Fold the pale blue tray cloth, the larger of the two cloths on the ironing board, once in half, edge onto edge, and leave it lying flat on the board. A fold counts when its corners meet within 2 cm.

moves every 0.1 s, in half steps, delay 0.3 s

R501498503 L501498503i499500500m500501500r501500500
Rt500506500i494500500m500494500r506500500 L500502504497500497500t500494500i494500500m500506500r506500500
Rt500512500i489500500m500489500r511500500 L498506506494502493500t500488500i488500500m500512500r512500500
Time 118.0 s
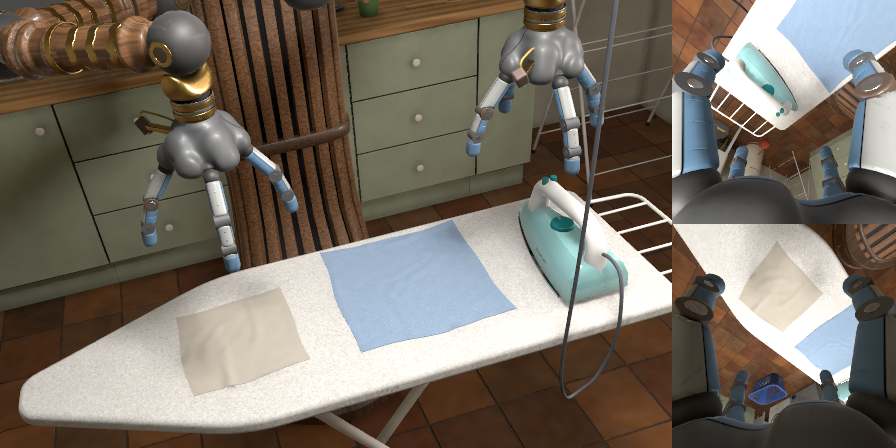C536 R442653469500600500596500528195t500390679i609500679m500609679r391500679e354595525 L568646505500600500404500472195t500610679i610500679m500390679r390500679e478590557

Rt500511500i489500500m500489500r511500500 L494512508489504485500t500489500i489500500m500512500r512500500
Rt500508500i489500500m500489500r511500500 L491516511481504472500t500492500i489500500m500511500r511500500
Rt500505500i489500500m500489500r511500500 L488514512475506466500t500494500i489500500m500511500r511500500
Rt500505500i489500500m500489500r511500500 L487508514473508462500t500495500i489500500m500511500r511500500e399558540
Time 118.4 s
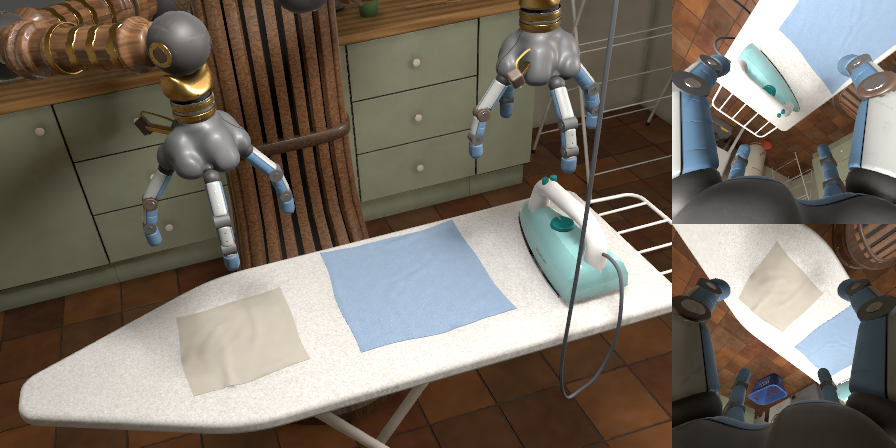C536 R442653468500600500596500528181t500400679i601500679m500601679r399500679e354596525 L568647505504600497404503473181t500600679i600500679m500400679r400500679e476591558

Rt500506500i489500500m500489500r511500500 L490502513473510460500t500494500i489500500m500511500r511500500e402562546
Rt500507500i489500500m500489500r511500500 L491494511473510460500t500493500i489500500m500511500r511500500e415564547
Rt500508500i489500500m500489500r511500500 L491488511474512465500t500492500i489500500m500511500r511500500
R503498503t500508500i489500500m500489500r511500500 L491482511473512467500t500491500i489500500m500511500r511500500
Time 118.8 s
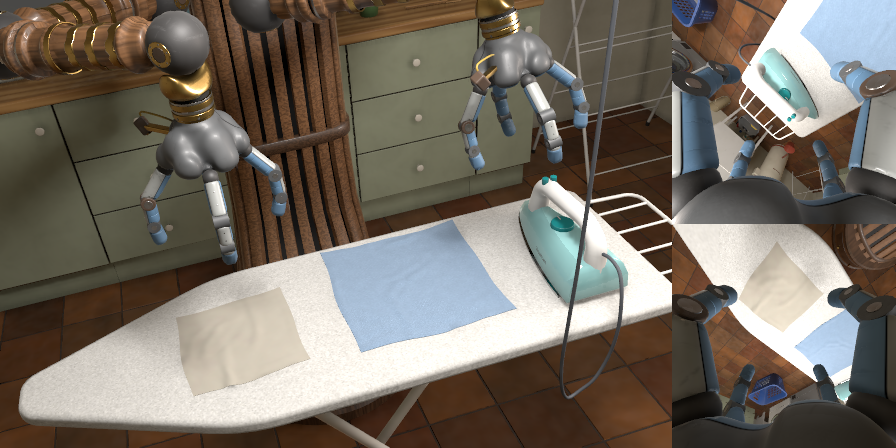C536 R441653468500600500596500528160t500408679i587500679m500587679r413500679e354595525 L566650507528593478406523475159t500592679i587500679m500414679r414500679e455600565

Rt500509500i489500500m500489500r511500500 L490478509475514468500t500491500i488500500m500512500r512500500
Rt500509500i489500500m500489500r511500500 L490474509477514468500t500491500i488500500m500512500r512500500
Rt500509500i488500500m500488500r512500500 L490474509478516471500t500491500i488500500m500512500r512500500
Rt500509500i488500500m500488500r512500500 L491474507479518474500t500491500i488500500m500512500r512500500e473564534
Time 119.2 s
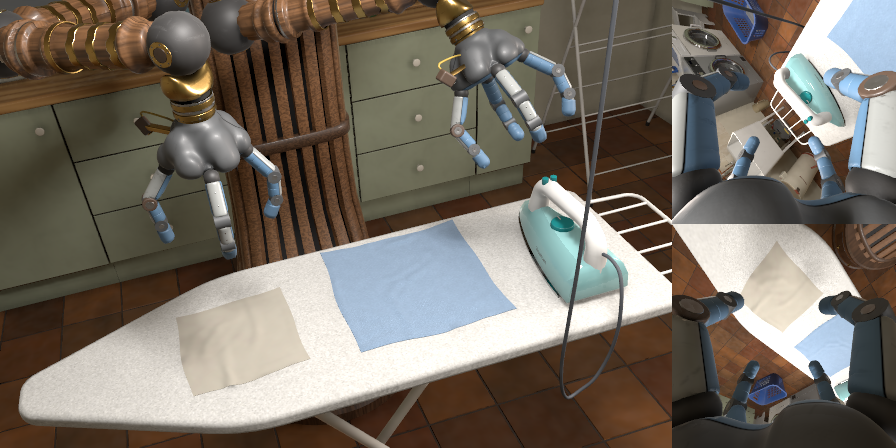C536 R442653469500600500596500528136t500418679i574500679m500574679r426500679e355595524 L564646508548576456412542477135t500581679i573500679m500427679r427500679e438614575

Rt500510500i488500500m500488500r512500500 L492472508478518475500t500489500i488500500m500512500r512500500e484564528
Rt500512500i487500500m500487500r513500500 L492472508480520476500t500488500i488500500m500513500r512500500
Rt500512500i487500500m500487500r513500500 L493472506481522479500t500488500i487500500m500513500r513500500
Rt500513500i487500500m500487500r513500500 L496476505481524479500t500487500i487500500m500513500r513500500
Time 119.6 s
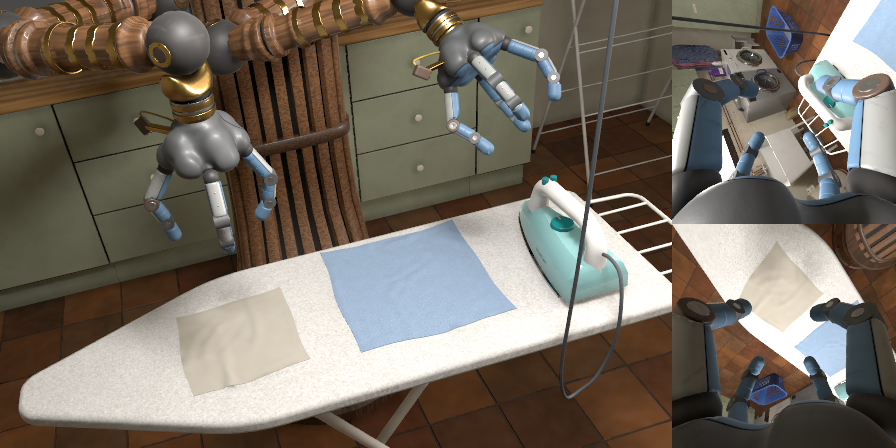C536 R442653469500600500596500528110t500430679i560500679m500560679r440500679e355595524 L562640508555556438420557480108t500570679i559500679m500442679r442500679e429628585

Rt500513499i488500499m500488499r512500499 L498478504483524480500t500487500i488500500m500507500r511500500
Rt500513499i494500499m500494499r506500499 L500478504484526480500t500487500i494500500m500506500r506500500
Rt500513500i496500500m500496500r504500500 L500480504485528483500t500487500i496500500m500504500r504500500
Rt500501500i498500500m500498500r502500500 L505484504485528483500t500496499i493500498m500509498r508500498
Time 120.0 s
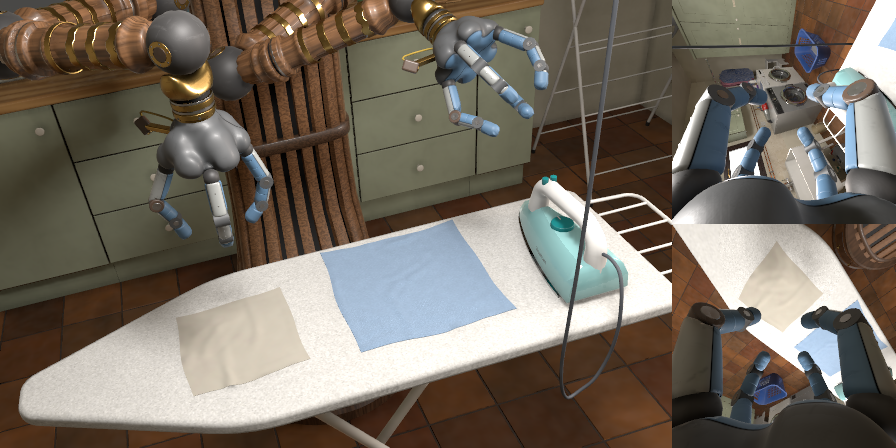C536 R442653469500600500596500528079t500446679i544500679m500544679r456500679e355596524 L560633508552537423428567483076t500553679i543500679m500457679r457500679e430644588

Rt500505498i487500496m500487496r513500496 L507488505487530484500t500491495i483500493m500517493r517500493
Rt500503500i499500500m500499500r501500500 L508490506489534485500t500497499i498500499m500503499r502500499e572546468
Rt500505499i495500498m500495498r505500498 L513494505489536485500t500498501i506500502m500494502r494500502e579534462
Rt500510497i489500495m500489495r511500495 L516498509491536485500
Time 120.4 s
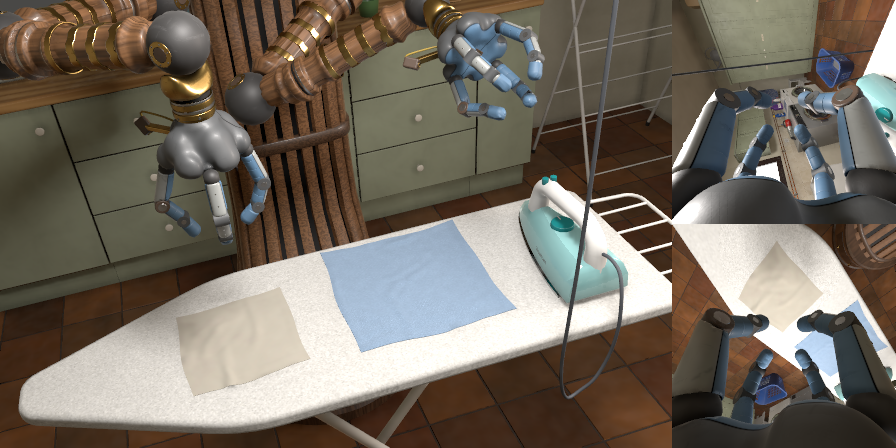C536 R442653469500600500596500528062t500456679i538500679m500538679r462500679e355596524 L559628508539522410435575490056t500541679i535500678m500465678r465500678e439658587

Rt500502500i504500501m500504501r496500501 L519502512493538486500
Rt500501500i500500501m500500501r500500501 L522506514495540487500
Rt500496503i510500504m500510504r490500504 L526510515496540490500
L527512518496538490500r499500500
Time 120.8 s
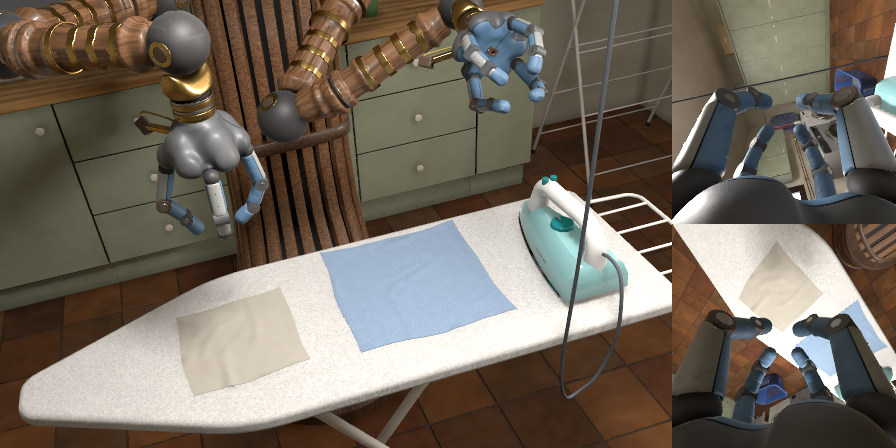C536 R442653468500600500596500528043t500466676i528500675m500528675r472500675e355595524 L560627509516512402443582501055t500538678i537500679m500463678r464500679e455666580

Rt500499501 L524512519497530492500e597518480
L517508516500520496500e573526496
L511506511501512498500e543518501
hold
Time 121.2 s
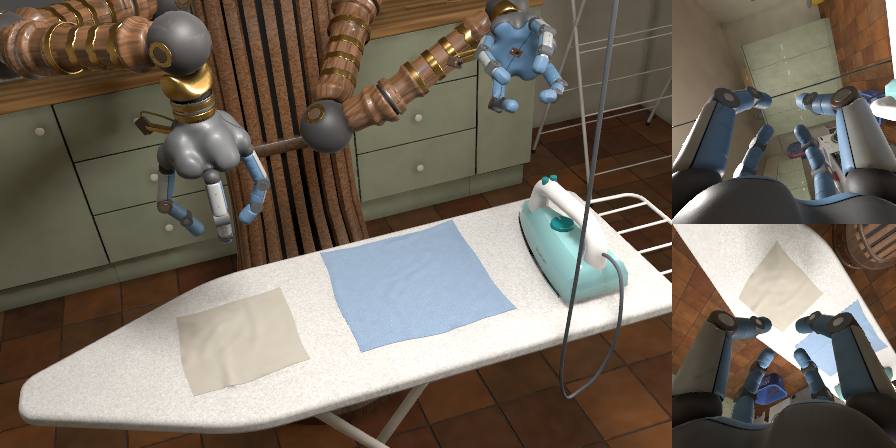C536 R442653468500600500596500528055t500462679i537500679m500537679r463500679e354596525 L564629512490509401453587512055t500538679i538500679m500462679r463500679e478670571

hold
hold
hold
hold
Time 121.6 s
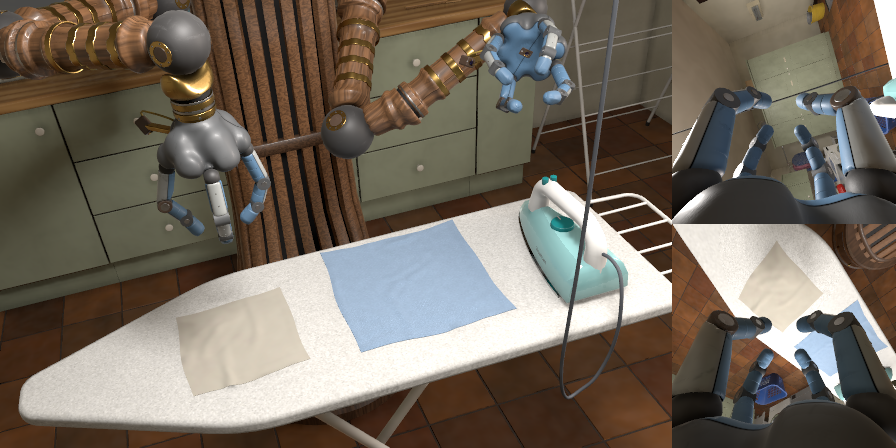C536 R442653469500600500596500528056t500463679i538500679m500538679r462500679e354596525 L566630513483509402456588516056t500538679i538500679m500462679r462500679e488673571

L503498503
R504496506 L505498504
L504498506
R502496505
hold
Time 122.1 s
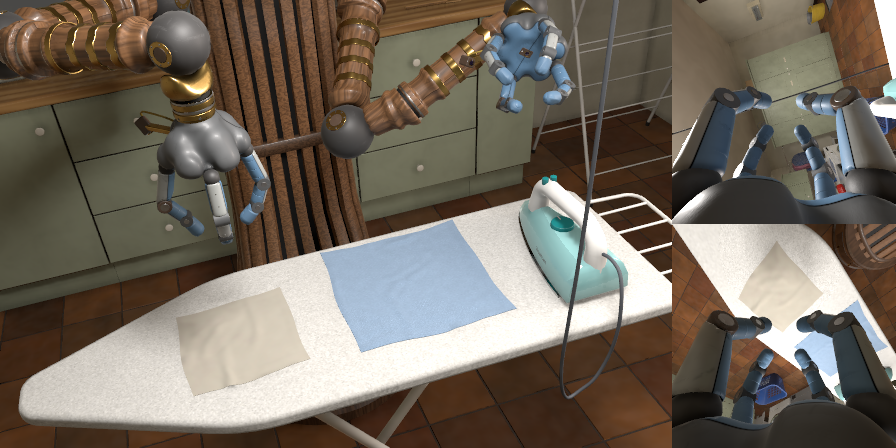C536 R442653469500600500596500528056t500463679i538500679m500538679r462500679e354596525 L566630513482509402455588516056t500538679i538500679m500462679r462500679e488673571

hold
R506498507498502499500 L498498504501500498500e506512507
R511498511498504499500 L494498504504502495500e512524512
R517498520496506498500 L490500509508504492500e523536518
R525500528495508496500 L483502510509504489500e530542526
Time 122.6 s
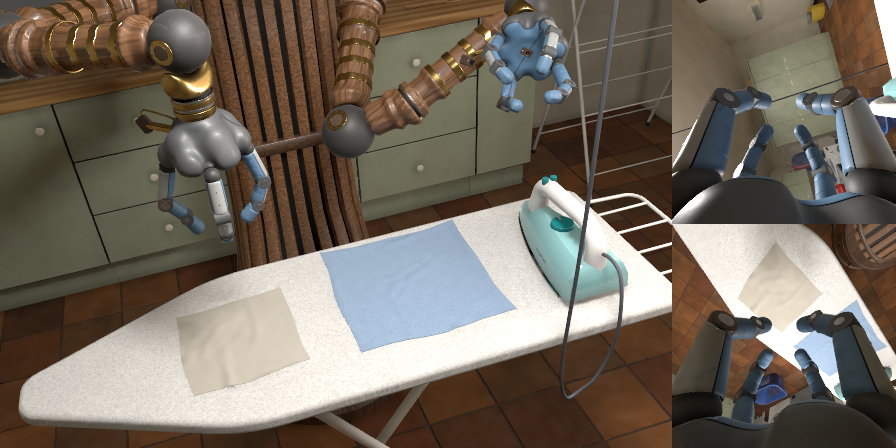C536 R442652469500600500596500528056t500463679i538500679m500538679r462500679e354595525 L566630514483509402455588516056t500538679i538500679m500462679r462500679e489673570

R530506537495512496500 L475508513513506484500e536550533
R534512543493516495500 L470516515518508479500e556564548
R541520548492518494500 L468526515518510477500e575580564
R545524552492518492500 L465536516520512478500e585580575
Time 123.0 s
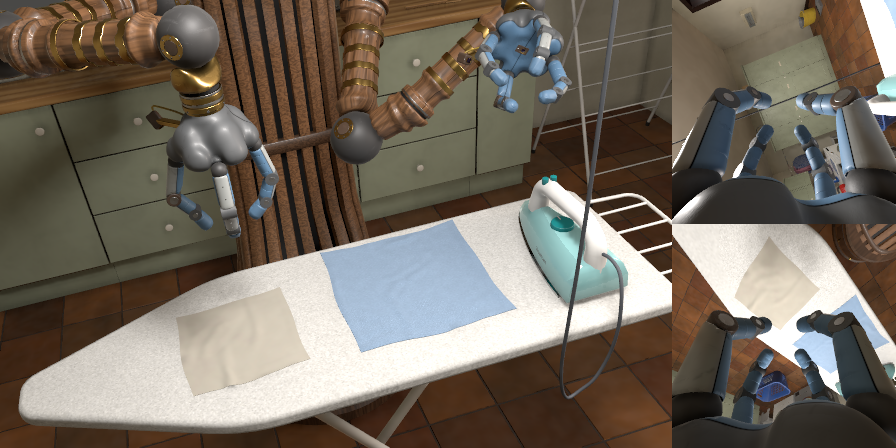C536 R446653472502600498597499524056t500463679i538500679m500538679r462500679e354596525 L563630514481516403461589522056t500538679i538500679m500462679r462500679e493680574

R548530555492518492500 L462544519521512476500e581572580
R547534557492518492500 L457550519521510476500e575560580
R547538557492518492500 L457554519520510478500e565550573
R545536554494518493500 L460554518518512479500e559540566
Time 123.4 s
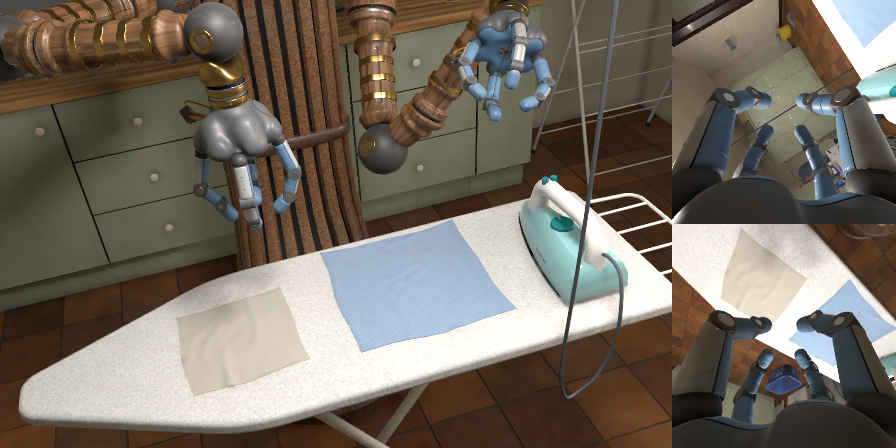C536 R454657482505599491599496511056t500463679i538500679m500538679r462500679e353597525 L555636517480534408478590538056t500538679i538500679m500462679r462500679e508696587

R541536552493516495500 L463552517517510481500e554532562
R538536549493514495500 L464552517516510483500e548524555
R534534547494514493500 L467550516516510483500e545518552
R531534544494514493500 L470550515516508483500e544512545
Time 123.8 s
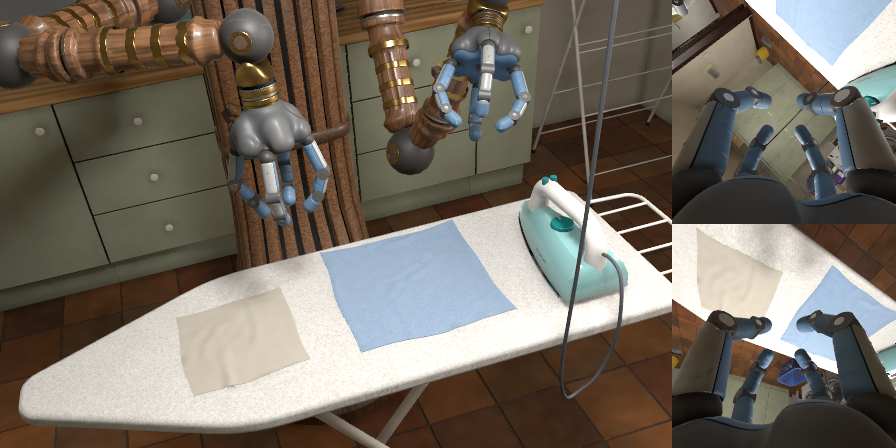C536 R464665494508598484600491497056t500463679i538500679m500538679r462500679e356600523 L546649521481551416497585553056t500538679i538500679m500462679r462500679e523707603

R529534540493512495500 L472550514516508483500e544510540
R525534539495512496500 L472550514516508483500e545506538
R524534536495514496500 L475548513516508483500e548500536
R520534535493514495500 L477548514516508483500e550496530
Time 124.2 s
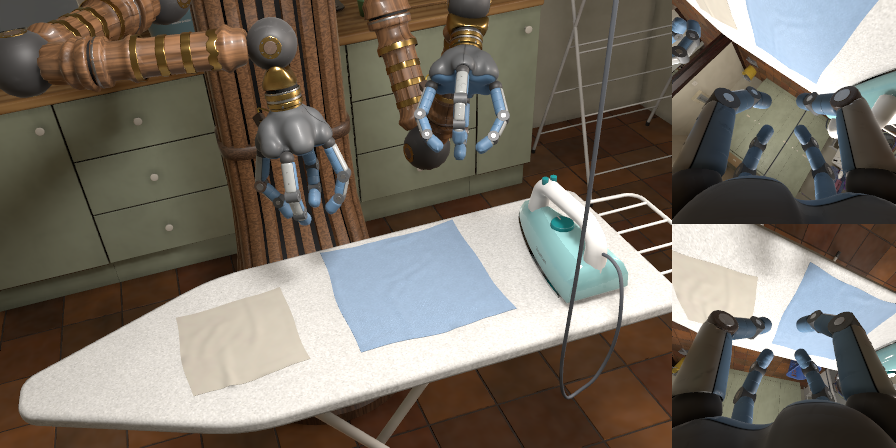C536 R473673503510597478598486486056t500463679i538500679m500538679r462500679e361604521 L539661524485564425512577563056t500538679i538500679m500462679r462500679e532711615

R518534534493512495500 L479548513516510483500e554492525
R511534531493514495500 L480548511516510483500e560486521
R510534528493514495500 L482550512518508484500e566480519
R505536524494514493500 L486552513519508480500e574470514
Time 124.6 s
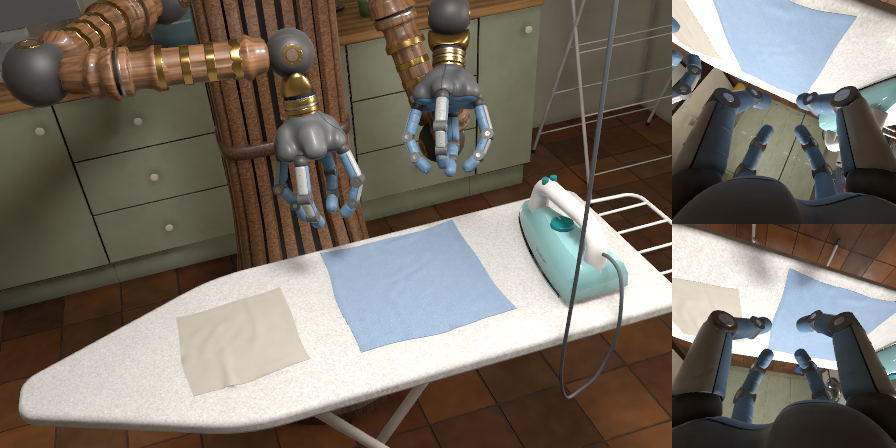C536 R477680510511596473596483478056t500463679i538500679m500538679r462500679e367608520 L534671527490573432523568570056t500538679i538500679m500462679r462500679e542712623

R500536520492516492500 L488554512522510479500e580460506
R497536516493516495500 L492552508521510481500e570460499
R498532510493514495500 L496546505518508484500e555464493
R498526506495512496500 L496538505514508487500e547466492
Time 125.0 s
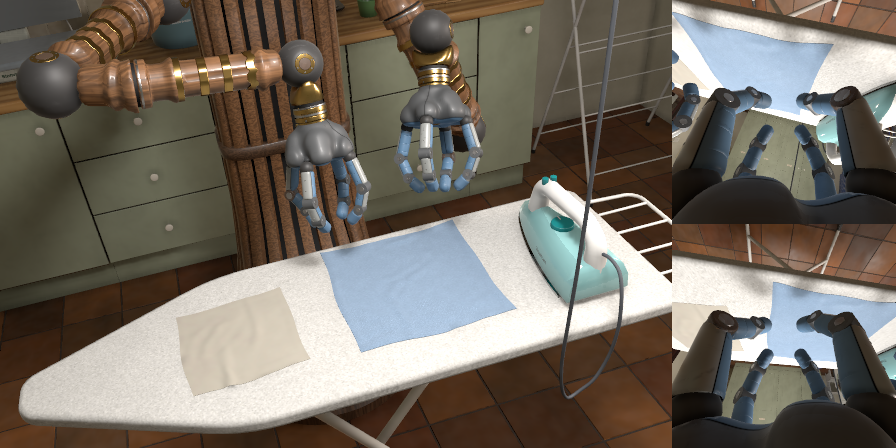C536 R480689516512593466592477468056t500463679i538500679m500538679r462500679e371613519 L530684530499583444538552576056t500538679i538500679m500462679r462500679e556708628

R498520506497510497500 L497530503511506489500e543466490
R498514504496506498500 L497520501508504492500e534470491
R497508501 L499512502504502495500e525478493
R497502501498502499500 L499504502503502499500e512488497
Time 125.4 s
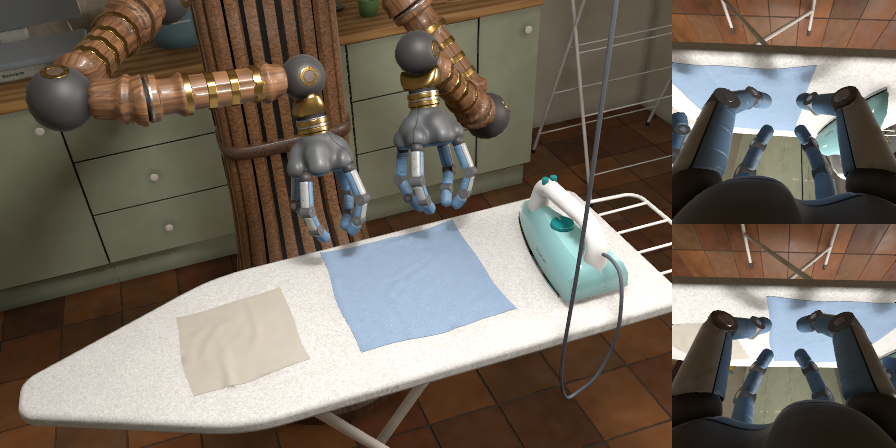C536 R480697518511591461587472459056t500463679i538500679m500538679r462500679e373619518 L530696531508589455549536580056t500538679i538500679m500462679r462500679e569700628

Le503496497
R499500502 L497498501
hold
hold
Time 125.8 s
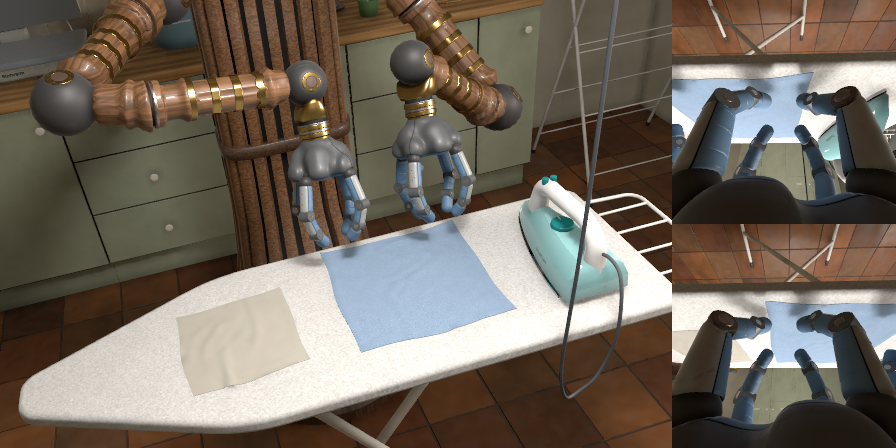C536 R480699518511590459585470457056t500463679i538500679m500538679r462500679e373621518 L530699531511590459552530580056t500538679i538500679m500462679r462500679e575696627

hold
R497498501 L497498503
R496498500 L495498502
L496498500
hold
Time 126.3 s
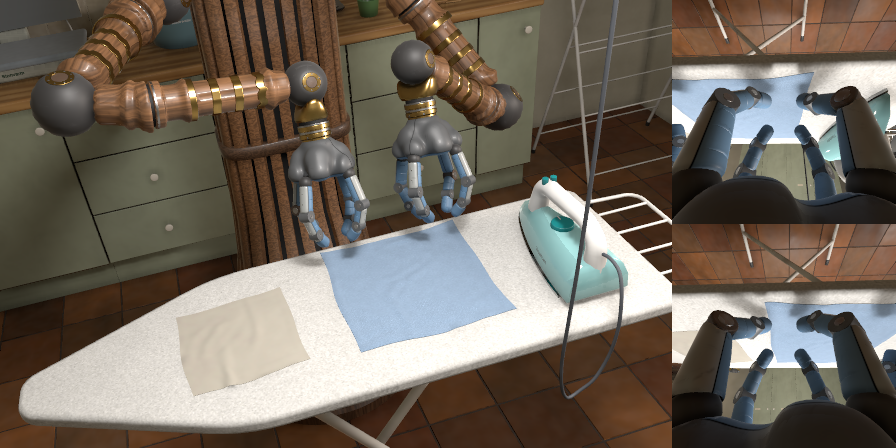C536 R480699518511590459585470456056t500463679i538500679m500538679r462500679e374621518 L530699531511591459552530580056t500538679i538500679m500462679r462500679e575696627

hold
R500502500 L501502503e509492499
R503504499500498500500 L502504501500498500500e517486501
R505508498 L504508500e519484502
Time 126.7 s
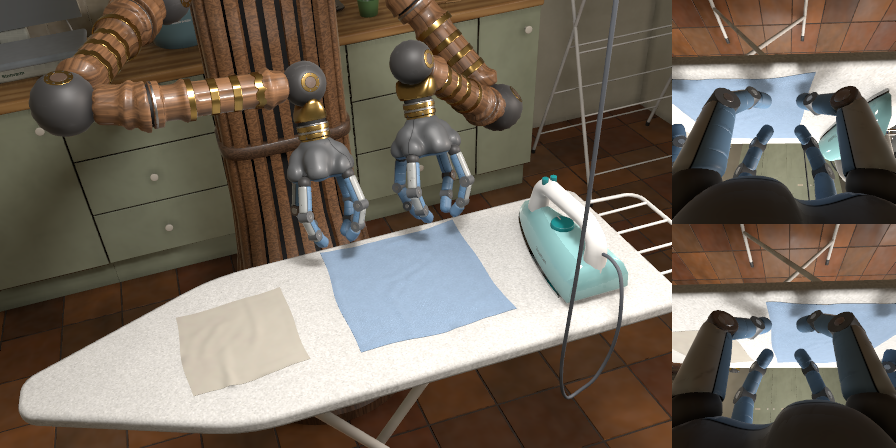C536 R480699518511590459585470456056t500463679i538500679m500538679r462500679e373621518 L529699531511591459552530580056t500538679i538500679m500462679r462500679e575696626

R508512497500498500500 L505512498500498500500e517486505
R510516496500498500500 L507516499500498500500e517488507
R510516496500498500500 L506516501500498500500e517488507
R509518495500498500500 L504516500500498500500e515488506
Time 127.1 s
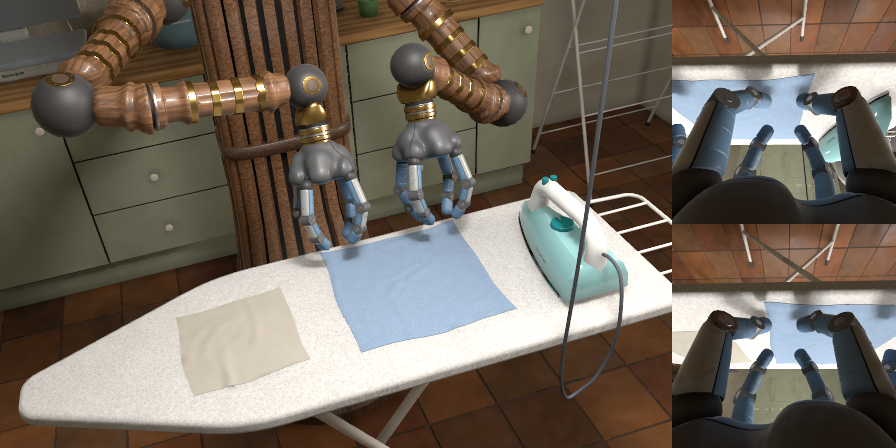C536 R481701517511591459585470457056t500463679i538500679m500538679r462500679e374622518 L530701531511591459551530581056t500538679i538500679m500462679r462500679e578693627

R506516496500496500500 L503516499500498500500e515488506
R503516499 L502516501e516488504
R500514500 L499514502e516486503
R499508502 L499508502e517482501
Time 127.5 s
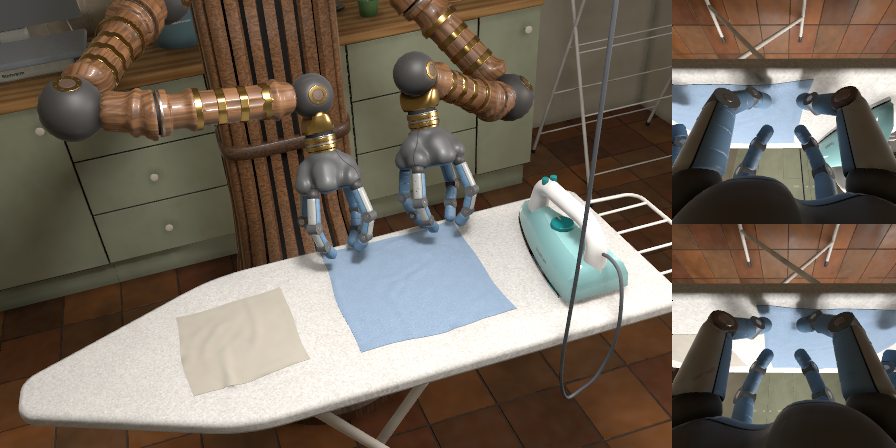C536 R483704516511591459586471458056t500463679i538500679m500538679r462500679e376624518 L532704530512591459550530581056t500538679i538500679m500462679r462500679e581691629

R499504502 L499504502e515482500
Rt500499500 L499502502e509490499
L500502500e503498499
Lt500501501e501502498
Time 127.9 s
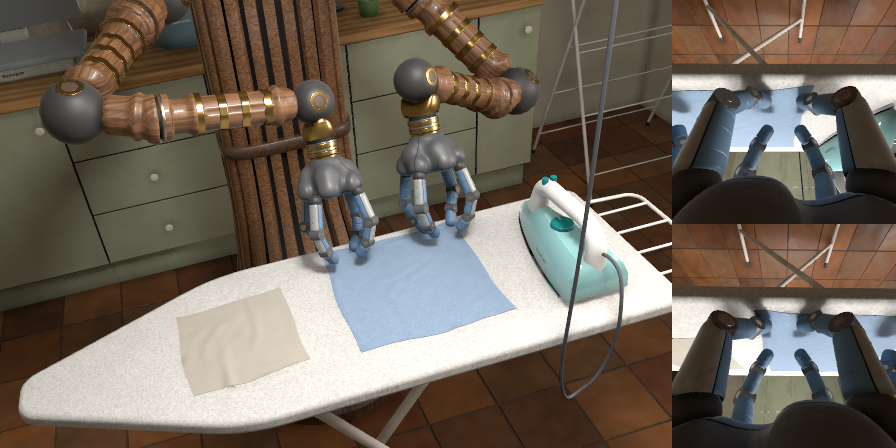C536 R483707516512591460587471459055t500463679i538500679m500538679r462500679e376625518 L532707530512591460549530582055t500537678i538500679m500462679r462500679e585688630

Rt500498501 Lt500502501
R499502502t500500501i498500500m500497500r503500500 L497502501t500499501i498501500m500502500r503500500
R500502504501502498500t500503501i496500500m500495500r505500500 L497502503t500496501i495501500m500505500r505500500
R501502507m500495500r505500500 L494504504
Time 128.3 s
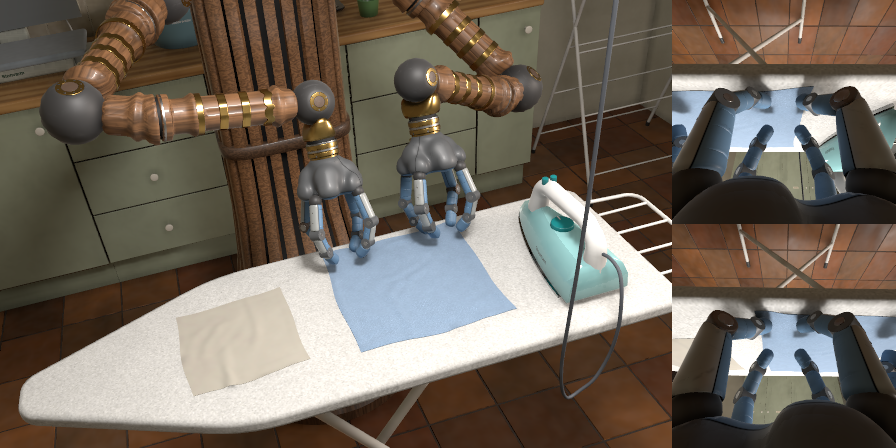C536 R483708516512591460587471459055t500463678i537500679m500538679r462500679e376625518 L532708530512591460549530582054t500537678i537499679m500462679r462500679e586686630

R503504508499502497500t500504501i496500501m500495500r505500500 L491504505t500495500i495500500m500505500r505500500
R503504508t500504500i496500500m500495500r505500500 L490502504t500496500i495500500m500505500r505500500
R503502508t500504501i495500500m500495500r505500500 L490502504t500496500i496500500m500505500r505500500
R503502508t500504501i495500500m500495500r505500500 L492504503t500496500i496500500m500505500r505500500
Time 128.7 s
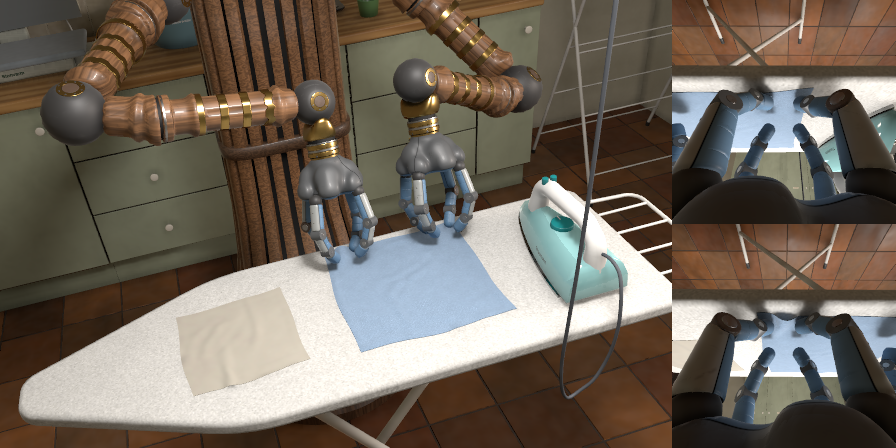C536 R484708516512591460586471459046t500467678i534500679m500533679r467500679e376626518 L532708531512591460549529582045t500531679i533500679m500467679r467500679e586686629

R503504508t500504501m500494500r506500500 L492504503t500497501i496500501m500505500r505500500
R503504508t500504500i495500500m500494500r506500500 L491502505t500497501i497500501m500505500r505500500
R503504508t500504501i496500501m500494500r506500500 L491502505t500497501i496500501m500505500r505500500
R503504508t500504501i496500501m500494500r506500500 L492504503t500497501i496500501m500505500r505500500
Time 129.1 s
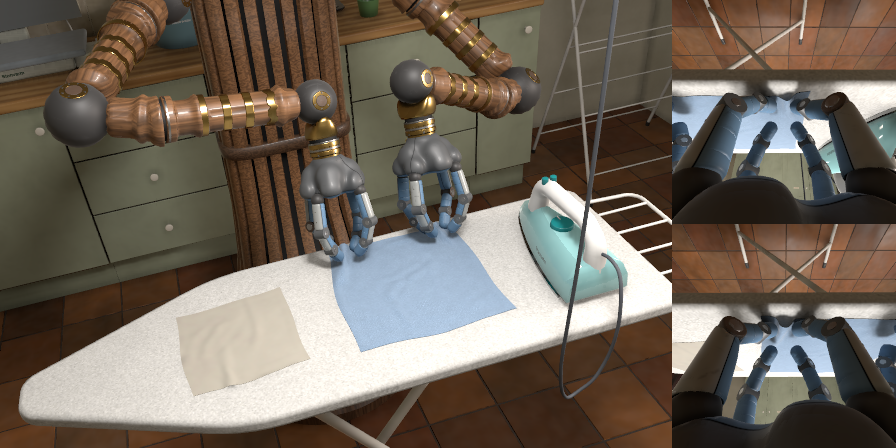C536 R485708518512591460586470458033t500475679i528500679m500528679r472500679e377627518 L530709531512591460549530582033t500525678i527500678m500472679r472500679e585687629

R503504508t500504501i496500501m500494500r506500500 L492504503t500497501i496501501m500506500r506500500
R505504509t500504500i495500500m500494499r506500499 L491504505t500497501i495501500m500506500r506500500
R505504509t500504500i495500500m500494499r506500499 L490504504t500496501i495500500m500506500r506500500
R503504508t500504500i495499500m500494499r506500499 L490504502t500496500i495501500m500506499r506500499
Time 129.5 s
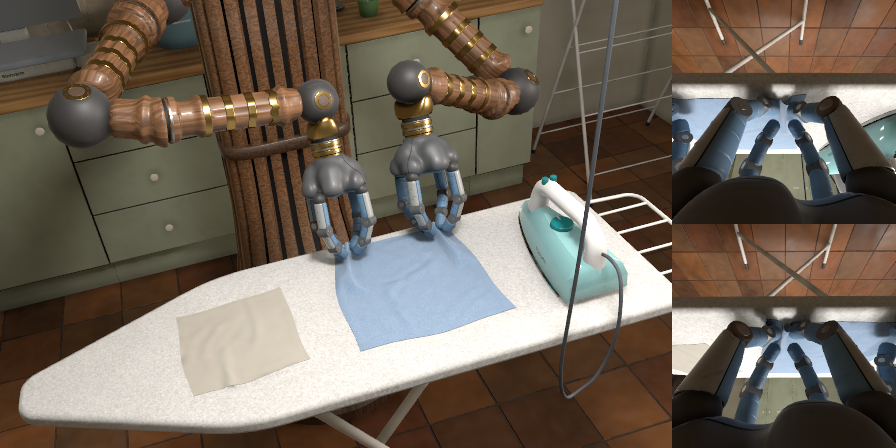C536 R485709519512591460586470458021t500481679i522500679m500521679r479500679e378628518 L529709532512591460549530582023t500520678i521499679m500477679r477500679e585688629

R503504508t500504501i495498500m500495500r505500500 L492504503t500496500i496500500m500506499r506500499
R501504507t500503501i496499500m500495500r505500500 L491504505t500496501i496501501m500506500r506500500
Ri495498500m500495500r506500500 L492504503i495501500m500505500r505500500
R501504503t500498500i494498500m500493499r507500499 Lt500495500i499502499m500506499r506500499
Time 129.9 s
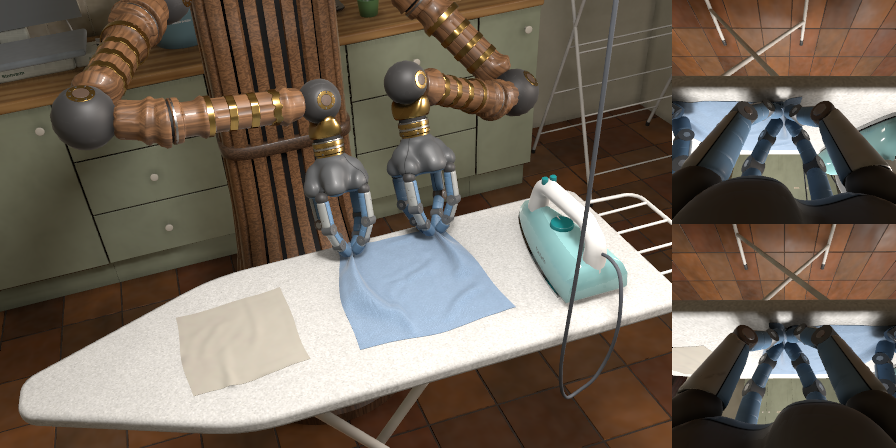C536 R486709520512591459586470458006t500488678i515501679m500514679r486500679e380628518 L527709533512591460549530582008t500513678i514499679m500485679r485500679e584688629

R501504503i498497499m500491500r509500500 Lt500500499i500502499m500508500r509500500
Rm500490499r511500499 L496504500499500502500m500509501
Rt500502499i495498497m500489497 L496504500m500510499r511501498
Rt500505498i490498496m500489492r511501492 Lt500495498i494502497m500509493r510500493
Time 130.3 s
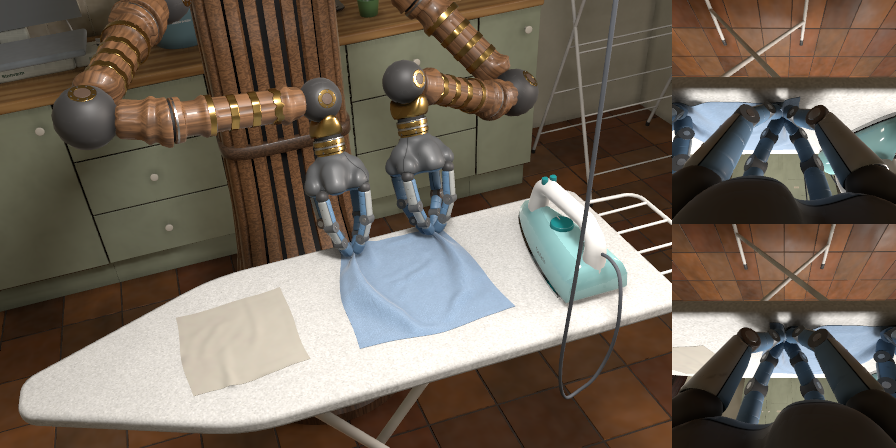C536 R487709521512591459586470458005t500488679i513502680m500512681r488499682e380629518 L527709533513591460549530582002t500510680i514497680m500488680r488499681e584688629

Rt500507497i486498494m500486490r514501489 Lt500491497i490501495m500513490r514500490
Lt500491496i489501494r515500489
Lr514500491
R497500501t500510494i482498490m500482488r519501488 L498498499t500489494i484503491m499519488r520500488
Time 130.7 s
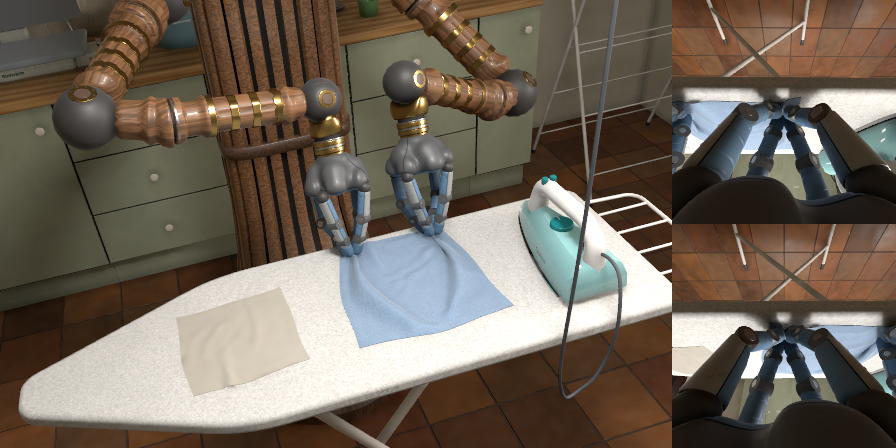C536 R487709521512591459586470458002t500488679i513502680m500510682r491499683e380629518 L527709533512590459549530582001t500511679i514498679m501491682r490500683e584689629

R497490501t500514491i476498485m500476483r525501483 L497488501t500485491i479503487m499525484r526501483e511482489
R497470501t500515491m500475484r525501483 L499468502t500487493i481503489m499522486r523501486e530456476
R496446505t500510494i482498489m500482489r519501488 L498446506t500492495i487503493m499516490r517501490e546428463
R493428510t500507497i487498493m500487493r513501492 L498428510502500501500t500493496i489503494m499514492r514501492e542422457
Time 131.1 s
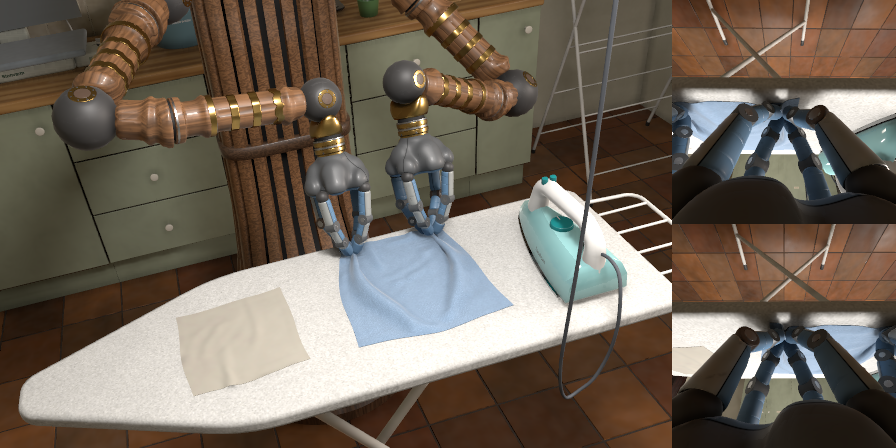C536 R487709521512591460586470458001t500488679i512502680m500509680r490499681e380629518 L527709533512591459549530582000t500509679i513497679m501490681r490499681e584689629

R493412512502500501500 L496412514t500492496i488503494m499515491r516501491e523438456
R491406516504500502500t500508496i486498492m500486492r515501491 L495404517504500502500t500490495i486503492m499517490r518500489e513446453
R491406520504500502500t500509495i483498491m500483490r518501490 L494404519t500489494i484503491m499519489r520500488e525422452
R492408525504500502500t500511494i480498489m500480488r521501488 L492408523504502500500t500487492i481503488m499522486r524500485e534400456
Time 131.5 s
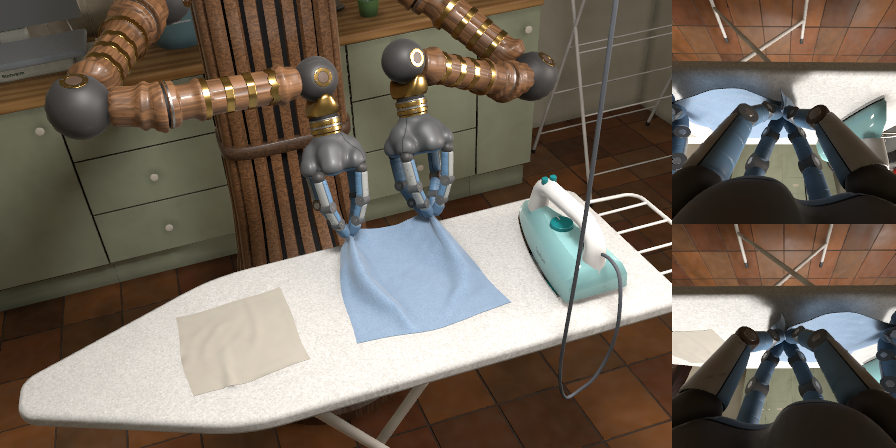C536 R486699522512591460586470458002t500488679i512502680m500509680r490499681e379623518 L527699534512591460549530582000t500510679i514497679m501490681r490500681e592676623

R492410529504500502500t500513492i478498487m500478486r523501486 L490408528506502501500t500485491i479503487m499524484r526501484e532396461
R490412533504500502500t500515491i475498484m500475484r526501483 L489410532i478503486m499525483r527501483e525402467
R489414537504500502500 L490414535504500502500t500485491e525400478
R488416538504500502500 L488416538506500502500m499525484e520404483
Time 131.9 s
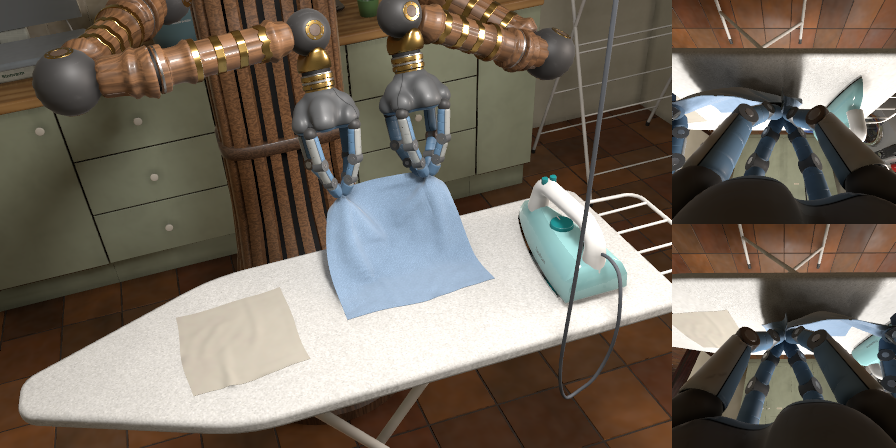C536 R484678526512592462586471458001t500488679i512502680m500509680r490499681e378611517 L526678538512592461549528582000t500509679i513497679m501490681r490499681e598659613

R487422540504500502500 L487420540e519398491
R486428542e507454505 L486426542e512408492
R487440540501500503500e502438510 L487438540504500500500e509418499
R489454537e496428514 L487452536e509422508
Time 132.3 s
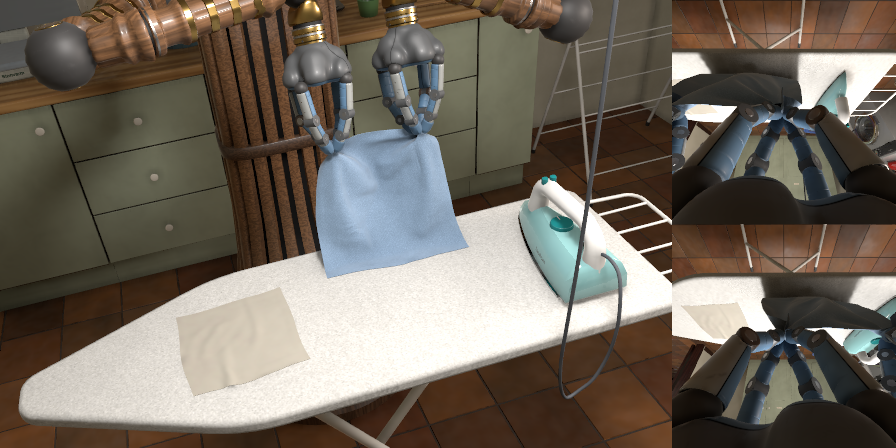C536 R482657534511593465586473457001t500488679i512502680m500509680r490499681e379600518 L523657547510593464549526583000t500509679i513497679m501491681r490499681e603637607

R492468525502500501500e495452511 L492466525502500501500e510438513
R494482515t500513493i478498487m500479487r522501486 L495480517e508462512
R497492507t500511493i480498488m500481488r520501487e498500499 L495492507t500487492i481503489m499522486r523501486e505482509
Rt500507496i487498493m500487493r514501492 Lt500491495i487503493m499516491r517501490
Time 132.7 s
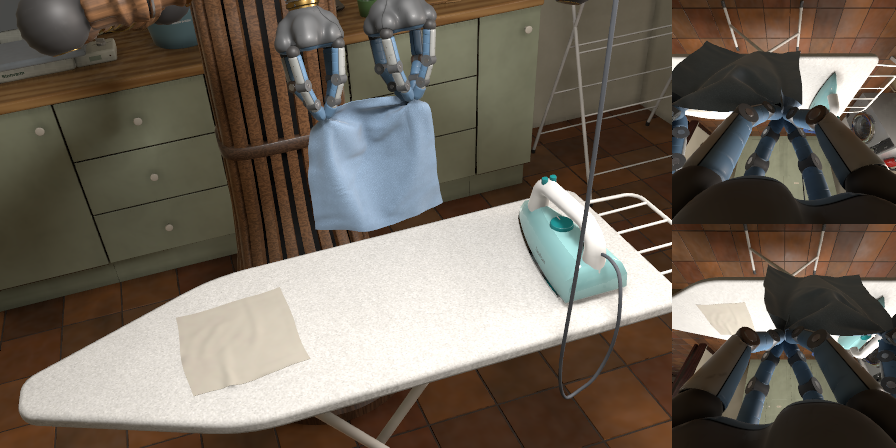C536 R480645542510593465587474457001t500488679i512502680m500509680r490499681e380587520 L521645555511593466549525583000t500509679i513497679m501491681r490499681e605617607

L497500501t500493496i489503494m499513492r515501492
hold
hold
hold
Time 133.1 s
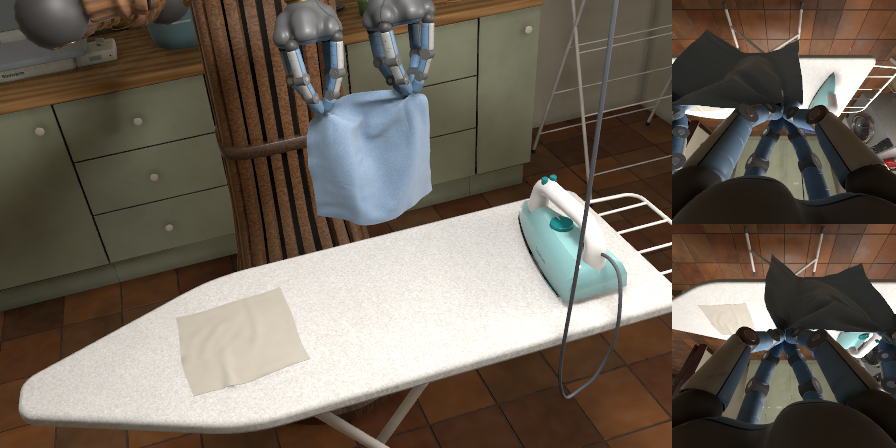C536 R479644544510593466587475457002t500488679i513502680m500509681r490499681e380584521 L520644556510594466549525584000t500509679i514497679m501490681r490500681e607611609

R497500503 L497498503
hold
hold
R497498503
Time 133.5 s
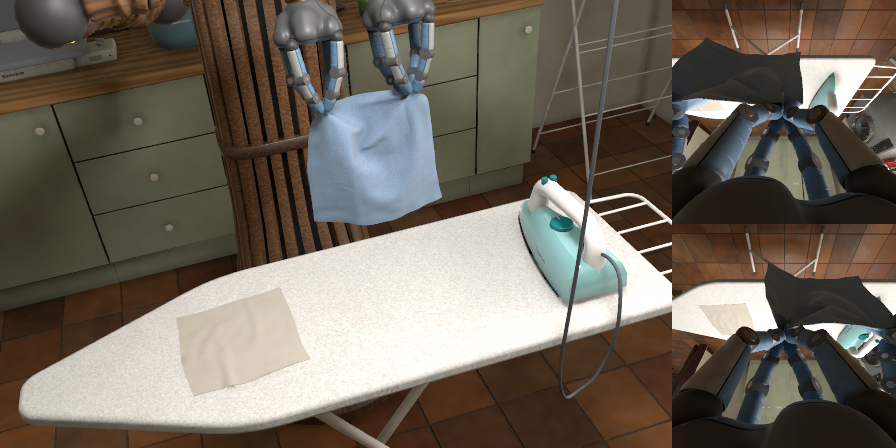C536 R479644544510593466587475457002t500488679i513502680m500509681r490499681e380584521 L520644556510594466549525584000t500510679i514497679m501490680r490500682e607611609

hold
hold
R500510500 L497510501e504500506
R502524496 L501524498498500499500e510494517
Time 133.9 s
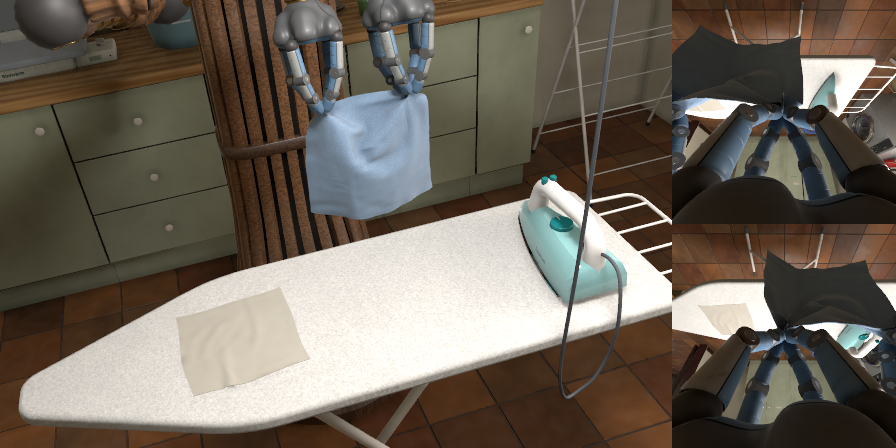C536 R479644544510593466587475457002t500488679i513502680m500509681r490499681e380584521 L520644556510594466549525584000t500510679i514497679m501490680r490500682e606611609

R504540486498500499500 L505538487e516478529
R505550472 L507550473497500501500t500491496i488503494m499515492r516500491e513472530
R511552453496500498500t500508496i485498492m500485492r516501491 L511552453496500500500t500490494i486503492m499517490r519500489e508494517
R517548435494500498500t500510495i483498491m500483490r518501490 L517548435t500488494i484503491m499519489r521500488
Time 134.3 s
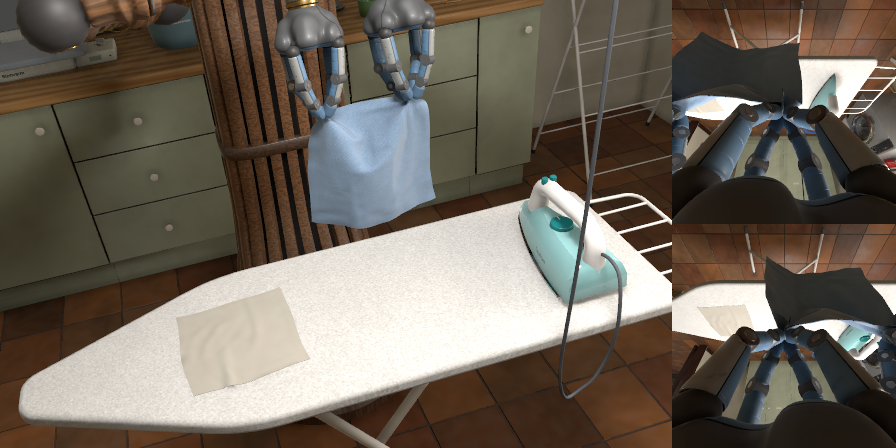C536 R480647543510593466587475457002t500488679i513502680m500509681r490499681e380586521 L521647555511593466549525583000t500510679i514497679m501490680r490500682e607610610

R521538420494500498500t500511494i481498489m500481488r520501488e491528496 L523538421496500498500t500487492i481503489m499521487r523500486
R526530409494500498500t500513493i479498488m500479487r522501487e493520497 L526530409494500499500t500486492i480503488m499523486r525501485
R526526407494500498500t500514492i477498486m500477486r524501485e502524496 L527526405492500499500t500484490i478503486m499525484r527501483
R527526405494500498500t500515491i475498484m500476484r526502483e504528495 L527526405
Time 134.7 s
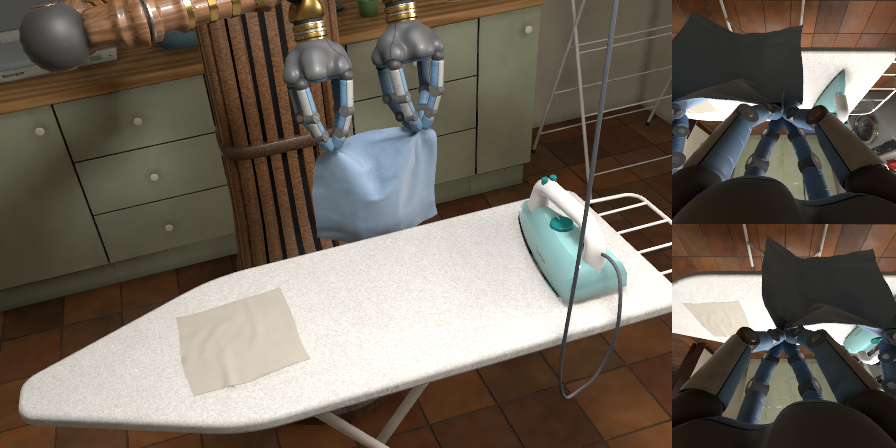C536 R483659531511592463587473458001t500488679i513502681m500509681r490499681e379593519 L524659543511593464549526583000t500509679i514497679m501490680r490499682e609608613

R525526404e504530495 L526526402494502498500
R525528404497500497500e510528496 L526528402
R526528402e515526495 L528530403e476544464
R525528404496500498500e521526496 L527530405e477546466
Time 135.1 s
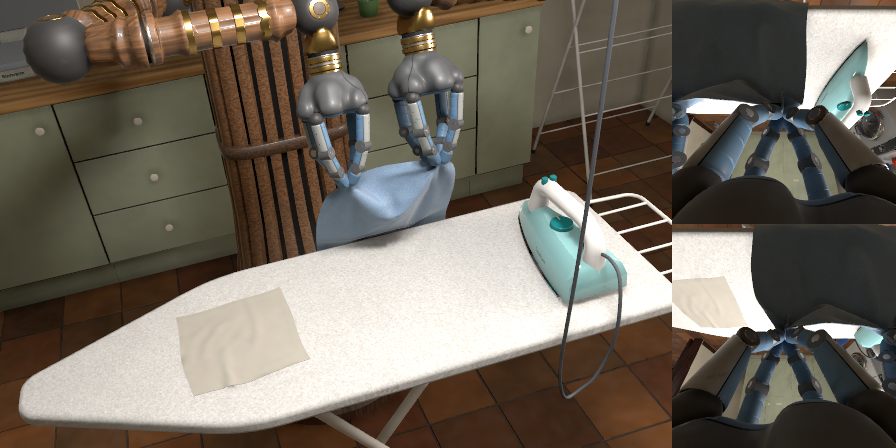C536 R490665509511591461586472458001t500488679i512502680m500508680r490499681e379598518 L531665522512591461549529582000t500509679i513497679m501491680r490500681e607613609

R526532409496498500500e526528496 L526532409496502498500e475530466
R524534417496494500500e528528496 L523534414495504496500e477520468
R520538432491490501500e521528496 L518540432494510493500e480520474
R512544451490486502500e514528497 L512546451493514491500e488522486
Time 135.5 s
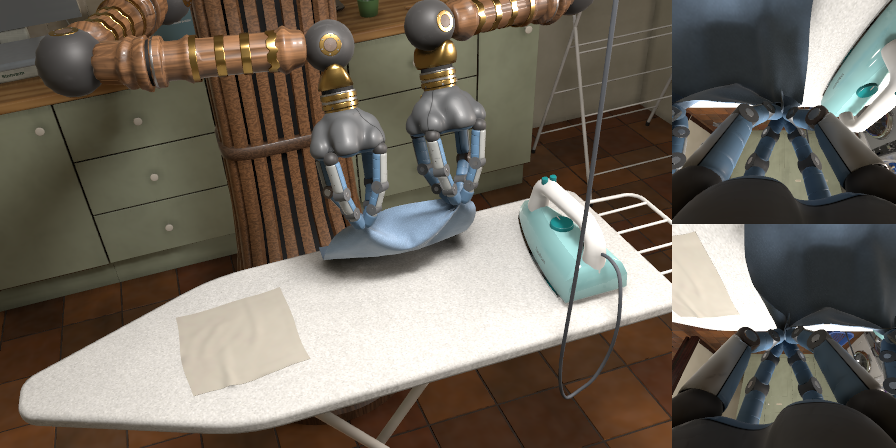C536 R496673488511591460586471459000t500488679i512502680m500508680r490499681e383603517 L537672500512591461550529582000t500509679i513497679m501491680r490500681e602620602

R505548478488482503500e507526499 L505550478491518490500
R498552504486480507500e500524500 L498552504492520488500e500518504
R491548527485478509500e494520499 L492550525491522485500e509526519
R486542542485476509500t500511494i481498489m500482489r520501488e489514500 L485544541492524483500
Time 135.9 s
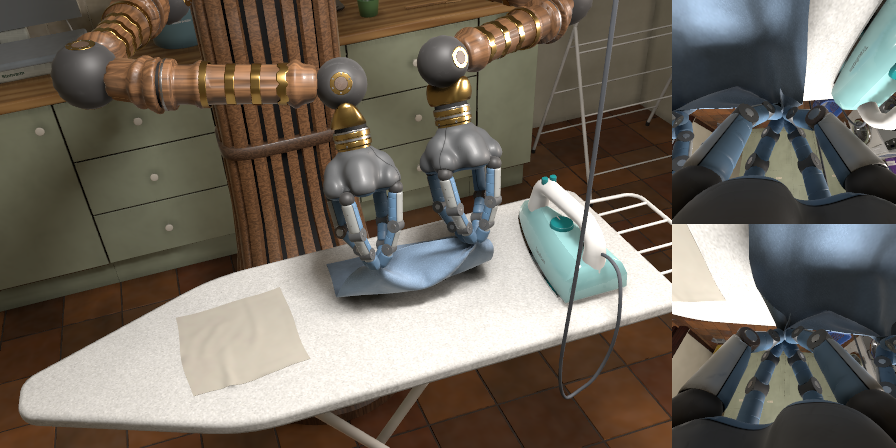C536 R500681475512590458590472466000t500488679i512502680m500508680r490499681e387608517 L541681487513590458557528577000t500509679i513497679m501491680r490499681e599623597

R481536559485476509500t500507496i486498493m500487493r514501492e485510500 L481538559492524483500
R478530573485478509500e488502502 L478528571493522482500t500489494i484503491m499519489r520501489e510508522
R475524579486478512500e496496500 L475522579494520482500t500493496i489503494m499513492r515501492
R474518576486480512500e500496500 L475518579495520485500t500492495i488503493m499515491r516501491
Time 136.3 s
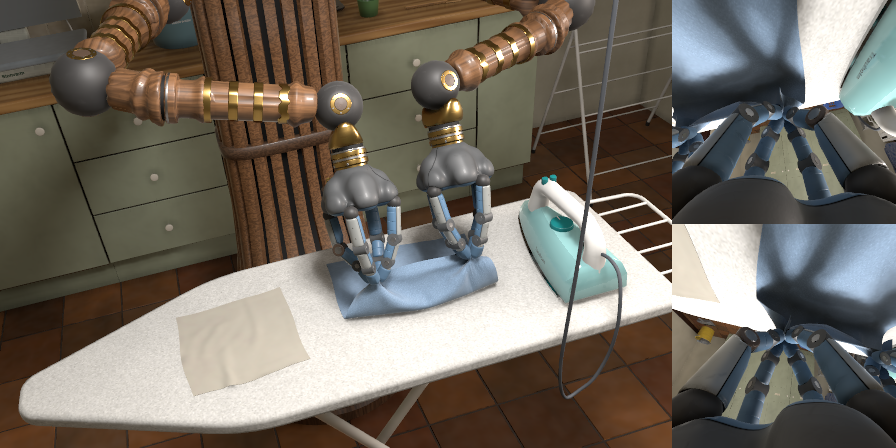C536 R498693480515585450596476487001t500488679i512502680m500509680r490498681e386611517 L539693492515585449573525563000t500509679i513497679m501491680r490499681e601628602

R476514572490484509500t500509495i485498491m500486491r516501491e500496500 L478514573497518486500m499515492
R479510565492488508500t500508496i486498492m500487492r515501492 L481512566498514488500t500492496i489502494m499513493r516500492
R482504547495490507500i485498492m500486492r516501491 L486506548499510491500t500490495i486502493m499516491r518500490
R487502531496494505500t500510494i483498490m500483490r518501489 L491502531501506494500t500489494i484503491m499518489r520500488
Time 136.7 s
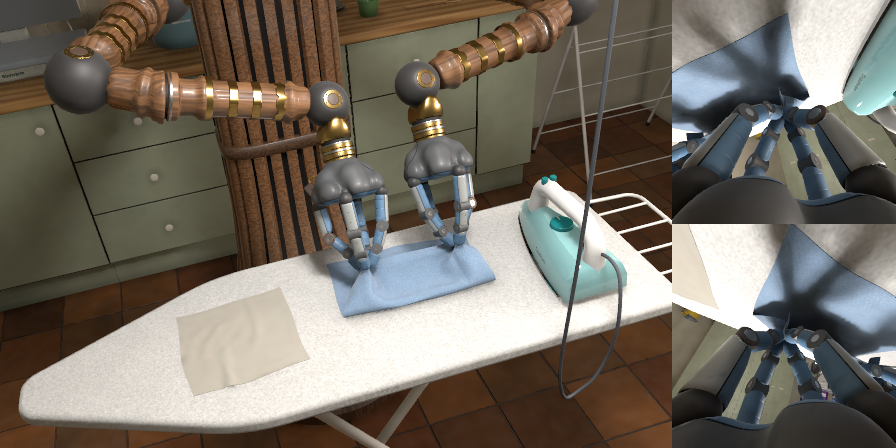C536 R493698497517580443598482505002t500488679i513502681m500509681r490499681e384611517 L534698509516580443585518549000t500510679i514498679m501491680r490500682e606628609

R492502514t500511494i481497489m500481489r520501488 L496500516t500488493i482503490m499520488r522501487
R496500505t500512493i479497487m500479487r522501486 Lt500486492i480503488m499522486r524501486
Rt500514492i477497486m500477485r524501485 Lt500485491i478503487m499524485r526501484
Rt500515491i475497484m500475484r526501483 Lt500484490i477503486m499525483r527500483
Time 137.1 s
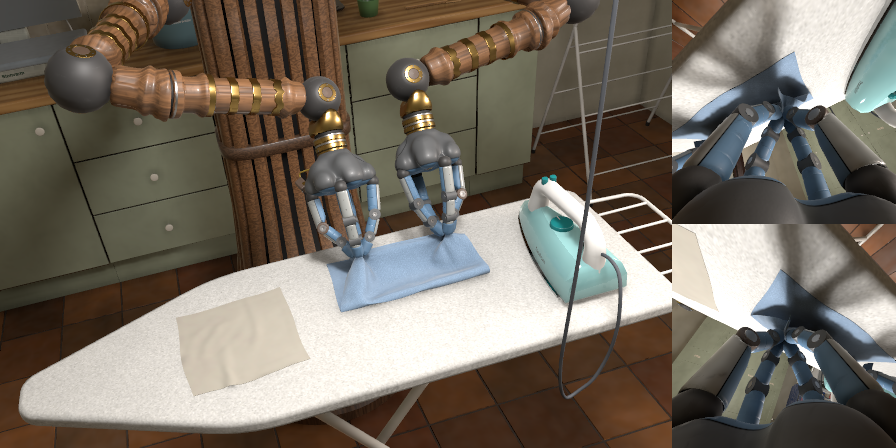C536 R491699506518578441598486512001t500488679i512503680m500509681r490499681e384610517 L531699518517579441589513543000t500509679i514497679m501491681r490499682e607629613

hold
R498502499499502502500 L502502496
R497508497499504502500 L505508493500502500500m499525484
R497514497501506503500 L507514490501506498500
R497518497501508503500 L508518486501508498500
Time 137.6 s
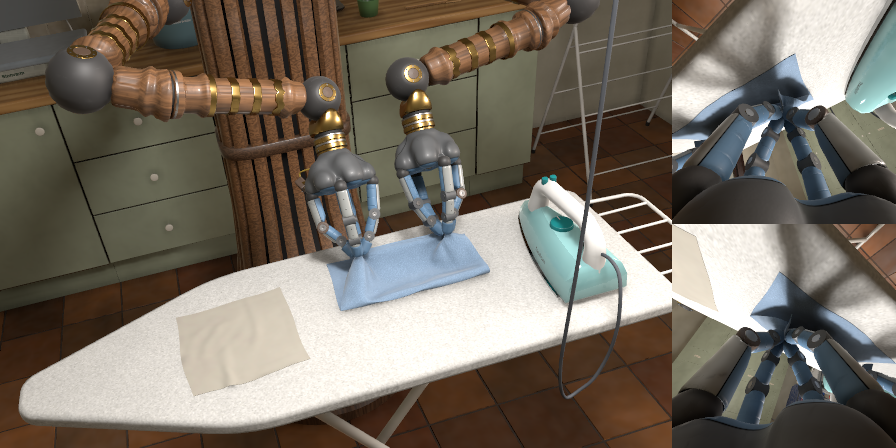C536 R490699506518579441598486512000t500489679i512503680m500509680r490499681e384611517 L531699518517579441589513543000t500509679i513497679m501491680r490499682e608629613

R501520503 L502520490
R506520511500504500500 L492520503
R507518514504510495500e513520499 L485516509502492505500
R507514514511518489500t500514492i476497485m500476485r525501484 L483512510505482515500t500487492i481503489m499521487r523501486
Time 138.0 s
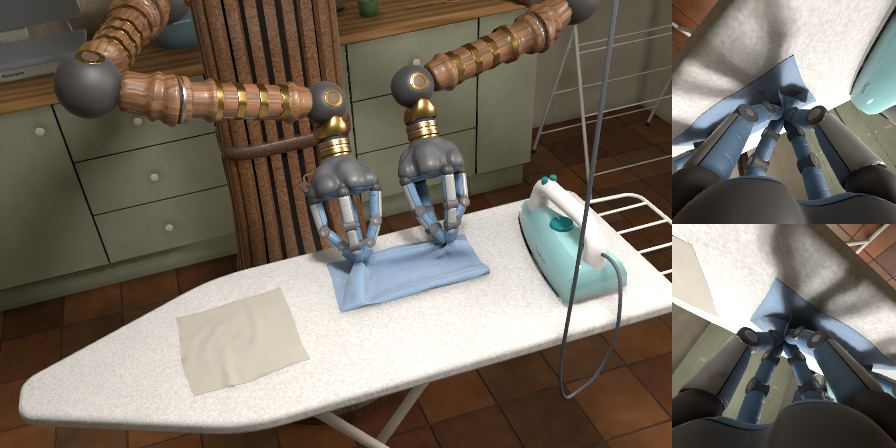C536 R491703506514579440599488508000t500489679i512503680m500509680r490499681e387613517 L532703516515579440591513539000t500509679i513497679m501491681r490499682e608629614

R505510513515526485500m500477485 L486510507507476520500t500492495i488503493m499515491r517501491
R502508512520528484500t500515491i475497484m500475484r526501483 L491508507508472521500i488503494m499514492r516500492
R499504506519528486500 L495504507511472520500t500490495i486503493m499516491r518500490e490526493
R498502506519528486500 L496502505511472520500t500488494i484502491m499518489r521500488e490522493
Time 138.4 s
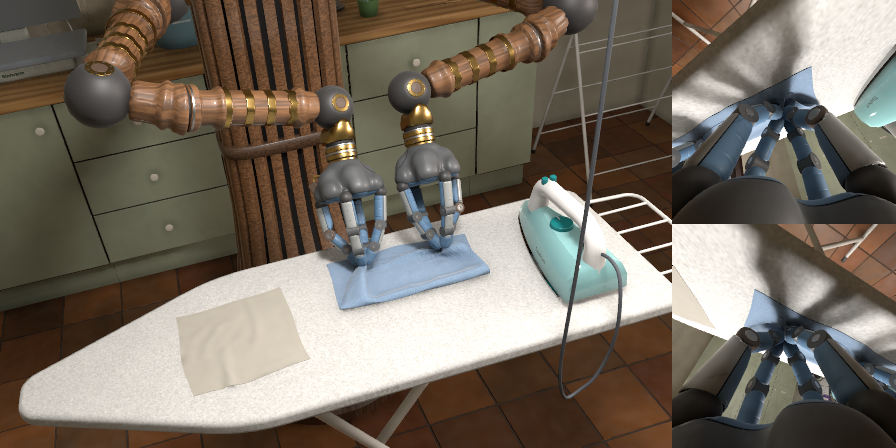C536 R492707509513582443598482497000t500489679i512503680m500509680r490499681e389618517 L530707518514581444586518547000t500509679i513497679m501491680r490500682e607634613

R496502505517528485500t500513492i478497486m500478486r524501485 L497502503511470520500t500487492i482502489m499520487r523500486
R497502503516528487500t500514491i476497484m500476484r526501483 L498502504510472517500t500485491i479502488m499523486r526500485
R497502501513524490500t500515491i475497484e498522504 L498504504505476513500t500484490i478502486m499525484r528500483
R497504501508520492500t500513493i478497487m500479487r523502486 L500502500502480510500t500486492i480502489m499522487r525500486
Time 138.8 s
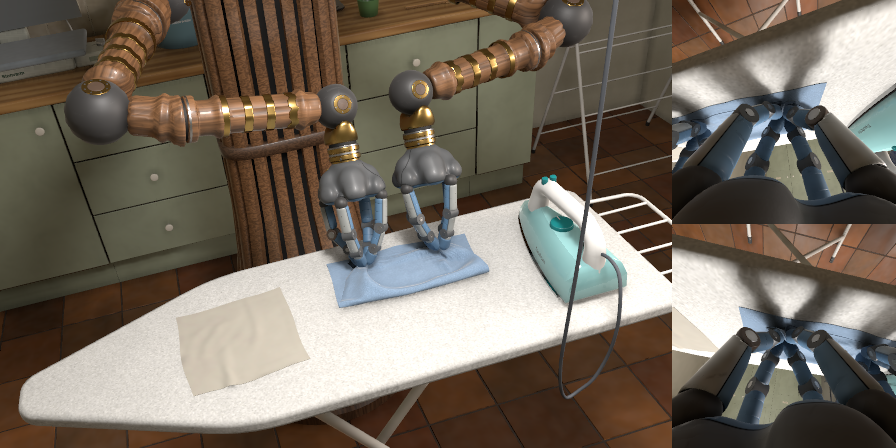C536 R493708510511588453593474472000t500489679i512503680m500509680r490499681e387626517 L529708519512588453570526567000t500510680i514498680m501491680r490500682e605641613

R496502500504512495500t500511494i481497489m500482489r519502488 L500502500501488507500t500488493i483502490m499518489r521500488
R494502498501504498500t500507497i489497494m500491494r510502493 L503502499t500493496i489502494m499510493r512500492
R493504497t500498499i501497498m500504498r497501497 L504502500t500503499i500502499m499497498r497500497
R492502494t500500499i498497499m500501499r500501498 L507502499t500502499i497503499m499499498r499500497
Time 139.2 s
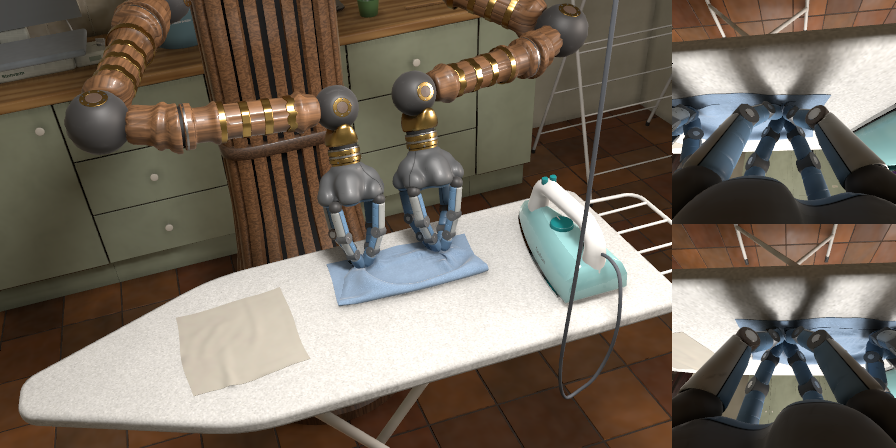C536 R492709511509591459584471455000t500489679i512503680m500509680r490499681e385631518 L529709519510591459555529578000t500510680i513498680m501491681r490500683e603646613

R492502494t500496500i503496499m501505499r496501499 L508502497t500505500i501503500m500496499r497500497
R492500494i501496499m501501500r499501500 L508500497t500504500i499504499m500499499r500500498
R492500494t500492500i507496498m501506499r494500499 L507500499t500508500i505504499m500494500r495500499
R492500494t500494501i504496499m500502500r499500500 L509498499i503504499m500498500r498500499
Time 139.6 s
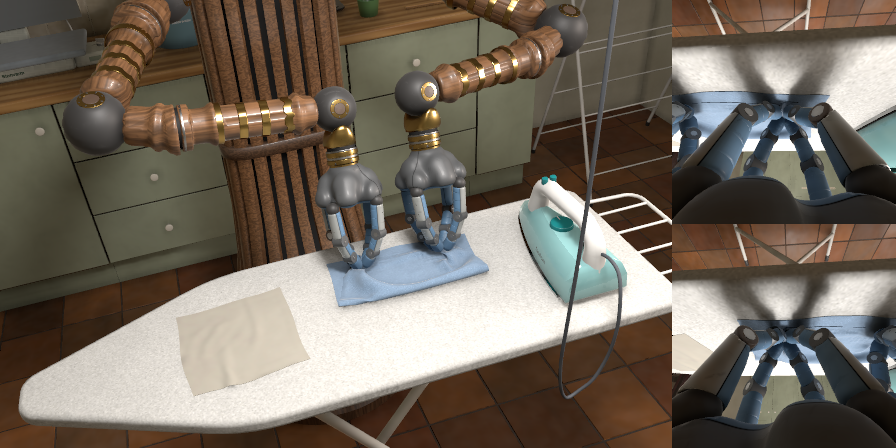C536 R491709510509591459584471454005t500487678i513503680m499512680r487500680e384631518 L530709519510591459554530579004t500512678i514498679m500488679r487500681e603647614

R491498496t500490501i509497500m500507500r494500500 L509498499t500510501i508503500m500493500r494500500e503490499
R491498496m500504500r497500500 L507498499m500497500r497500500
R491498496t500487501i512499500m500508500r492500500 L505498498t500513501i512501500m500492500r492500500
R491498496t500491501i508499500m500504500r496500500 L505498498t500510502i509501501m500496500r496500500
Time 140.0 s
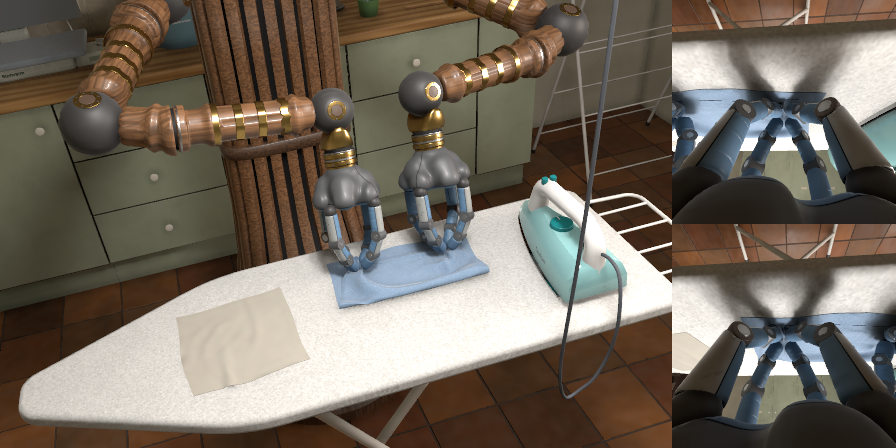C536 R490709508509591459584471454014t500483678i518499678m500516679r484500679e382631518 L532709518510591459554530579014t500518677i516501678m500484679r484500679e604647615

R491500496t500487501i512500500m500508500r492500500 L506498501t500514502i514500501m500491500r491500500
R491500496t500489502i510500501 L506498501m500494500r494500500
R491498496t500486502i512500501m500508500r491500500 L504500500t500514502i514500501m500491501r491500501
R491500496t500487502i511500502m500507500r493500500 L504500500t500512502i512500501r494500500
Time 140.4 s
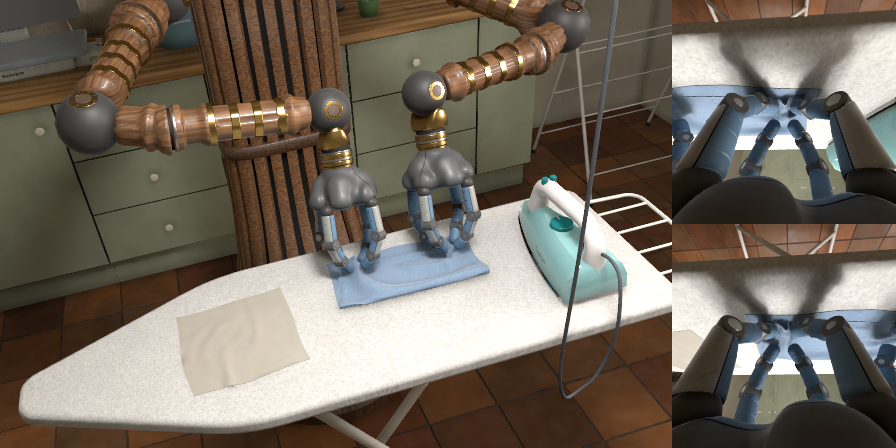C536 R489708507509591459584471454030t500473677i527499677m500523679r477500679e381631519 L533708518510591459554530579029t500527677i526501677m500478678r477500679e605645615

R492500494t500487502i510500502m500507500r493500500 L504500500t500513502i512499501m500493500r493500500
R492500494t500486502i511500502m500507500r493500500 L507500499t500513503i512499502m500494500r494500500
R492502494t500487503i512500502 L507500499t500513503i510499502m500494500r494500500
R491502496t500499501i499500500m500494499r506500499e496496500 L507502499t500507502i506499501m500503499r503500499
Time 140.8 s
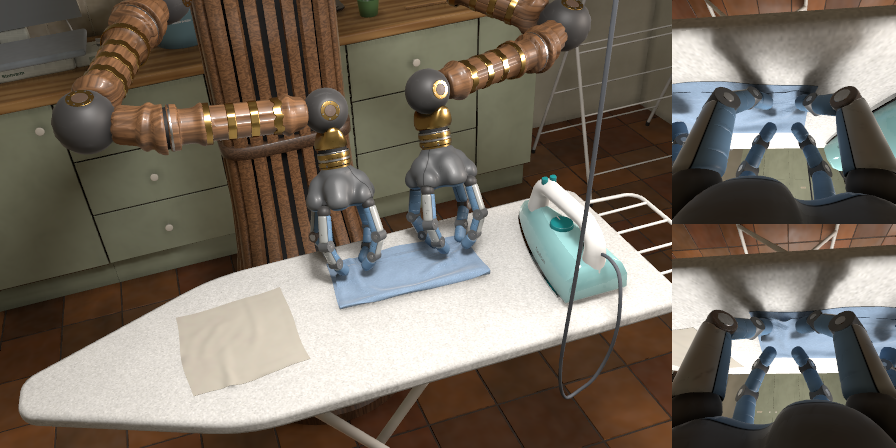C536 R487708506509591459584471454048t500464677i537500677m500532678r468500679e379631519 L535708517510591459554530579047t500536677i537501677m500469679r469500679e605645616

Rt500507500i489500498m500486496r515500496e498492499 L506502501t500498500i495499499m500511497r510500497
Rt500512497i481500494m500480492r521500492 Lt500492498i485500496m500518493r517500494
R498502499t500511496i482500493m500484492r517500492 Lt500488496i480500493m500520491r519500491
Rt500497502i505500503m500514504r485500504 Lt500491497i486500495m500512494r512500494
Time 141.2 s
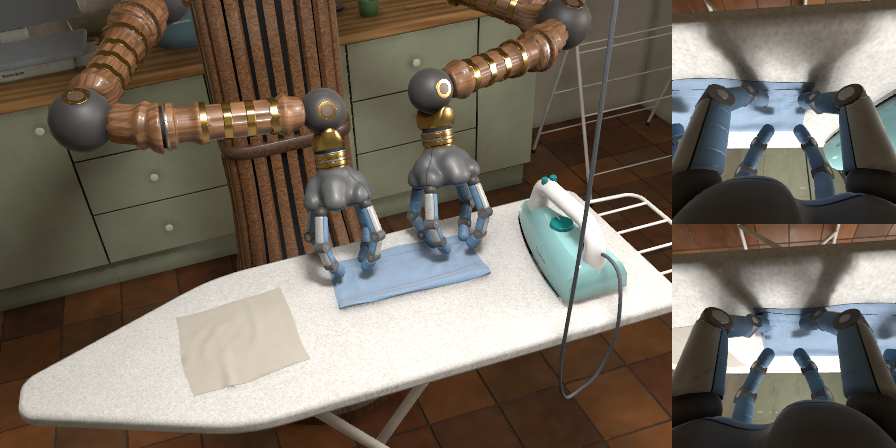C536 R486707505509591459584471454054t500460677i542500678m500533678r467500678e378630519 L536707517510591459554530579054t500540677i543500677m500466679r466500678e605644616

Rt500493504 Lt500506504i508500505m500482506r483500506
Rt500493504 Lt500509505
Rt500496502i505500502
R497498501t500496502
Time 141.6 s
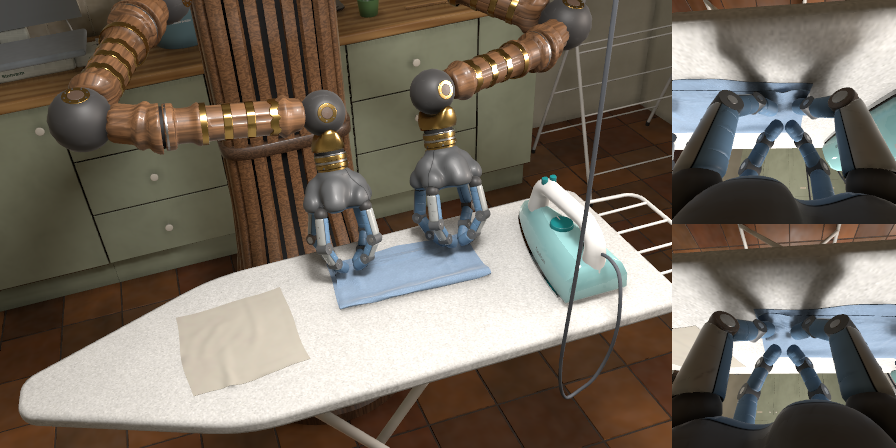C536 R486708505509591459584471454040t500467676i530500675m500526675r475500675e378629519 L537708517510591459554530579024t500529674i525500672m500485671r484500671e606644617

Lt500504502
Rt500496501i502500501
Rt500496501 Lt500505502
Li502500501
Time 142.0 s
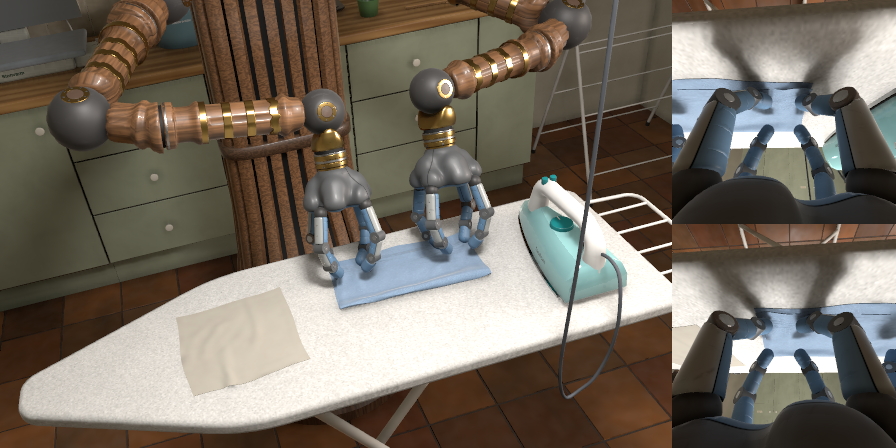C536 R486707505509591459584471454054t500464678i537500678m500537678r463500679e378629519 L537708517510591459554530579052t500535678i536500678m500463679r463500679e606644617

R497498501t500492502i506500501m500504500r496500500 L499500502t500509501i506500501m500496500r496500500
R497492501t500491502i507500501 L499492502t500510501i507500501
R497482503t500491501i507500500m500504500 L498482504t500510502
R495464507t500493501i504500500m500503500r497500500 L499466508t500508501i504500500m500497500r497500500
R492448514t500497499m500504500r496500500 L498448514t500503500i503500500m500496500r496500500
R487432525t500501499 L497432527t500499499e510464502
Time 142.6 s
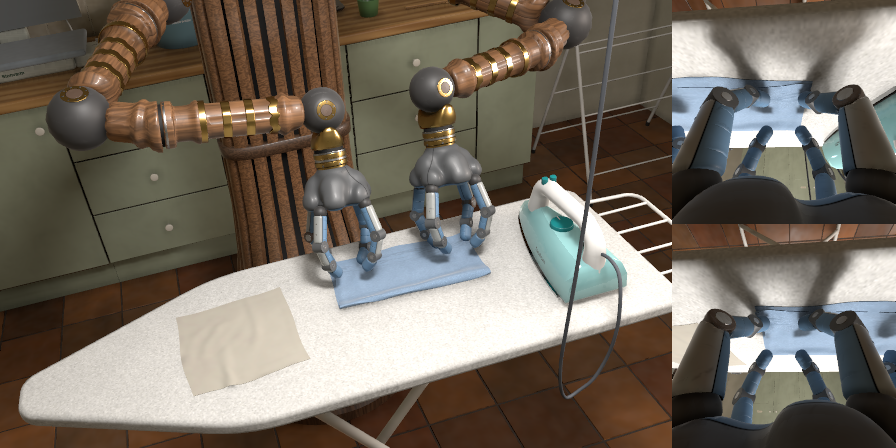C536 R486706505509591459584471454064t500457680i542500679m500540678r459500679e378628519 L537706517510591459554530579063t500543679i542500679m500460679r460500679e606644617

R483424534t500500499i503500500m500505500r495500500 L495424537t500500499i503500499m500495500r495500500e516458509
R480422542 L496420546
R479424545t500497500i504500500m500504500r496500500e492458499 L494424550t500502500i504500500m500496500r496500500
R482432542t500498500e494460499 L495432543t500502500e506482507
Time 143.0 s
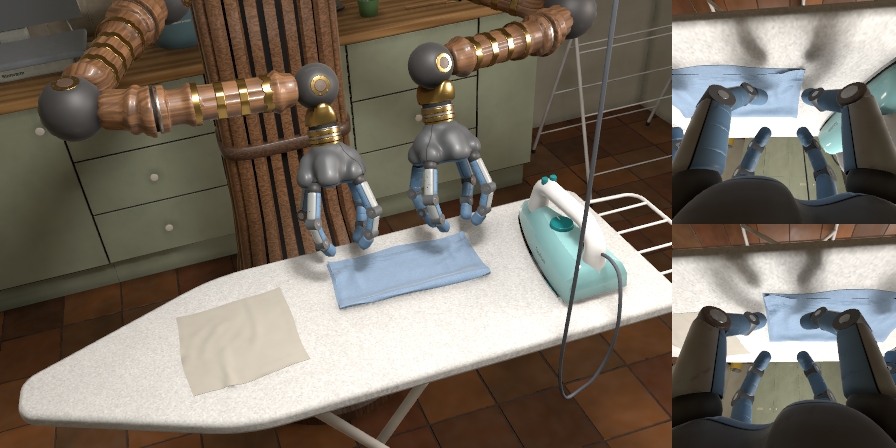C536 R485696508509591459584471454071t500453679i544500679m500544679r456500679e376623518 L537697520510591459554530579071t500547679i545500679m500456679r456500679e608639618

R488444534t500498500i502500500m500502500r498500500e498472499 L494444534t500502500m500497500r497500500e507470505
R491462522e500482500 L495462522e506470502
R495480513i501500500e500490500 L496478514i501500500e504482502
R498492506e501500498 L497490507
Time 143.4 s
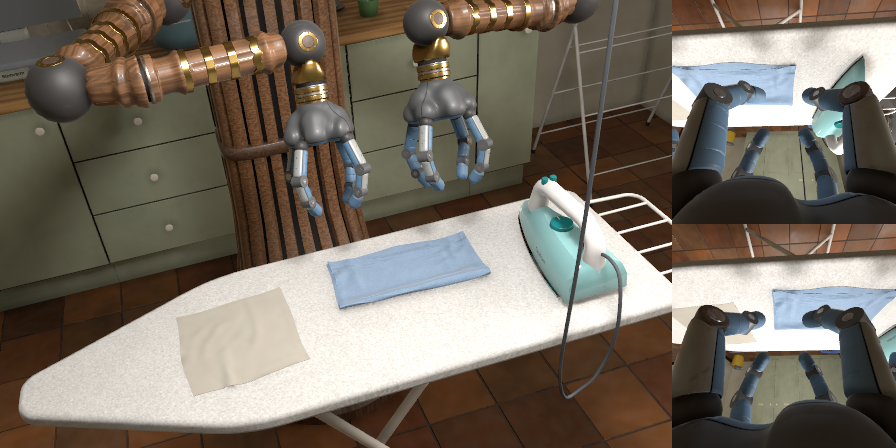C536 R480679518510591459584470454078t500451679i549500679m500549679r451500679e374614518 L536679531510590458554530579077t500549679i549500679m500452679r452500679e611632621

hold
hold
L497500501
hold
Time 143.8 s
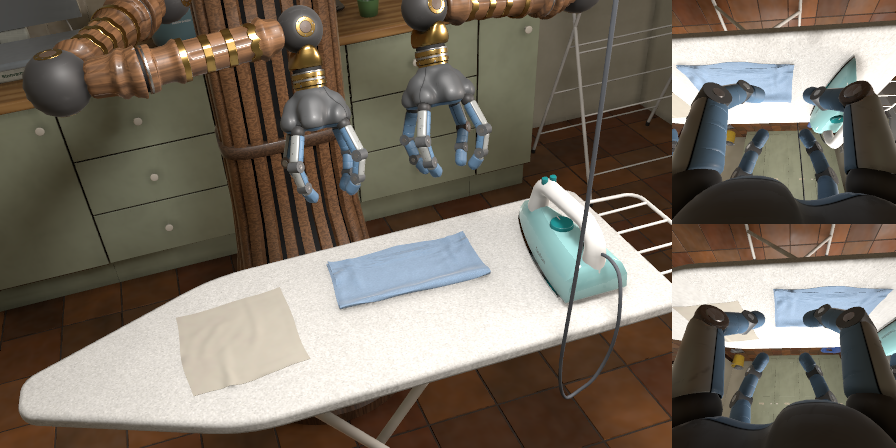C536 R480674520509591459584471454079t500450679i550500679m500549679r451500679e374612518 L536674533510591459554530579080t500550679i550500679m500450679r450500679e612627622

hold
L497498501
R497498501501500498500
hold
L497498501
hold
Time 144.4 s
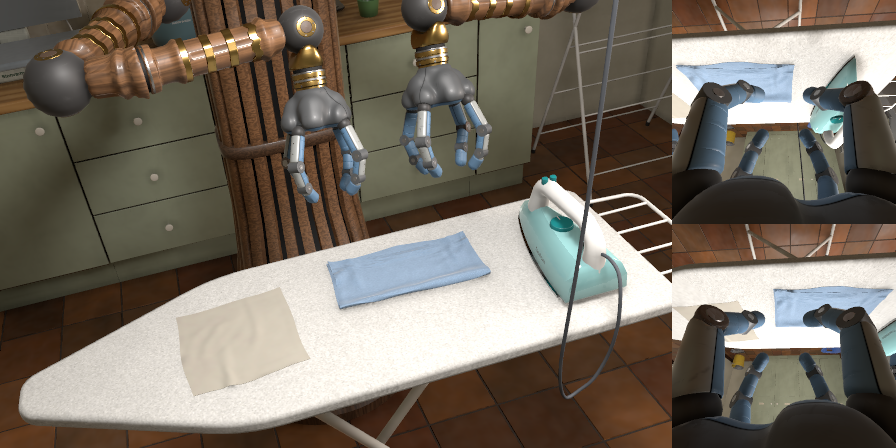C536 R480675520509591459584471454079t500450679i550500679m500549679r451500679e374612518 L535675533510591459554530579080t500550679i550500679m500450679r450500679e612626622

hold
hold
hold
hold
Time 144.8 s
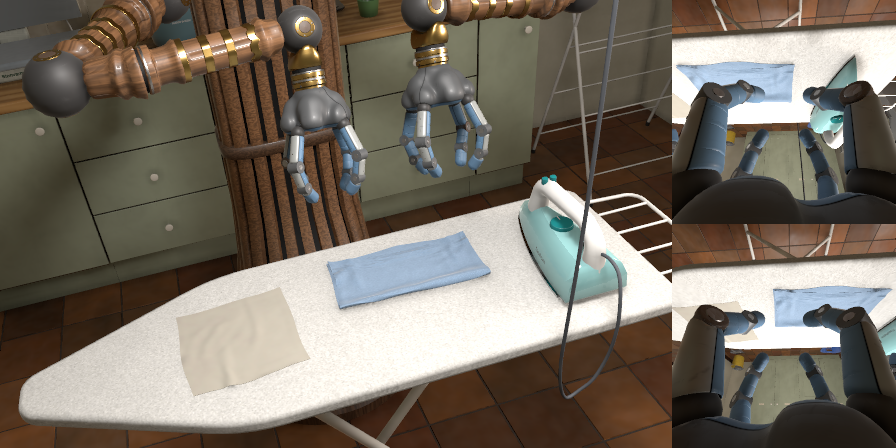C536 R480675520510591459584470454079t500450679i550500679m500549679r451500679e373612518 L535675533510591459554530579080t500550679i550500679m500450679r450500679e612626622

hold
hold
hold
hold
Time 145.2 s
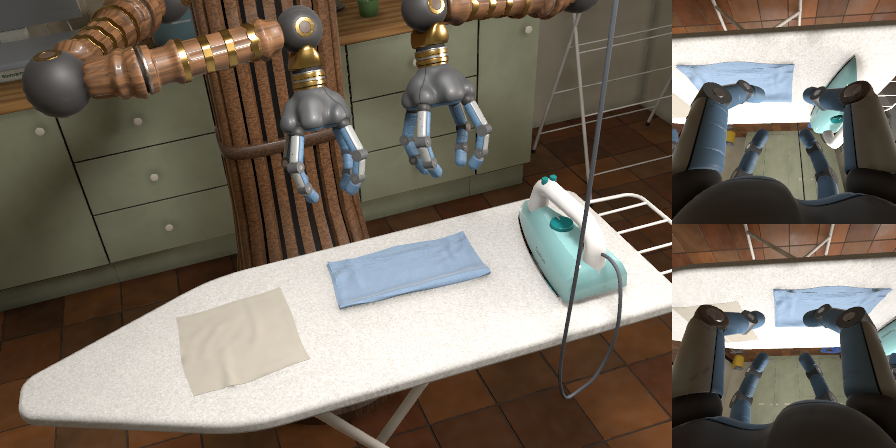C536 R480675520510591459584470454079t500450679i550500679m500549679r451500679e373612518 L535675533510591459554530579080t500550679i550500679m500450679r450500679e612626622

hold
hold
hold
hold
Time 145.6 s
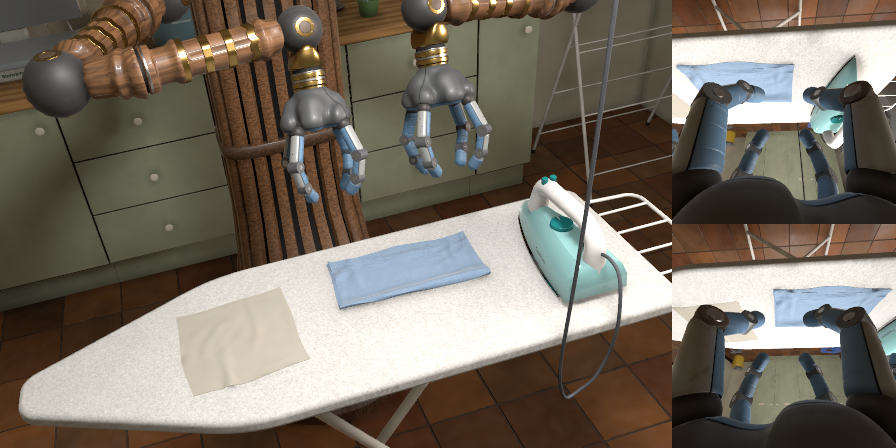C536 R480675520510591459584470454079t500450679i550500679m500549679r451500679e373612518 L535675533510591459554530579080t500550679i550500679m500450679r450500679e612626622

done
